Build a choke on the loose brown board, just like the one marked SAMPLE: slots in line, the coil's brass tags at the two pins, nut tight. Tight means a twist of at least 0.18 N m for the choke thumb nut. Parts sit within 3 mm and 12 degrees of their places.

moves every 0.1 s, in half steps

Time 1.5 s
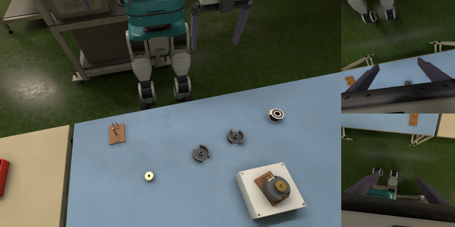C558 R444580406498600505401499487128e375538414 L527598382500600500599500512128e580544433

hold
B503500499
B512500497
B525500495
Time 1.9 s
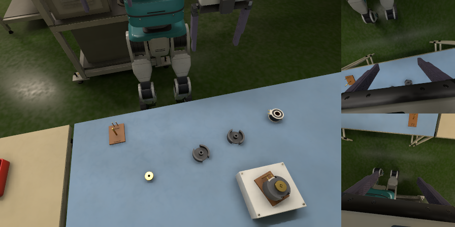C558 R444580403498600504401499488128e375538412 L527598379500600500599500512128e580544430

B537500493
B547500490
B555499488
B560499487
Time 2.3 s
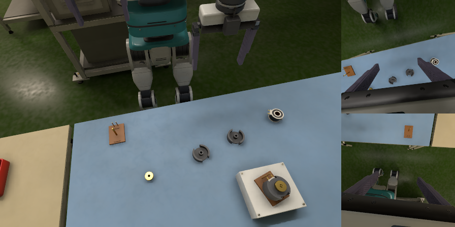C558 R443580382499600505400499491128e375538396 L526598355500600500600500508128e581544408

B563499487
B563499487
B561499487
B557500488
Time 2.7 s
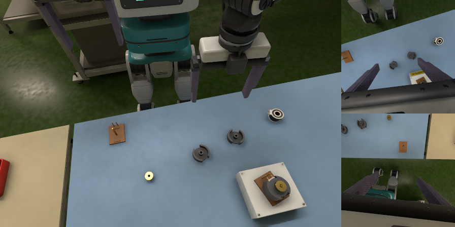C558 R442580355499600505400499495128e374538372 L524598326500600500600500504128e580544376

B550500489
B541500491
B531499493
B519499496
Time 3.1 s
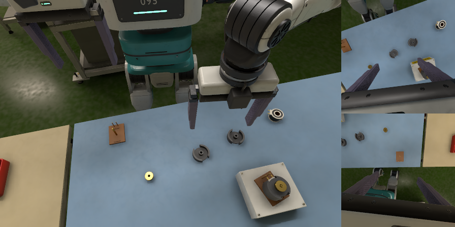C558 R441580339499600505400499497128e373538356 L521599307500600501600500502128e579544354

B508500499
hold
hold
hold
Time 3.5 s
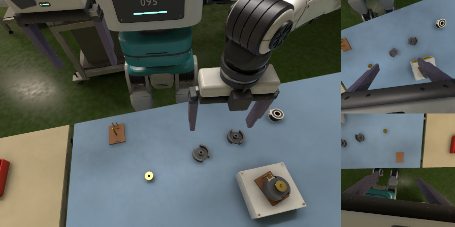C558 R441580339499600505400499497128e373538354 L522598307500600500600500502128e579544352

hold
hold
hold
R515510493499494498460e506492500 L515506508501488502460
R534526485495486497460e515490496 L532516520504474505460
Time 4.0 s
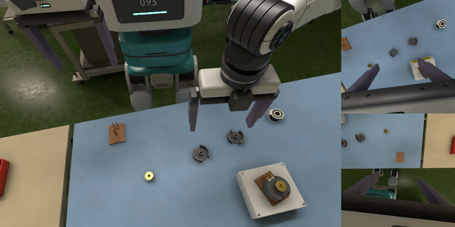C558 R442581338499600505400500495128e373538354 L522599307500600501600500505128e581545352

R559542474492476496460e529500478 L557528533506456510460
R580556464489468493500e542514462 L575538546510440515500
R593564458489464491460e548524457 L586546553511432517460
R596568459487460490479 L588548552513428515473
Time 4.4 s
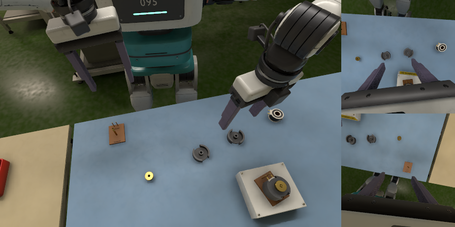C558 R457593330503600498404502473080e382540347 L537606315489599504588508546088e597551365

R596570459485460489500 L588548552513428515500
R595570457487462490500e553548458 L589548550512428514500
R595570457487462490500 L589550550512428514500
R596570459487460490500 L589552550513430515500
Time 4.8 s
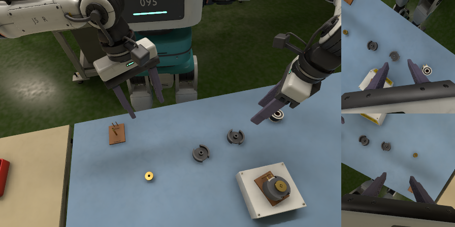C558 R478608321511599491416504446077e395549337 L556617324475597503549510587063e612562387

R594570460485462489500 L590552548512432514500
R594572460485462489500 L588554546512432514500
R592574460487462490500 L581558544512434514500
R590574461487464490500e552550488 L575560539509442511500
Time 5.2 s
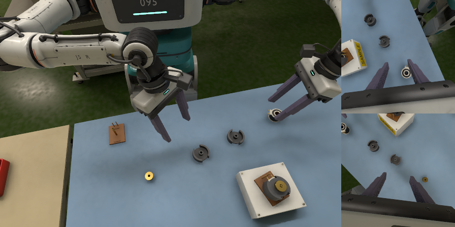C558 R498624311521597486436503423077e408561332 L576628332464593495498504600063e616571410

R585576465488466489500e553546492 L553550529506458508500
R575574468489470491500e549550496 L533534517504476505500
R555560475492478494500 L515516506501490502500
R534540482493486495500 L504504502
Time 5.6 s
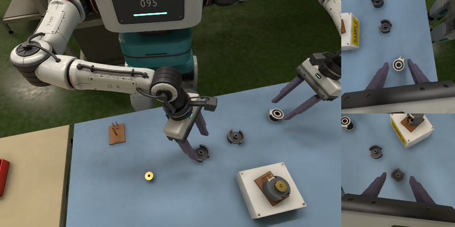C558 R514640304529595486455500411077e419571331 L585637335462592490476500597063e616574419

R515518490
R503506497
hold
hold
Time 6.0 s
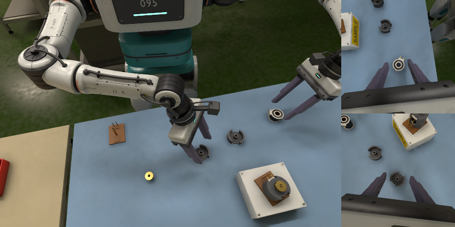C558 R516642303531594485458499409077e420573331 L585636335462592490476500597063e616574419

R499512498
R499526498
R500538500
R501540502
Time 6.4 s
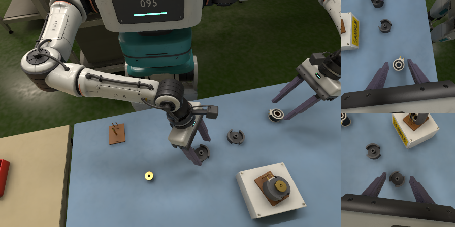C558 R516646303531594485457499410077e420576331 L585636335462592490476500597063e616574419

R498532501
R498522501500500500473
R500512500
hold
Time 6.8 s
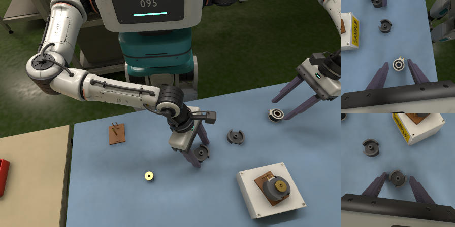C558 R516653303531594485457499410077e421579331 L585636335462592490476500597063e616574419

R500500500
hold
hold
R500498500
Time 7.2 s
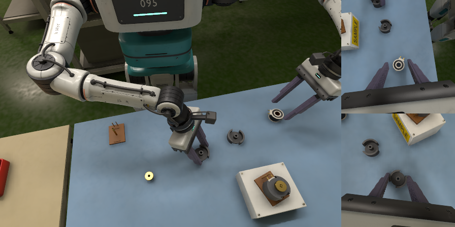C558 R516653303531594485457499410057e421579331 L585636335462592490476500597063e616574419

R500488500
R500476500500500500490
R500458500
R499446498e496466498
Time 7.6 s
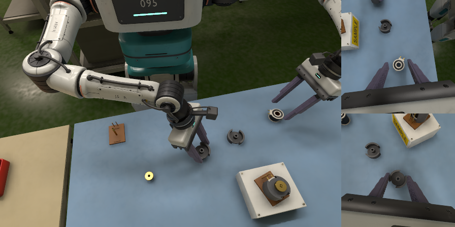C558 R516646303531594485457499410057e420576331 L585636335462592490476500597063e616574419

R499454498
R500470500
R501486502
hold
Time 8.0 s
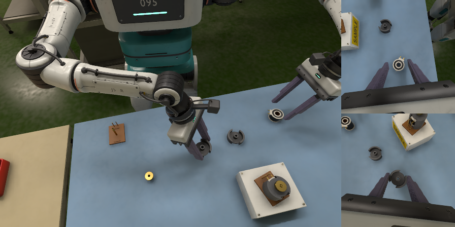C558 R516640303530594485457499410057e420572331 L585636335462592490476500597063e616573419

hold
hold
R486492502500502500500
R467484507500504500500
R439478515499508498500
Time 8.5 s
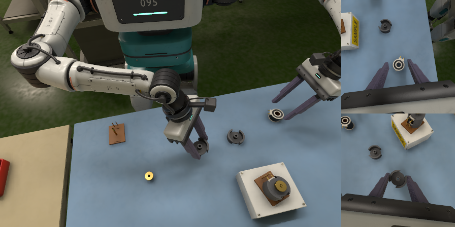C558 R512639304530594484456499410057e416571331 L585636335462592490476500597063e616573419

R416476521500510500500
R403480524501512502500e407480513
R396488525501514502500e400482521
R393494528501514502500e399490530 Le497504500
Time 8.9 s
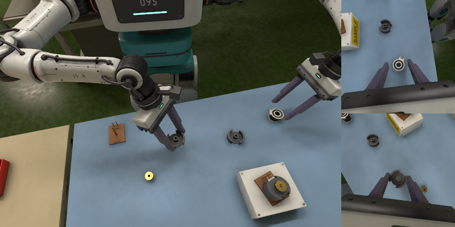C558 R492635309529594480448498415057e396567334 L585636335462592490476500597063e616573419

R391496526501514502500e400496537
R391498526501514502500e402494545 L500500500
R393498528501514502500
R393500528501514502500
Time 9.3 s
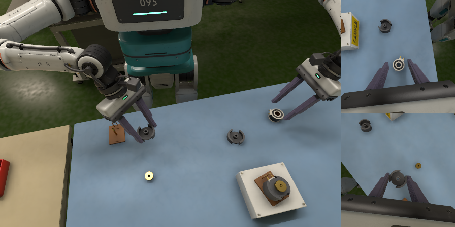C558 R469634316527594477439498421057e374566344 L585637335462592490476500597063e616574419

R393502525501514502500
R397508524501512502500
R404512523501512502500
R426512518501510502500
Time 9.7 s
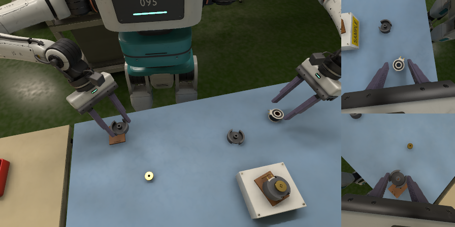C558 R446635321525594475431499427057e356568362 L585636335462592490476500597063e616574419

R454510510501506502500
R478506505
hold
hold
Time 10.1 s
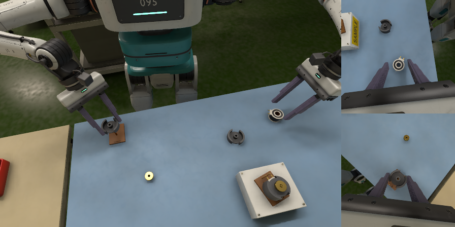C558 R440636323524594475430498429057e352569368 L585636335462592490476500597063e616574419

hold
R500502500
R500508500
R501514502e503498497
R503522500
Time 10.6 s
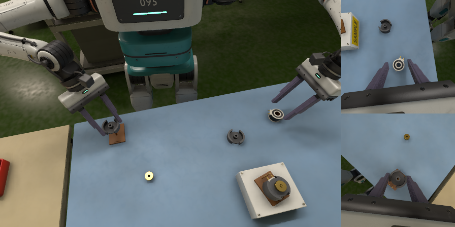C558 R440638323523594475429499429057e352569367 L585636335462592490476500597063e616573419

R502534499500500500500
R500546500
R500548500
R500544500
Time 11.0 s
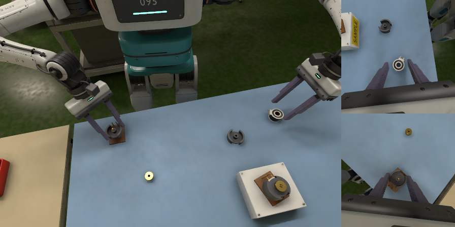C558 R440647323523594475429499429057e353573366 L585636335462592490476500597063e616573419

R500530500
R498516501
hold
hold
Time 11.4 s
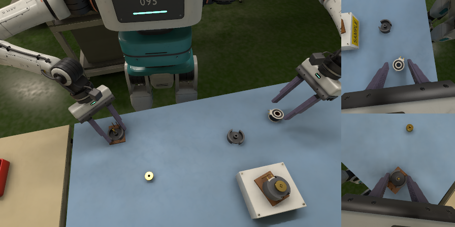C558 R441651323524594475429499429057e353575366 L585636335462592490476501597063e616573419

L499510498500498500500
L499518498
L499526498
L499528498
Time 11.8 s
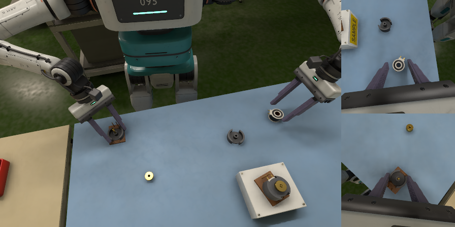C558 R441651323524594475429499429057e353575366 L585640335462592490475500597063e616573419

L500524500
R500504500501500502514 L500516500500500500473
L500508500
hold
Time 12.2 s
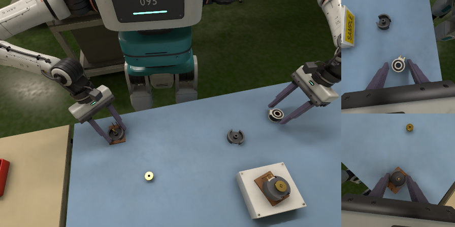C558 R441651323523594475429499429057e353575366 L585644335462592490475500597063e616573418

hold
L500500500
hold
R498496501 L500498500
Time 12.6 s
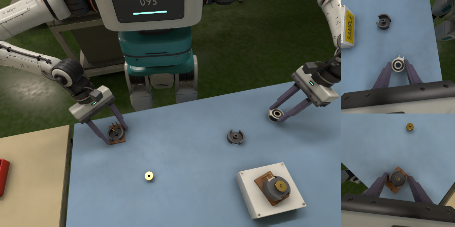C558 R441652323523594475429499429071e353575366 L585644335462592490475500597042e616573418

R498484501 L500490500500500500492
R500468500 L500476500
R500446500 L500458500
R500430500 L500446500
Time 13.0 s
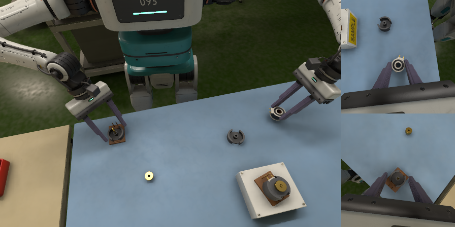C558 R440645323523594475429499429071e353572367 L585639335462592490475501597042e616573419

R501440502e498470501 L500454500e501500502
R501460502 L500470500e499504498
R500480500 L500484500e500504497
Le500502500
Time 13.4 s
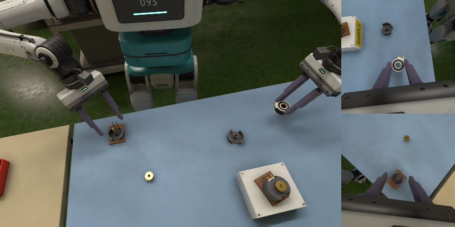C558 R441635323523594475429499429071e353568367 L585631335462592490475500597042e616573419

hold
hold
R483496499 L482494497500504500500
R462490495 L462488495500508500500
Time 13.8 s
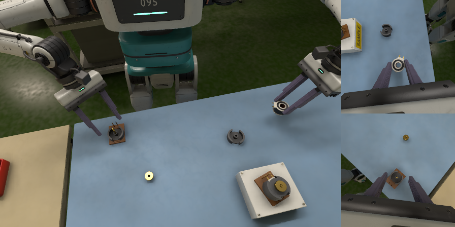C558 R438634323523594475429499429071e352568368 L582631335462592491477500597042e616573419

R431488490 L431482493500514500500
R408488486 L404482492500520500500
R396490485 L389484489500524500500
R399494488 L385488487501526502500
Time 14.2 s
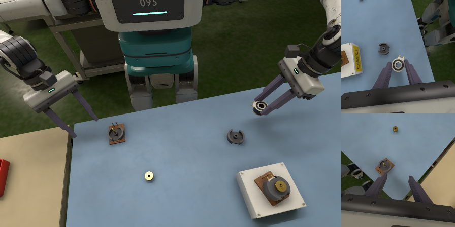C558 R418632321523594475429499429071e344569385 L561627333461592497493500600042e616571410

R421496490 L385492487500526503500
R448498494 L385494487500524503500e485474413
R475500498 L385494487500524503500e479466410
L385494487498526501500
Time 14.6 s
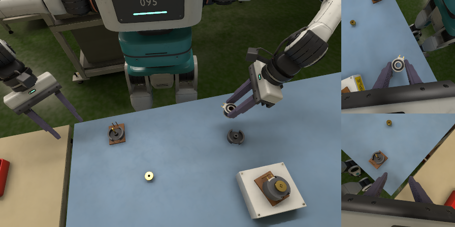C558 R408632320523594475430499429071e342570395 L535626332461592505513500599042e613565390

R500500500 L388496487498526501500
L386496489500524503500
L385498487500524503500
L385498487498524501500e429482403
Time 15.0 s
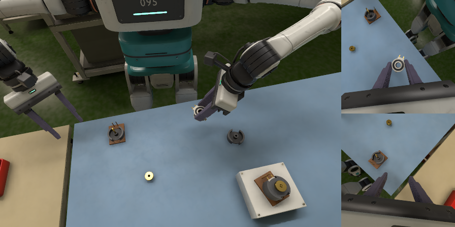C558 R408631320523594475429499429071e342570395 L509626330462592513532500595042e601560367

L385496487498524501500e417482408
L386494486498524501500e411488416
L386498486498526501500e403496422
L386500483500526503500e397504430
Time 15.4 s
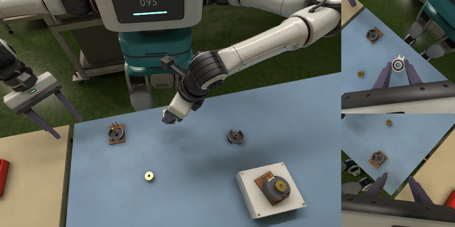C558 R408631320523594475429498429071e342570395 L483625329466592520550499587042e581558348

L386498483500524503500e393504441
L386498483498524501500
L385502484497524503500
L385506484497524503500
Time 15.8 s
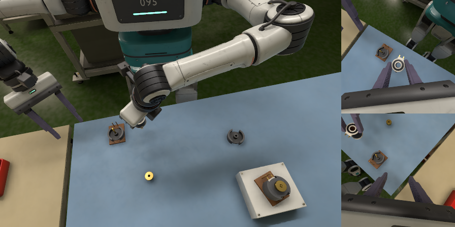C558 R408631320523594475429499429071e342570395 L461625327469592526564500577042e555560337

L389508483498524501500
L398508484498522501500
L422510487498516501500
L451508491498510501500
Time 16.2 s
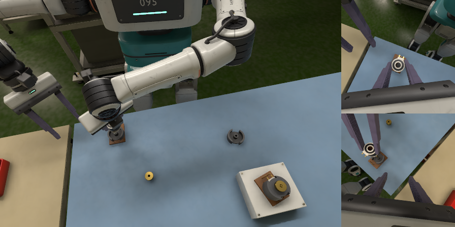C558 R408631320523594475429499429071e342570395 L438628326474591531576499565042e528564335

L478504492
hold
L502498499498500501500
hold
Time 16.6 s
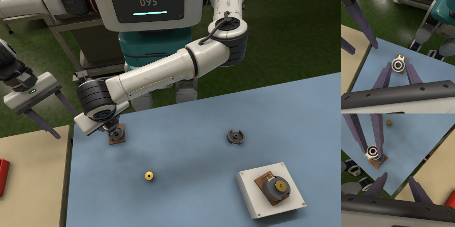C558 R408631320523594475429499429071e342570395 L437628325474591531577501564042e525565336

hold
L503506497
L503512497
L502524499499498498500
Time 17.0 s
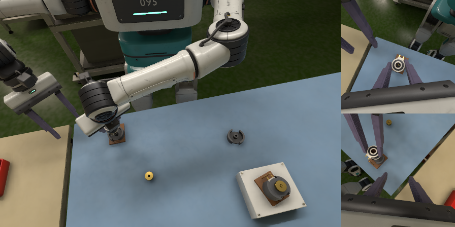C558 R408631320523594475429499429071e342570395 L437629325474591531577501564042e525566336

L500536500
L501534502
L503526500
L500514500
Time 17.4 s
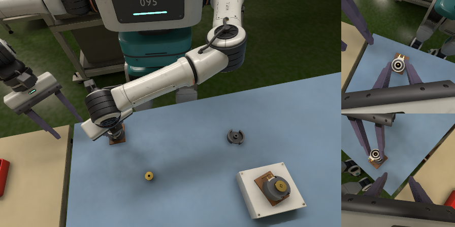C558 R408631320523594475429499429071e342570395 L437637325474592530576501565042e525569336

hold
hold
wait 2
L500500500500502500500
L498504501
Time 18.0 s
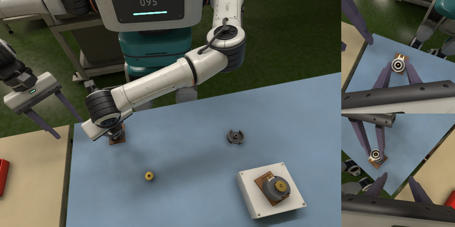C558 R408631320523594475429499429071e342570395 L437637325474592530577501564042e525569336

L498508501
L500514500
L500518500
L500518500
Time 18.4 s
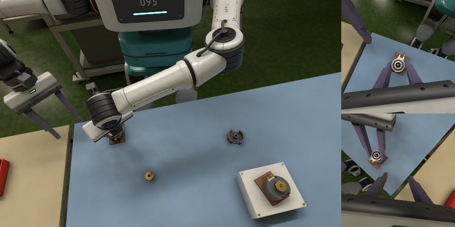C558 R408631320523594475429499429071e342570395 L437640325474592530577501564042e525571336

L500514500
L500508500
hold
hold
L498502501500500500515
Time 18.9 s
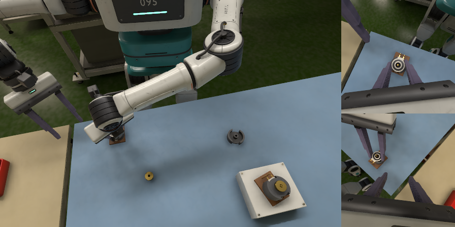C558 R408631320523594475429499429071e342570395 L437641325474592530577501564042e525572336

L498502501500500500514
hold
hold
L500500500
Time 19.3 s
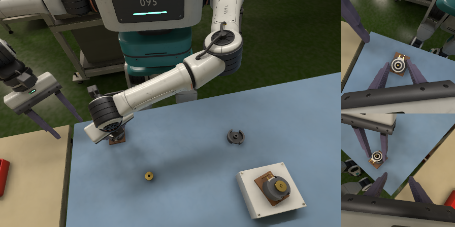C558 R408631320523594475429499429071e342570395 L437642325474592530577501564056e525572336

hold
L504492499499498498500
Re501500502 L513478500499496498500e513476497
L533464499499488493500
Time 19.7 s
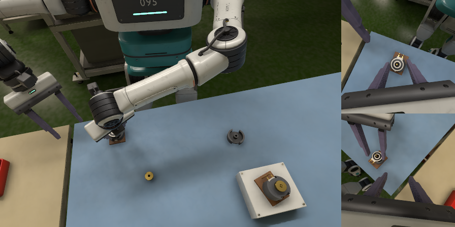C558 R408631320523594475429499429071e342570395 L439639325475592529575500566056e526570336

L563454497500476487500
L590460495499466483500
L610474494499458477500
L620484493499454474500
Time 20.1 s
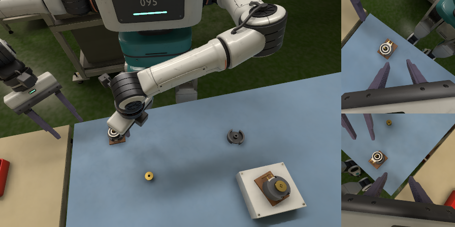C558 R408631320523594475429499429071e342570395 L459632323481596521553492584056e542559335

L621490495499454474500e579452520
L624494495499454474522e572456523
L624498495501452473500e566462526
L624500495501452473500e560468528
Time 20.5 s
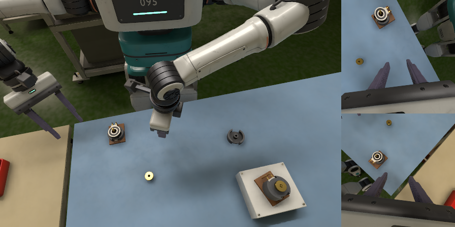C558 R408631320523594475429499429071e342570395 L485631320493599515518487597058e559549340

L625502494499454474500e556472529
L624504495498454473500
L624506498498454473500
L624510498499454474500
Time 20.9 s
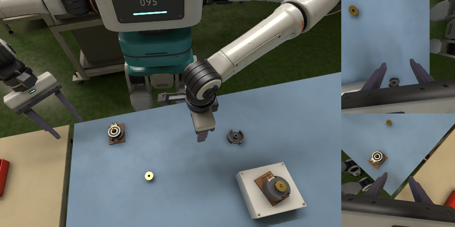C558 R408631320523594475429499429071e342570395 L513633317507599513480489597078e571544347

L622512497499454474500
L618516498499454474500e532494523
L611522498498456476500e532506520
L591524499498466478500e532524513
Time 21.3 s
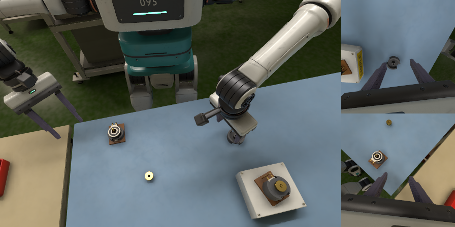C558 R408632320523594475429499429071e342570395 L539638315519597516447496585078e581544352

L562522503500478484500e524528506
L534514500501488492500e513518503
Le506510500
L502502499
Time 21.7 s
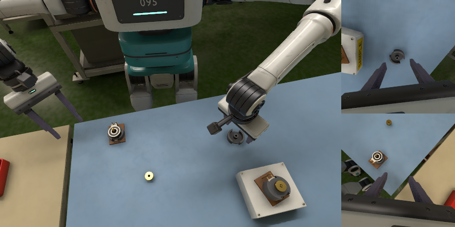C558 R408631320523594475429499429071e342570395 L546640315523596518440499580078e584549353

hold
L500500500500500500500
L500506500
L500518500
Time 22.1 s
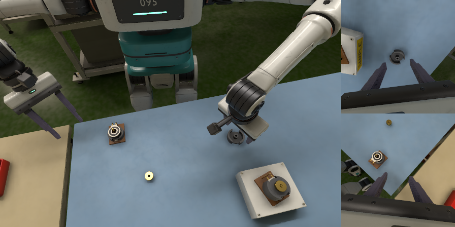C558 R408631320523594475429499429071e342570395 L546641315523596518440499580078e584549353

L502532499
L502540499
L502536499
L500526500
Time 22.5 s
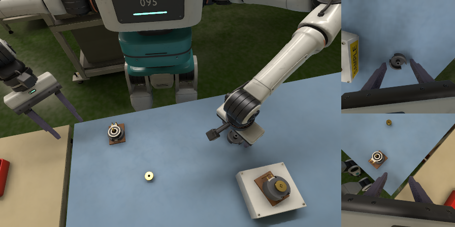C558 R408631320523594475429499429071e342570395 L546649315523596518440499580078e584553351

L500516500497498500472
hold
L500500500500500500500
L500500500
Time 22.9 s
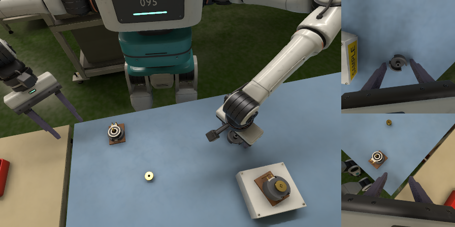C558 R408631320523594475429499429071e342570395 L546650315523596518440500580078e584554351

hold
hold
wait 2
L500494500500500500490
L500482500
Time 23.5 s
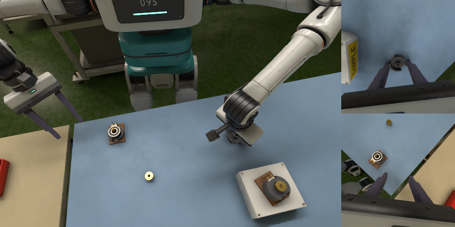C558 R408631320523594475429499429071e342570395 L546650315523596518440500580057e584554351

L500466500
L500450500
L499448498
L497460500
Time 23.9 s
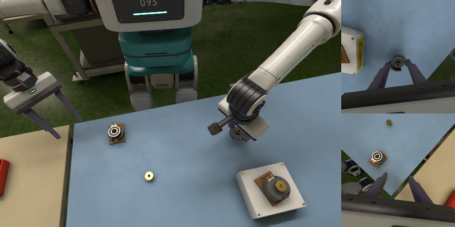C558 R408631320523594475429499429071e342570395 L546640314523596518440500580057e585550353

L500476500
Le496488501
hold
L500500500
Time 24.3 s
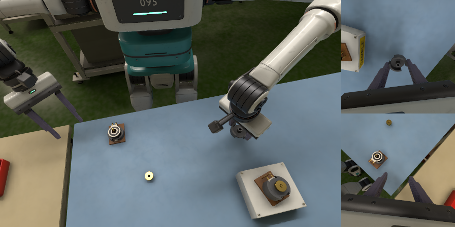C558 R408631320523594475429499429071e342570395 L546638314523596518440500580057e584548354

hold
R506492498494494500509 L492496499501500504500
R516478494487482497500 L479486497500502513500
R531458487473466496500 L458476493503504526500
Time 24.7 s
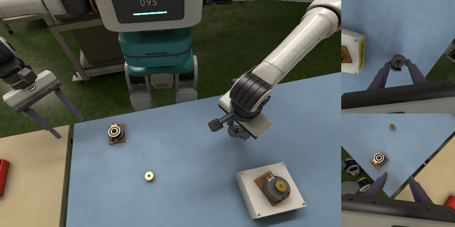C558 R410629319525593473434496425071e342570396 L544636314519596518440497580057e585548354

R548434483459446495500 L434466490503504541500
R564420480451432494500 L419462487505504553500
R571414479447426493500 L410462486506506557500
R576414478445424491500 L408464486506506557500
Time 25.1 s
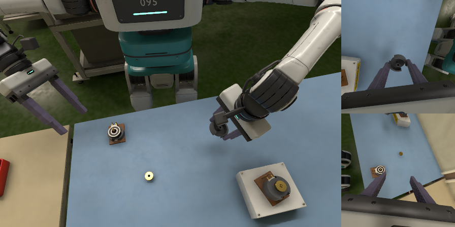C558 R425610313549577458481463409080e341569398 L525627312479595524452469582057e589552356

R580416480444424492500 L408464486505506559500
R584424479445426494500 L408464486506506560500e502536493
R590436479450432493500e518490435 L410464486506506560500
R578456481460446492500e521488435 L410464486505506559500
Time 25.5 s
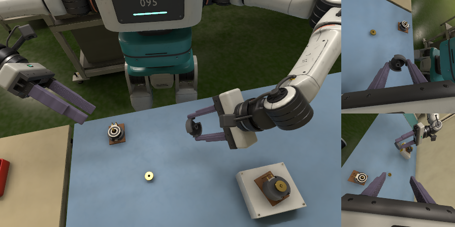C558 R445594307573559465523431432080e343568387 L505618309442575530475448581057e589560354

R557476486473466496500e517492452 L412462488505506559500
R533492493486482499500 L413462490506506557500
R514498498 L413460487506506557500
L416460487506506560500
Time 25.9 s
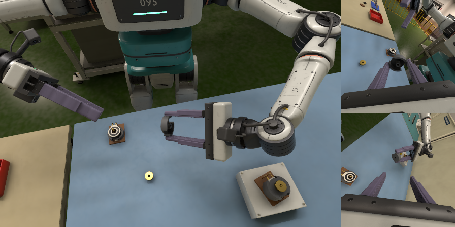C558 R451592306578555469530425441080e346567380 L487609306417542538505439579057e584573349

R500502500499500498500 L419460487506506560500
L420460489506504557500
L420460489506504557500
R498498501 L423460486506506557500
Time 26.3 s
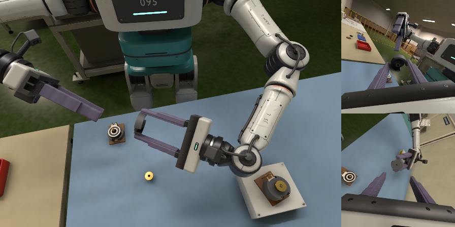C558 R451592306578554469530424442080e346567380 L470601304410500543535443574057e571589344

L427462485506506557500
L440470490506504547500
L458480493504502533500
L478486495503500519500
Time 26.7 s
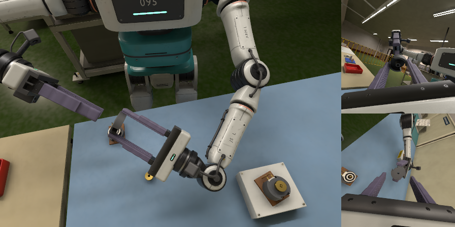C558 R451592306578554469530424442080e346567380 L459595302416470545554455571057e550600341

L492494499501500507500
hold
hold
R510508497
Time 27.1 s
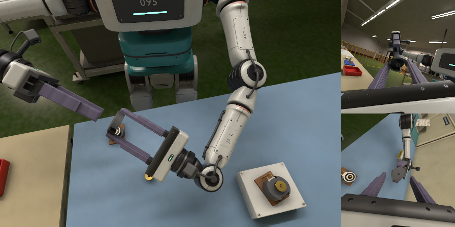C558 R451592306578554469530424442080e346567380 L459595302416469545555455571057e548601341

R522514492501500502500
R531520487
R535522486500500503500
R529520491
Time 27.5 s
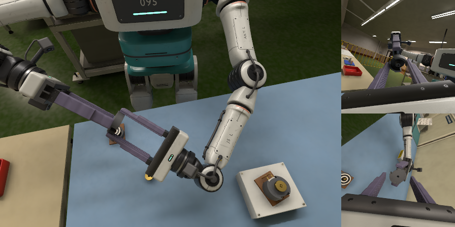C558 R458597303577556469531425442080e349567374 L459595302416469545555455571057e548601341

R519514495500500500470 L500500500
R509506498
hold
hold
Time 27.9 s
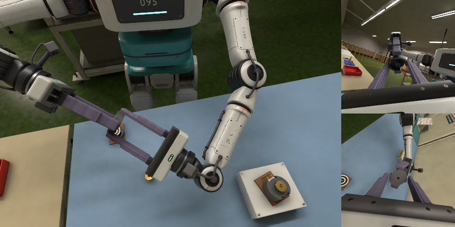C558 R460598303577556469531425442057e350568372 L459595302416469545555455571057e548601341

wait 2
L500500500500500500518
hold
R500500500500500500490
hold
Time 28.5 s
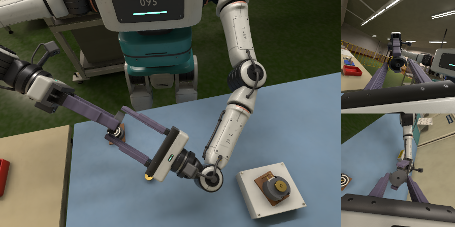C558 R460598303577556469531425442057e350568372 L459595302416469545555455571075e548601341

hold
R500498500
R498498501 L502502499
R485500507501498507500 L511516501496498495500
R472504516503496516500 L519532505491492492500
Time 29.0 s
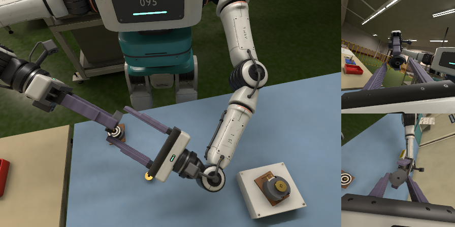C558 R457598304575559471534427441057e350567372 L461597302415472544553456573075e549601341

R459518526506494532500 L524556516483482483500e589506525
R453536537509490545500 L526576531475474474523e623502541
R457552539510488552500e516468476 L518584540469468469500e627496552
R463562536509488555500e529468460 L503582544466464466500
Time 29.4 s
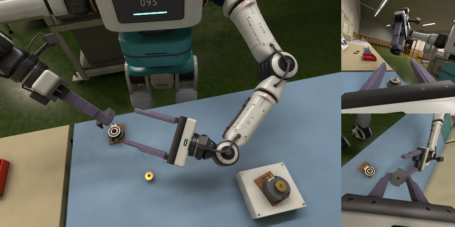C558 R448607312553582480560446441057e351562371 L465612309404497528527464589092e572602349

R469572534511486556500e540466448 L494582549465464464500
R471582534510486559500e552468438 L491586552462462461500
R476590531510488559500 L488588552464462463500
R479594528509488555500 L489586549466466466500
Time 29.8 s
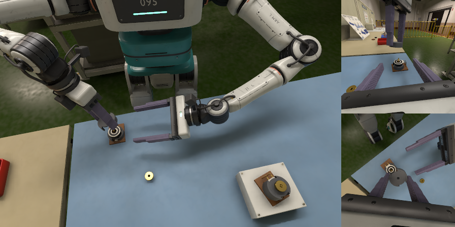C558 R442626319514599492582484444057e361556357 L463630322404527496493488599098e590597360

R484582521508490540500 L491572536474474472500
R490558513504494523500 L494550521484484484500
R495530507501498510500 L498528510492492491500
R498510504
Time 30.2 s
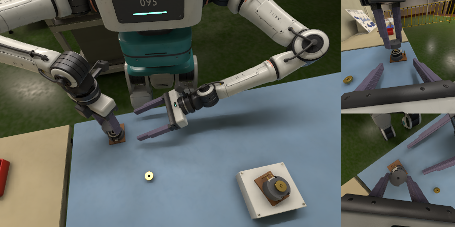C558 R440637322498600495585499447057e370558349 L461639327409536482481501598098e589589356

L500502500
R500500500500500500500
hold
R502502499
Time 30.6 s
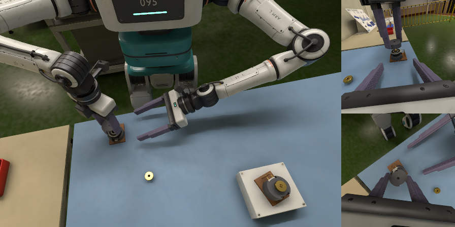C558 R440637322498600495585499448057e370558349 L461640327409537482481501598098e589588356

R502506499
R500514500501498502500
R500520500
R502520499
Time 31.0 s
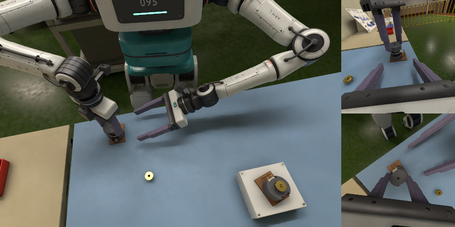C558 R440641321498600496586500448057e371559348 L461640327409537482481501598098e589588356

R500516500502500499500
R500510500
hold
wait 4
R500500500
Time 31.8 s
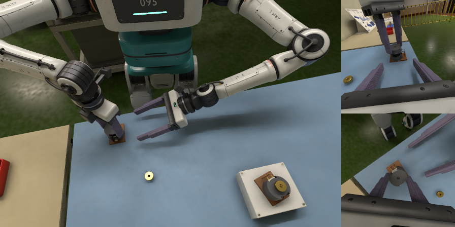C558 R440643321498600496586500448057e371561347 L461639327409537482482501598098e589588356

R499502498
R497506500
R498512501
R500516500e502500499
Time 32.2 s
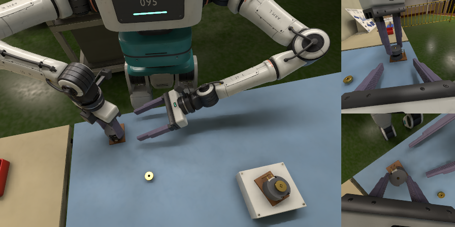C558 R440645322498600496586500448057e371561348 L461640327409537482482501598098e589588356

R500516500
R500512500
hold
R500502500
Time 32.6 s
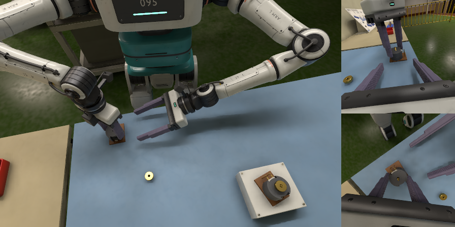C558 R440647321498600496586500448057e371562347 L461639327409537482482501598098e589588356

R500500500497500500500
hold
hold
R500500500502502499515
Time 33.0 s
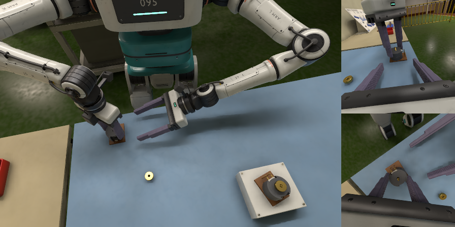C558 R440647321498600495586499448057e371562347 L461639327409537482482501598098e589588356

R500500500500502500513
R500500500500500500500
hold
hold
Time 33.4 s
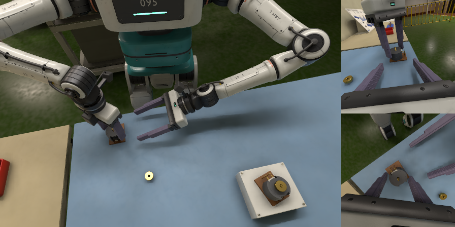C558 R440647321499600496585499448070e371562347 L461639327409537482481501598098e589588356

hold
R502498499
R505484496
R509466489500498500500
R525454471500496500500
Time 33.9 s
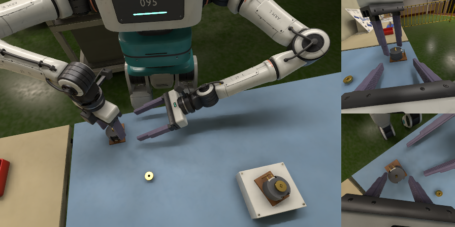C558 R441642320499600496586499449070e372560347 L461639327409537482482501598098e589588356

R544450450501494502477
R563464432501492502500
R574482420500490500500e585494458
R576500416499490498500e596502459
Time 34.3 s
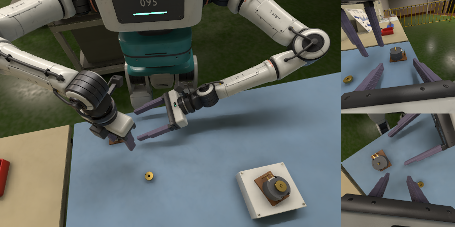C558 R455635304498600497589500454048e387558339 L461639327409537482481501598098e589588356

R576512413497490500500e597512466
R572526418497490500500e601524470
R567534428499490498500
R550536448
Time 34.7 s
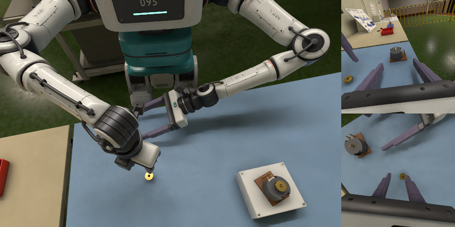C558 R470641287499600498592500461047e409562332 L461640327409537482481501598098e589588356

R528530468496496498500
R510516484
R502506493
hold
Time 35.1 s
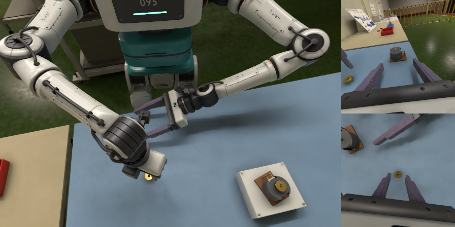C558 R473644284499600496593499462047e414565331 L461639327409537482482501598098e589588356

hold
R500512500
R500526500
R499536498498500501500
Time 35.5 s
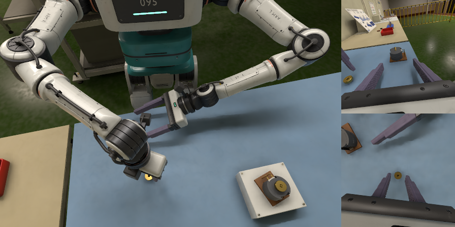C558 R473646284499600496592499462047e414567331 L461639327409537482481501598098e589588356

R500538497
R502530499
R500522500499500498472
hold
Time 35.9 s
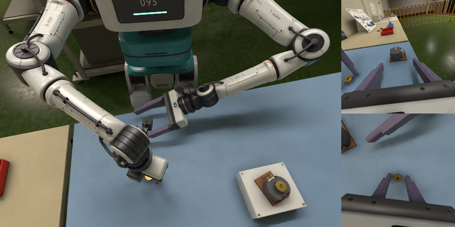C558 R473653284499600495592499462047e415571331 L461639327409537482481501598098e589588356

R500504500500500500500
R500500500
hold
hold
R500498500
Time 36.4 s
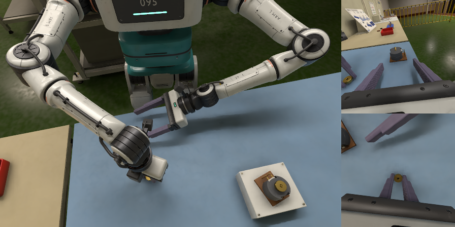C558 R473654284499600495593499462026e415571331 L461639327409537482482501598098e589588356

R500490500500500500491
R499476498e500482500
R499458498e500470500
R500446500
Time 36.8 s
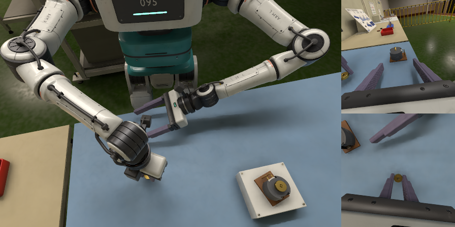C558 R473647283499600494593499462026e415567331 L461639327409537482482501598098e589588356

R501454502
R501470502
R500484500
hold
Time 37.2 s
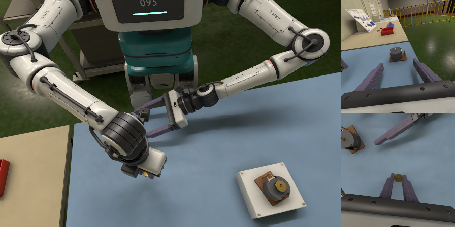C558 R473641283499600495593499462026e414564331 L461639327409537482482501598098e589588356

hold
hold
R492492509500490500500 L487500497
R481482524500476500500 L471502493
R462476542500456500500 L451508489498500501500
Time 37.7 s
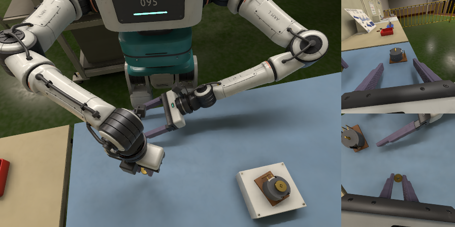C558 R471639286499600494595499470026e410562332 L458640327409537483482501598098e586588353

R449476561500438500500 L439512486
R438480573503426500500e411478522 L433516486
R432486578503418500500 L436520486500500500500
R431494579503416500500 L451520489
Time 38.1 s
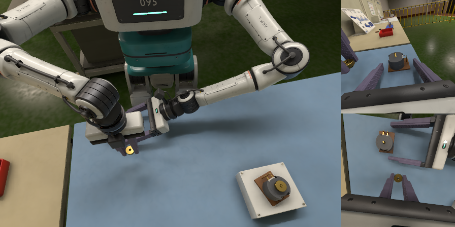C558 R459635301503600494597499524026e391559337 L444643324408536483482501598098e573592346

R432498578501418502500 L469514492500500500470
R435504575503420503500e427500538 L486506496
R440510571504426502500
R454512554503444500500
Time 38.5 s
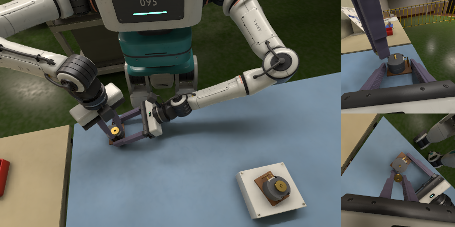C558 R446636318505600497567499575026e374560345 L440645323408536483482501598076e568594344

R470512533503464500500
R487508516501484502500
R497502505501496502500
L500500500500500500490
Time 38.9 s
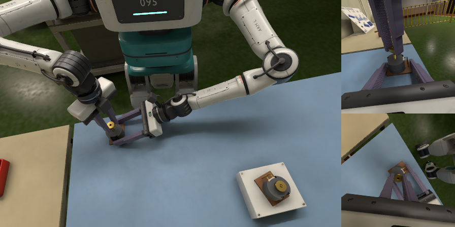C558 R442637323505600498554499584026e370561348 L440645323408536483482501598076e568594344

hold
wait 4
R502502499
R500506497
R500512497
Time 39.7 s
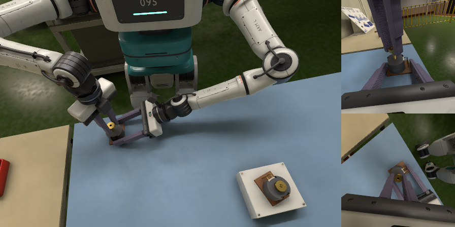C558 R442638323505600498554499584026e370561348 L440645323408536483482501598076e568594344

R500514497
R500516500
R500518500
R500516500
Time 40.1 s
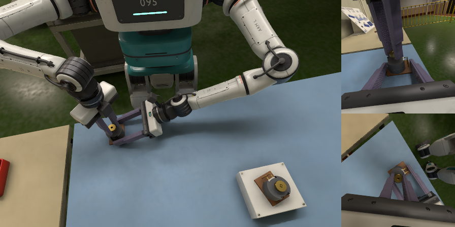C558 R442641323505600498554499584026e370563348 L440645323408536483482501598076e568594344

R500510500500508500500
R500504500500548500500
R499504498500592500500e498494501
R499504498500612500500
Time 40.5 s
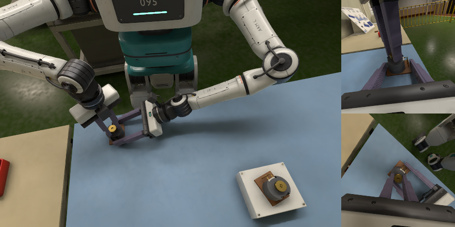C558 R442642322504600497580498560026e370563348 L440645323408536483482501598076e568594344

R500504500500616500500
R500504500500616500500e500498500
R500504500500616500500
R500504500500618500500
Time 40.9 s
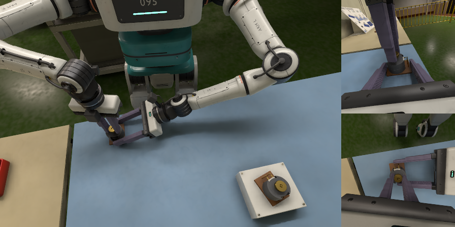C558 R441642321500600495597499478026e370562348 L440645323408536483482501598076e569594344

R500504500500618500500e500498500
R500504500500616500500
R500504500500616500500
R500504500500616500500e500496500
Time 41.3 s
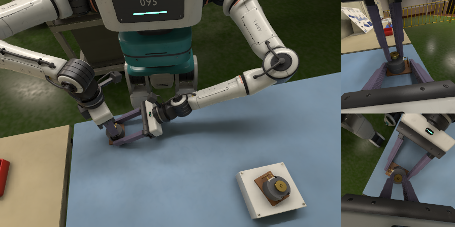C558 R439642322496600496545499411026e370562348 L440645323408536483482501598076e569594344

R500504500500618500500
R502504499500618500500
R502504499499616498500e498496501
R502504499499616498500
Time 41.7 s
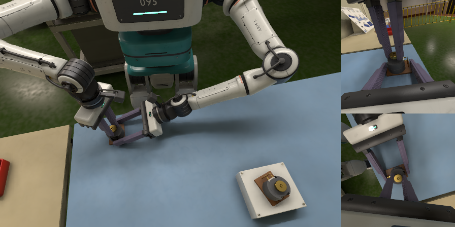C558 R439642324495600501459498409026e371561348 L440645323408536483482501598076e569594344

R502504499500616500500
R502504499500616500500e502498499
R502504499499618498500
R502504499499618498500e498494501
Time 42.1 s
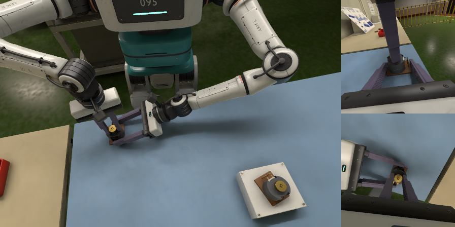C558 R440642325497600504404498473026e371561348 L440645323408536483482501598076e569594344

R502504499500616497500
R500504497502616499500
R500504497500618500500e502498499
R500504497499618498500
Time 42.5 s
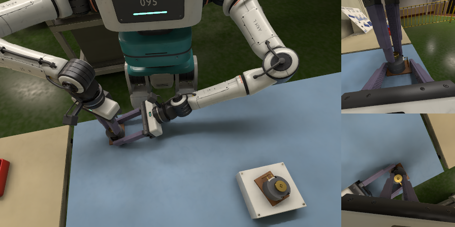C558 R441642325502600505418499557026e371560347 L440645323408536483482501598076e568594344

R500504497499616498500
R500504497500616500500e500492500
R500504497500608500500
R499504498499568498500
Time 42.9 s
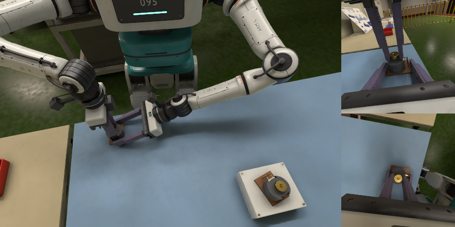C558 R442642324505600502489499599026e372559347 L440645323408536483482501598076e568594344

R499504498499526498500
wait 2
R499504498500500500514
R499504498500500500508
hold
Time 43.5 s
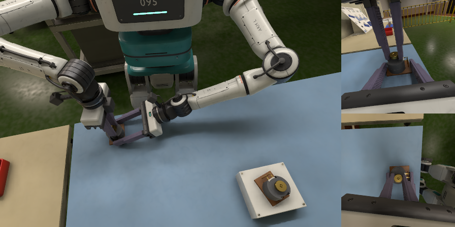C558 R442642324505600501500499600026e371559348 L440645323408536483482501598076e568594344

hold
R500504500
hold
R500500500500492500500
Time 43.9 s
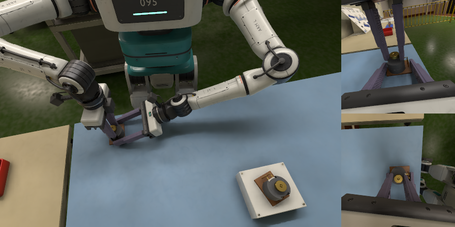C558 R442643323505600501500499600034e371559348 L440645323408536483482501598076e568594344

R500498500500452500500
R500498500500410500500
R498498501498390501500e498498501
R498498501498386501500
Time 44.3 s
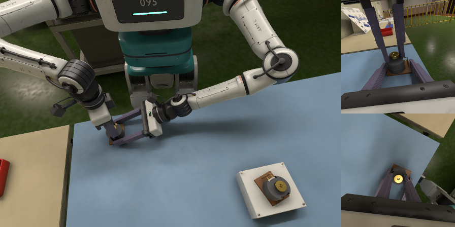C558 R442643324504600503446499584034e371560348 L440645323408536483482501598076e568594344

R500498500500386500500
R500500500501388502500e502500499
R500500500501388502500
R500500500500386500500
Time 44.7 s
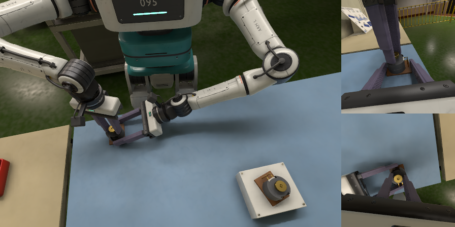C558 R441643325499600505401499513034e371560348 L440645323408536483482501598076e568594344

R500500500500386500500
R500500500498386501500e502502499
R500500500498386501500
R500500500500386500500e500500500
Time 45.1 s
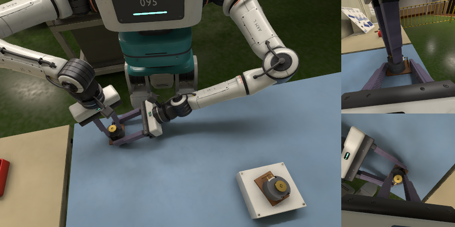C558 R439642324496600502426499433034e371561348 L440645323408536483482501598076e568594344

R500500500500388500500
R500500500500388500500
R500500500500386500500e500502500
R499500498498386501500
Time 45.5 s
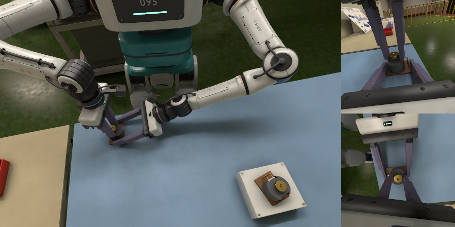C558 R439643323496600499503499400034e370562348 L440645323408536483482501598076e568594344

R500500500498386501500e500496500
R501502502500386500500
R500500500500386500500
R500500500500388500500
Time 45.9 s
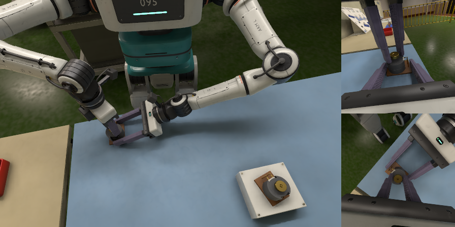C558 R440643322498600495579499438034e370563348 L440645323408536483482501598076e568594344

R500500500500388500500e500498500
R500500500498386501500
R500498500498386501500
R500500500500394500488
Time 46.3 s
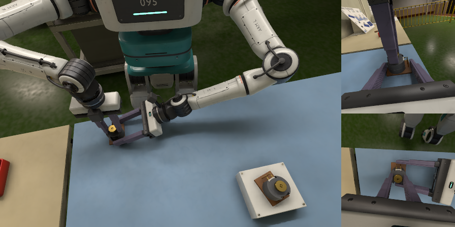C558 R441642322502600495598499520034e371563348 L440645323408536483482501598076e568594344

R499500498502436499500e498500501
R500500500500478500500
hold
R500500500
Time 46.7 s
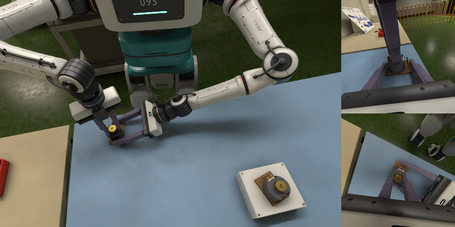C558 R442642322503600496588499547026e370563348 L440645323408536483482501598076e568594344

hold
R500500500500508500500
R500500500500550500495
R500500500500592500500e500496500
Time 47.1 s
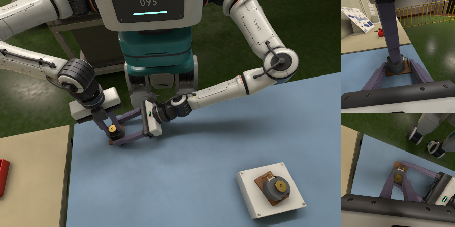C558 R441642322503600495595499532026e370563348 L440645323408536483482501598076e568594344

R500500500500612500500
R500500500500616500500
R500500500500614500500e500498500
R500500500499614498500
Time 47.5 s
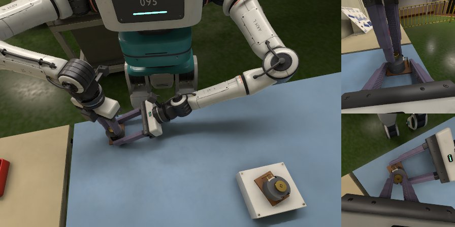C558 R440642322498600495586499449026e370563348 L440645323408536483482501598076e568594344

R500500500499616498500e497496503
R500500500502616499500
R500502500502616499500e504494499
R500502500500616500500
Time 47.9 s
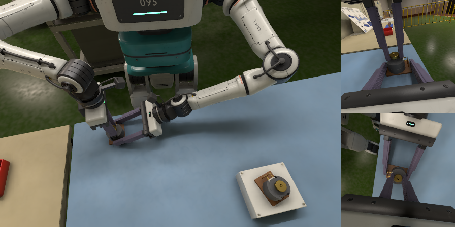C558 R439643323496600498515499401026e370562348 L440645323408536483482501598076e568594344

R500502500500614500500
R500502500500614500500e500494500
R500502500500616500500
R500500500500616500500
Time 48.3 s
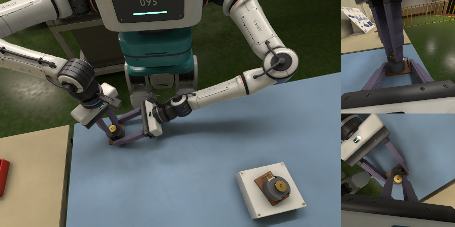C558 R439643324496600502434498425026e371561348 L440645323408536483482501598076e568594344

R500500500502616499500
R500500500502614499500e498496501
R500500500500614500500
R500502500500616500500
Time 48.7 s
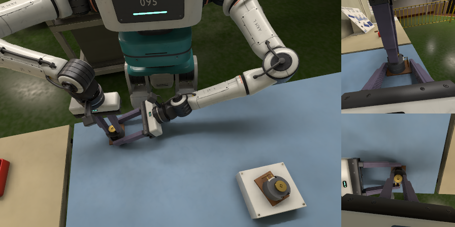C558 R440643325499600505400499503026e371561348 L440645323408536483482501598076e568594344

R500502500500616500500e500496500
R500502500500616500500
R500502500500616500500e498494501
R500502500499614498500
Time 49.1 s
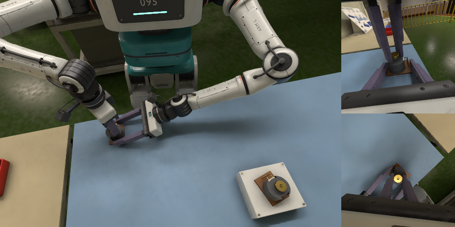C558 R442643324503600504439499579026e371560348 L440645323408536483482501598076e568594344

R500502500499614498500
R500502500500608500500e500494500
R500500500502568499500
hold
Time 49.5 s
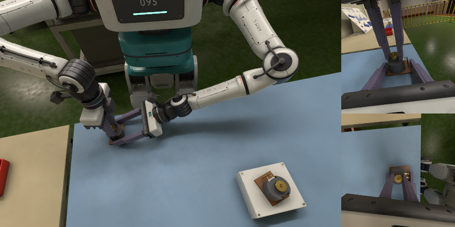C558 R442643323505600501507499600026e371559348 L440645323408536483482501598076e568594344

hold
R500500500500500500500
hold
R500500500500500500515
R500500500500500500508
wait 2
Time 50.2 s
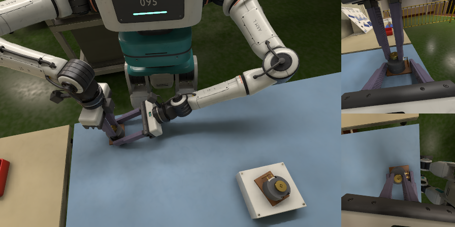C558 R442643323505600501508499600029e371559348 L440645323408536483482501598076e568594344

hold
hold
R500500500500492500500
R500500500500452500500
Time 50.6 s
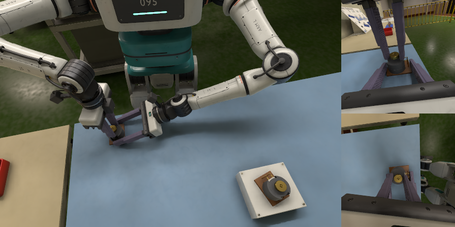C558 R442643324505600501506499600034e371559348 L440645323408536483482501598076e568594344

R500500500498408501500
R499500498498388501500e500500500
R500500500500384500500
R502500499500384500500
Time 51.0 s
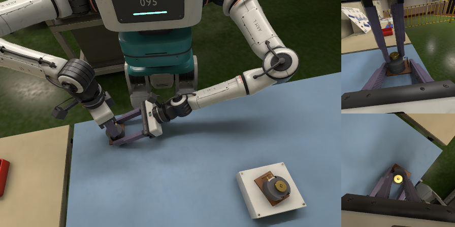C558 R442643324503600504434500575034e371560348 L440645323408536483482501598076e568594344

R502500499501386502500e505504496
R500500500501386502500
R500500500500384500500e500500500
R500500500500384500500
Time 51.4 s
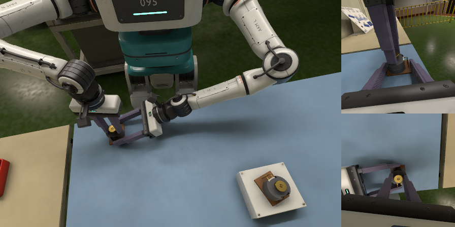C558 R440643325499600505400499497034e371561348 L440645323408536483482501598076e568594344

R500500500498386501500
R500500500498386501500e500500500
R500500500500384500500
R500500500500384500500
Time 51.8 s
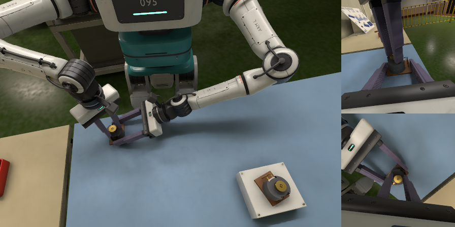C558 R439643324496600502439499421034e371561348 L440645323408536483482501598076e568594344

R500500500500386500500e500500500
R500500500500384500500
R500500500498384501500
R500500500498386501500e502502499
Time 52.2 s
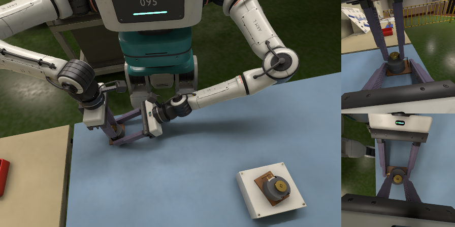C558 R439643322496600498522499402034e371562348 L440645323408536483482501598076e568594344

R500500500500386500500
R500500500500384500500
R498500501500384500500e498500501
R500500500500386500500
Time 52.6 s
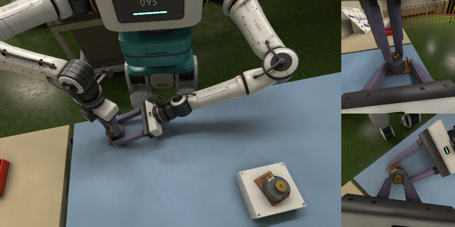C558 R440643322499600495589499455034e370563348 L440645323408536483482501598076e569594344

R502500499500386500500
R500500500500384500500e500500500
R500500500500392500488
R500500500500434500500
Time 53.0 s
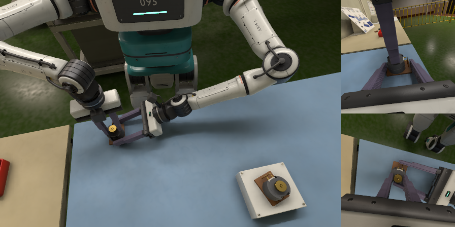C558 R442643322503600496593499538034e371563347 L440645323408536483482501598076e568594344

R500500500499478498500
hold
R500500500500500500500
hold
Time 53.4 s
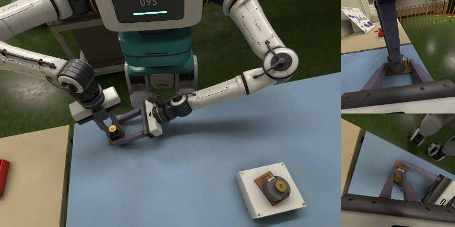C558 R442643322504600496588499547026e370563348 L440645323408536483482501598076e568594344

R500500500500508500495
R500500500500548500500
R500500500500592500500e500496500
R500500500500612500500
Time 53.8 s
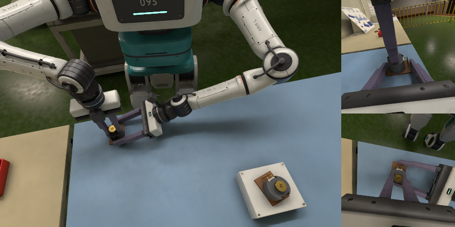C558 R441643322502600495599499512026e370563348 L440645323408536483482501598076e568594344

R501500502500616500500e500494500
R501500502500616500500
R501500502502614499500
R501500502500614497500e503496500
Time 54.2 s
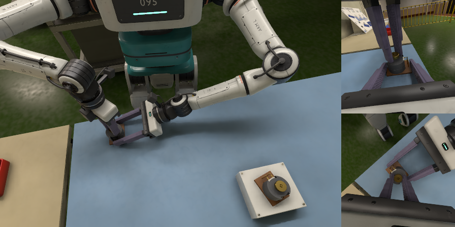C558 R440643322497600495573499432026e370563348 L440645323408536483482501598076e569594344

R502500499500616500500
R502502499500616500500
R502502499500616500500e500496500
R500500500499614498500
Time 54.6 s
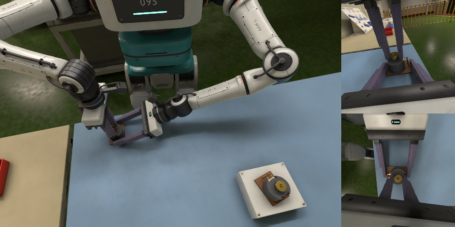C558 R439643323495600498504499400026e371562348 L440645323408536483482501598076e569594344

R500500500499614498500
R500500500502616499500e498494501
R502500499502616499500
R502500499500616500500
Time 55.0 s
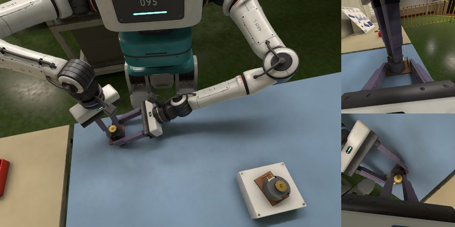C558 R440643324496600503419499441026e371561348 L440645323408536483482501598076e569594344

R502500499500616500500
R502500499500614500500e500496500
R502500499499614498500
R500500500499616498500e497496503
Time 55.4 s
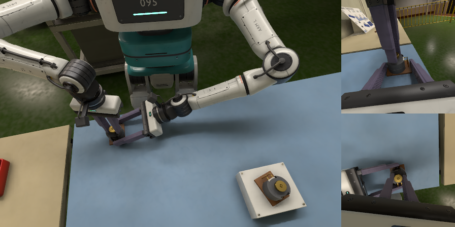C558 R441643325500600505403499525026e371561348 L440645323408536483482501598076e569594344

R500500500499616498500
R500500500502616499500e498494501
R500500500502616499500
R500500500500616500500
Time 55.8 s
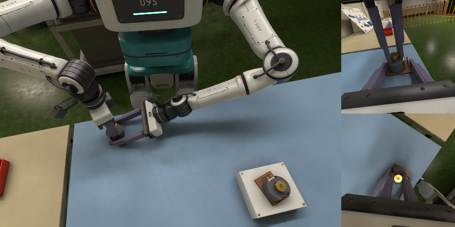C558 R442643324504600503458499591026e371560348 L440645323408536483482501598076e568594344

R499500498500606500500e498496501
R500500500500566500500
hold
hold
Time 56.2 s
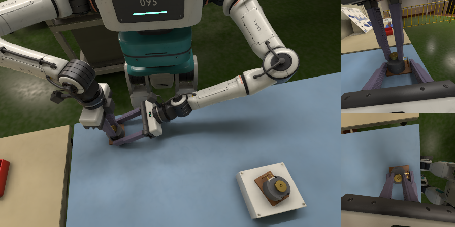C558 R442643323505600501508499600026e371559348 L440645323408536483482501598076e568594344

R500500500500500500500
R500500500500500500514
R500500500500500500508
hold
hold
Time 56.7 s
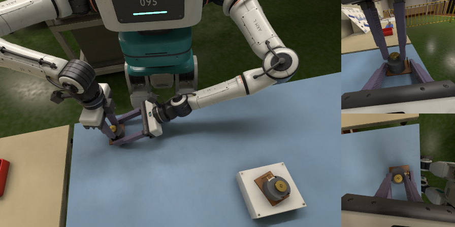C558 R442643323505600501508499600040e371559348 L440645323408536483482501598076e568594344

hold
hold
R500500500500492500500
R500500500500452500500
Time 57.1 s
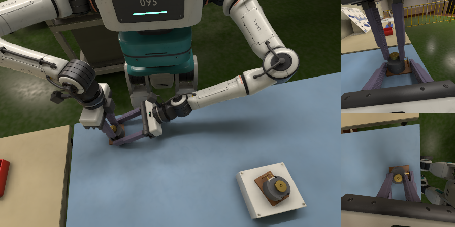C558 R442643323505600501505499600034e371559348 L440645323408536483482501598076e568594344

R500500500500408500500
R500500500500388500500e500502500
R500502500500386500500
R500500500500384500500e500500500
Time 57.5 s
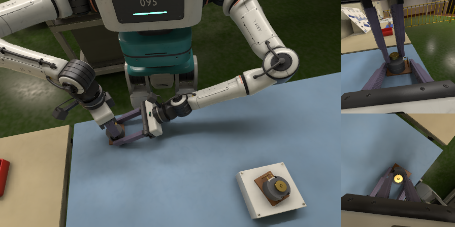C558 R442643324503600504434499575034e371560348 L440645323408536483482501598076e568594344

R500500500500384500500
R500500500500386500500
R500502500500386500500e500502500
R500500500498384501500
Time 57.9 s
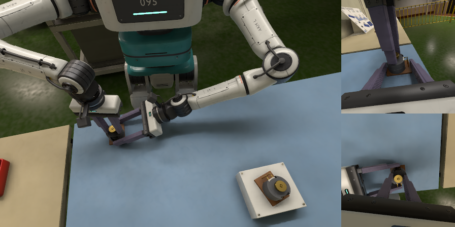C558 R440643325499600505400499497034e371561348 L440645323408536483482501598076e568594344

R500498500498384501500
R500500500500384500500e500500500
R500500500500386500500
R500500500500386500500
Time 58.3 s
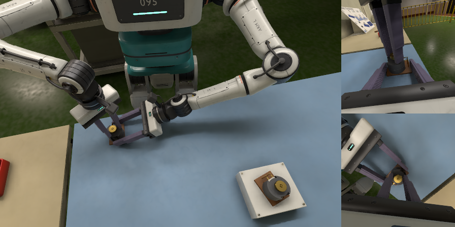C558 R439643324496600502439499421034e371561348 L440645323408536483482501598076e568594344

R500500500498384501500
R500500500498384501500e500496500
R498500501500384500500
R500500500500386500500
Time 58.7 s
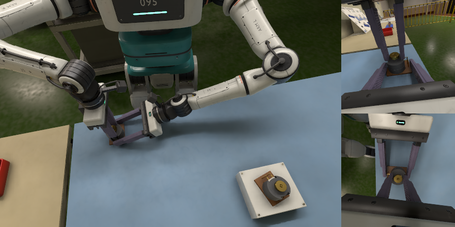C558 R439643323496600498522499403034e370562348 L440645323408536483482501598076e568594344

R500500500498386501500
R500500500498384501500e500496500
R500500500500384500500
R500500500500386500500
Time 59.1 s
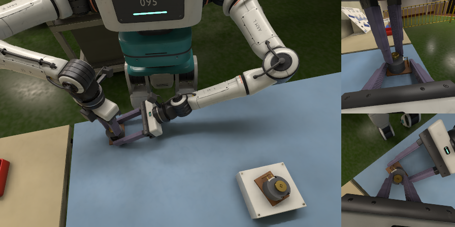C558 R440643322499600495589498455034e370562348 L440645323408536483482501598076e568594344

R500502500500386500500
R500500500500384500500e500502500
R500500500500392500488
R500500500500434500500
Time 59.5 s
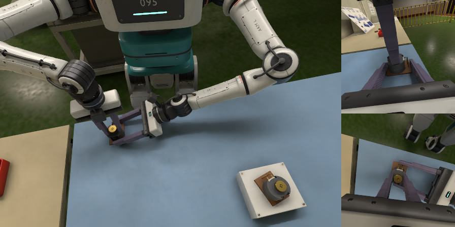C558 R442643322503600496593499538034e370564348 L440645323408536483482501598076e568594344

R500500500500478500500
hold
R500500500
hold
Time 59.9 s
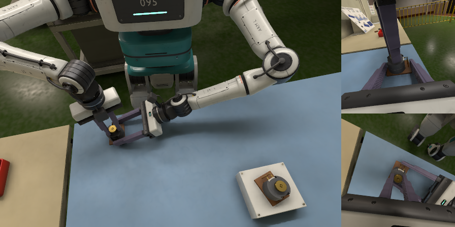C558 R442643322503600496588499547026e370564348 L440645323408536483482501598076e568594344

R500500500500508500500
R500500500500548500495e500496500
R500500500500592500500
R502500499500612500500e500494500
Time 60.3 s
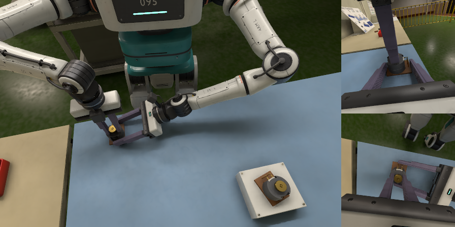C558 R441643322502600495599499512026e370563348 L440645323408536483482501598076e568594344

R502500499500616500500
R502500499500616500500
R502500499500614500500e500494500
R500500500499614498500
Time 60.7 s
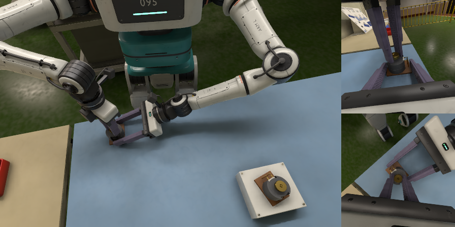C558 R440643322497600496573499432026e371563348 L440645323408536483482501598076e569594344

R503500500500616500500
R501500502500616500500e500494500
R503500500500614500500
R502500499500614500500
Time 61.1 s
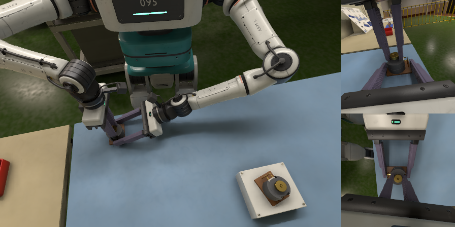C558 R439643323495600499494498400026e371562347 L440645323408536483482501598076e569594344

R502500499500616497500
R502500499500616497500e497496503
R500500500500616500500
R500500500500616500500
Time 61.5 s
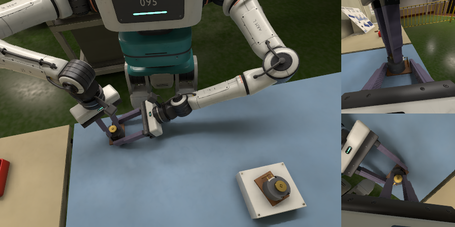C558 R440643324496600503426499433026e371561348 L440645323408536483482501598076e569594344

R500500500500614500500e500496500
R500500500500614500500
R500500500500616500500
R500500500499616498500e503494500
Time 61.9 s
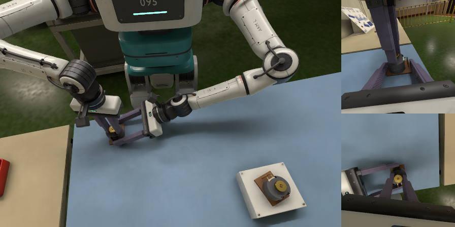C558 R441643325500600505403498525026e371561347 L440645323408536483482501598076e569594344

R500500500499616498500
R500500500500616497500
R500500500502616499500e498496501
R500500500500614500500
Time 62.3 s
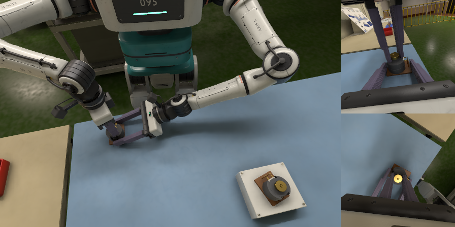C558 R442643324504600503448499586026e371560348 L440645323408536483482501598076e569594344

R502500499500606500500
R500500500500566500500
R500500500499524498500
hold
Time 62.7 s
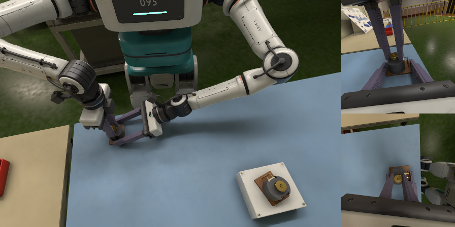C558 R442643323505600500508499600026e371560348 L440645323408536483482501598076e568594344

R500500500500500500500
R500500500500500500514
R500500500500500500508
hold
hold
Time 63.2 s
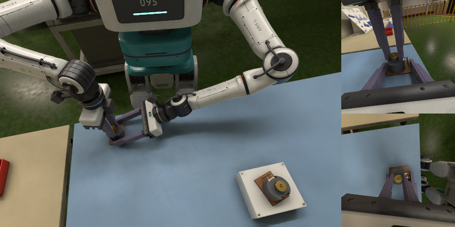C558 R442643323505600500508499600038e371560348 L440645323408536483482501598076e568594344

hold
hold
R500500500500492500500
R500498500500452500500e504494499
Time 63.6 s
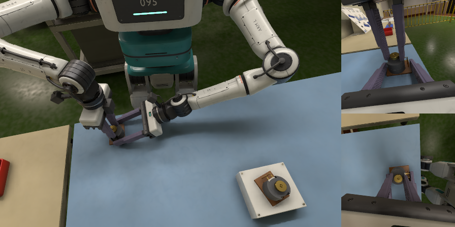C558 R442643323505600500506499600034e371560348 L440645323408536483482501598076e568594344

R500498500500408500500
R500500500500390500500
R500500500500388500500e500502500
R500500500498386501500
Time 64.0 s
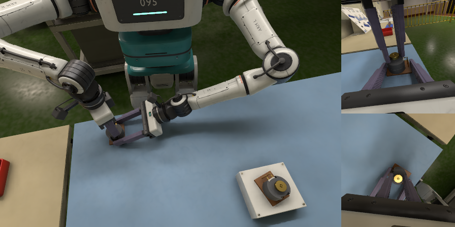C558 R442643324504600504444499583034e371560348 L440645323408536483482501598076e568594344

R500500500498386501500
R500500500501386502500e497502500
R499500498500386500500
R500500500500388500500
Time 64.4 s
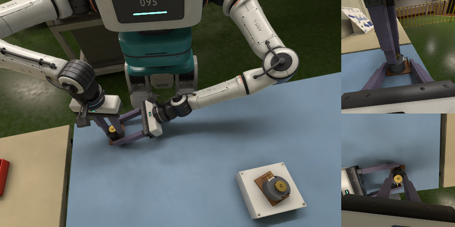C558 R440643325499600505400499499034e371561348 L440645323408536483482501598076e568594344

R500500500500388500500e500500500
R502500499498386501500
R500500500498386501500
R500500500500386500500e500502500
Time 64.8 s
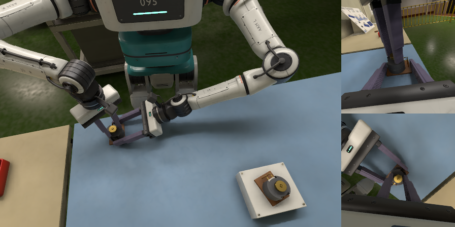C558 R439643324496600502436499423034e370562348 L440645323408536483482501598076e568594344

R500500500500388500500
R500500500498388501500
R500500500498386501500e502502499
R500500500500386500500
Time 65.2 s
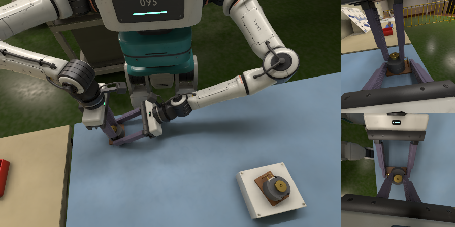C558 R439643322496600498517498401034e370563348 L440645323408536483482501598076e568594344

R500500500500386500500e498496501
R498500501498388501500
R500500500498388501500
R500500500500386500500
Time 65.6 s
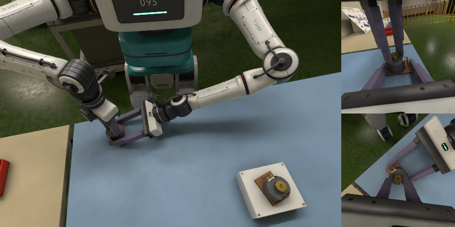C558 R440643322498600495586499448034e370563348 L440645323408536483482501598076e568594344

R500500500500394500484e500502500
R500500500500434500500
hold
hold
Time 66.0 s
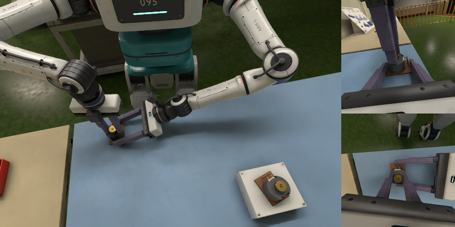C558 R441643322501600495600499497034e370563348 L440645323408536483482501598076e568594344

R500500500500500500500
hold
R500500500500508500500
R500500500500546500500
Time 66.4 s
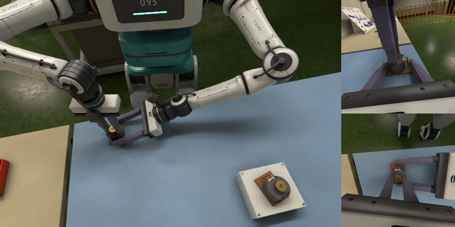C558 R441643322501600495600499495026e370563348 L440645323408536483482501598076e568594344

R500500500500586500500e498492501
R500500500500604500490
R500500500500608500500
R500500500500608500500
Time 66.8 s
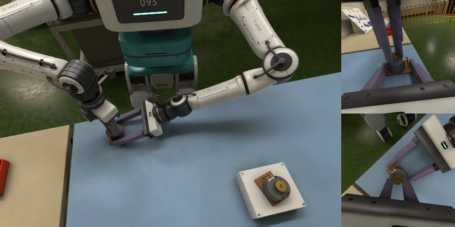C558 R440643322497600495571499430026e370563348 L440645323408536483482501598076e568594344

R500500500500608500500e500496500
R500500500500608500500
R500500500500608500500
R500500500499608498500e503496500
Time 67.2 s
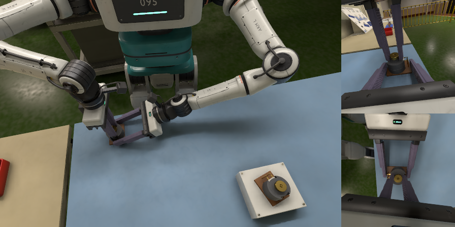C558 R439643323495600499497499400026e371563348 L440645323408536483482501598076e568594344

R502500499499608498500
R502500499500608500500
R500500500500608500500e500496500
R500500500499608498500
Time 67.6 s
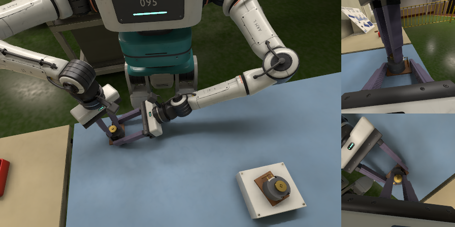C558 R439643324496600503424498435026e371562348 L440645323408536483482501598076e568594344

R502500499499608498500
R500500500502608499500e504494499
R500500500502608499500
R500500500500608500500
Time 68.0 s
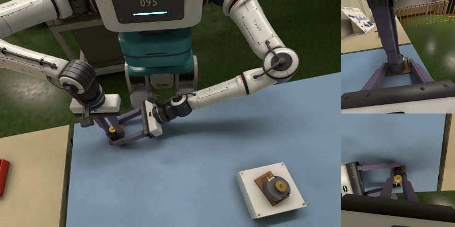C558 R440643325499600505400499501026e371561348 L440645323408536483482501598076e568594344

R502500499499606498500
R502500499499590498500e498496501
R502500499499574498500
R500500500500568500500
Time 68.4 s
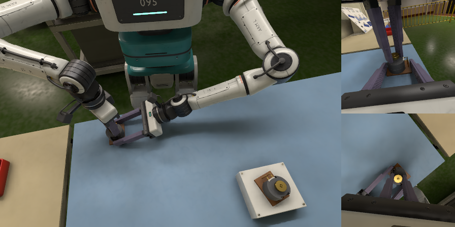C558 R441643325502600504426499567026e371560347 L440645323408536483482501598076e569594344

R500500500502562499500
R500500500502538499500
hold
hold
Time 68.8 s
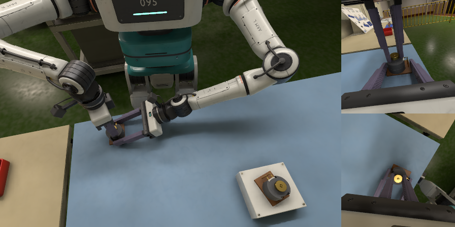C558 R442643324504600503454499589025e371561348 L440645323408536483482501598076e569594344

R502500499500532500500e500494500
R502500499500556500500
R502500499499540498500
R500500500499516498500
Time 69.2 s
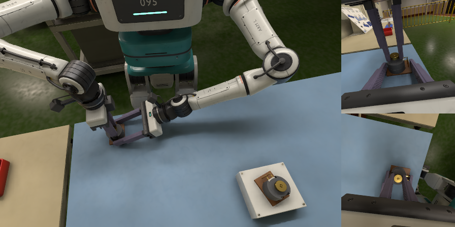C558 R442643324505600502478499598026e371560348 L440645323408536483483501598076e569594344

hold
hold
R500500497498502501522 L499500498500498500521
hold
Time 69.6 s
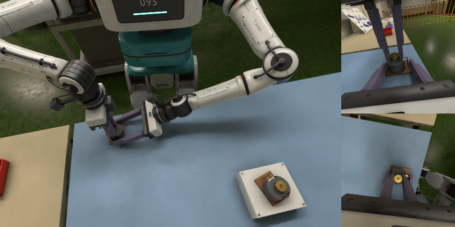C558 R442643324505600502480499598025e371560348 L440645323408536483483501598078e569594344

hold
R500500500500500500500 L502500499
hold
hold
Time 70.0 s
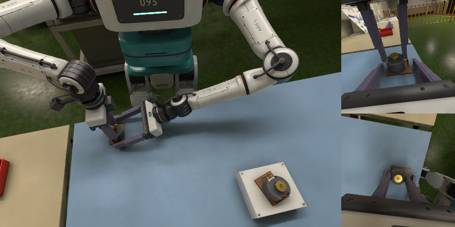C558 R442643324505600502480499598047e371560347 L440645323408536483482501598097e568594344

R500498500 L503500500
R500488500 L513496503
R500472500 L529488507
R500450500 L552478512
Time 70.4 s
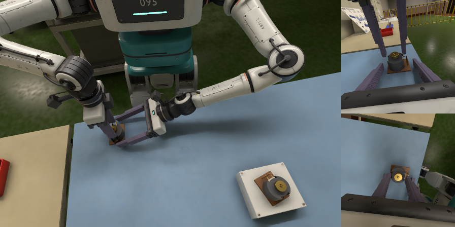C558 R442639324505600502480499598047e371559348 L445643324408536483482501598097e572592345

R498432501e498466510 L570472515
R501424502e501460510 L579468517
R500426500 L577468517
R500442500 L557476512
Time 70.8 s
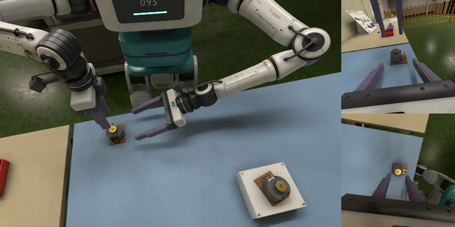C558 R442623324505600501480500598047e370552350 L461637327408536482482501598097e588587354

R499464498 L536486506
R500484500 L517494501
L504498502
R500500500
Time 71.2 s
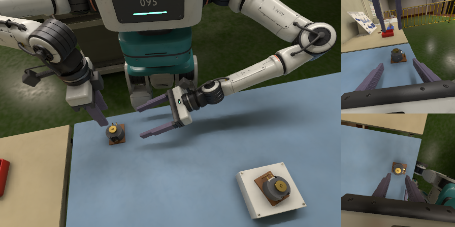C558 R442619324505600502480499598047e371550351 L465635328408536483482501598097e592586358

hold
hold
hold
hold
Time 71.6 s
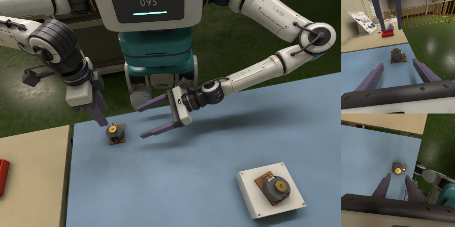C558 R442619324505600502480499598047e371550351 L465635328408536483482501598097e592586358

hold
hold
hold
hold
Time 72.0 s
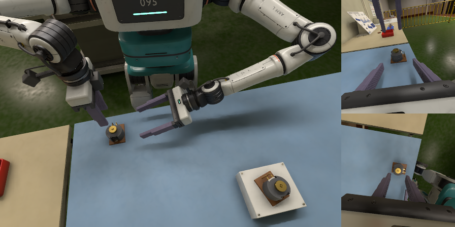C558 R442619324505600502480499598047e371550351 L465635327408536483482501598097e592586358

done
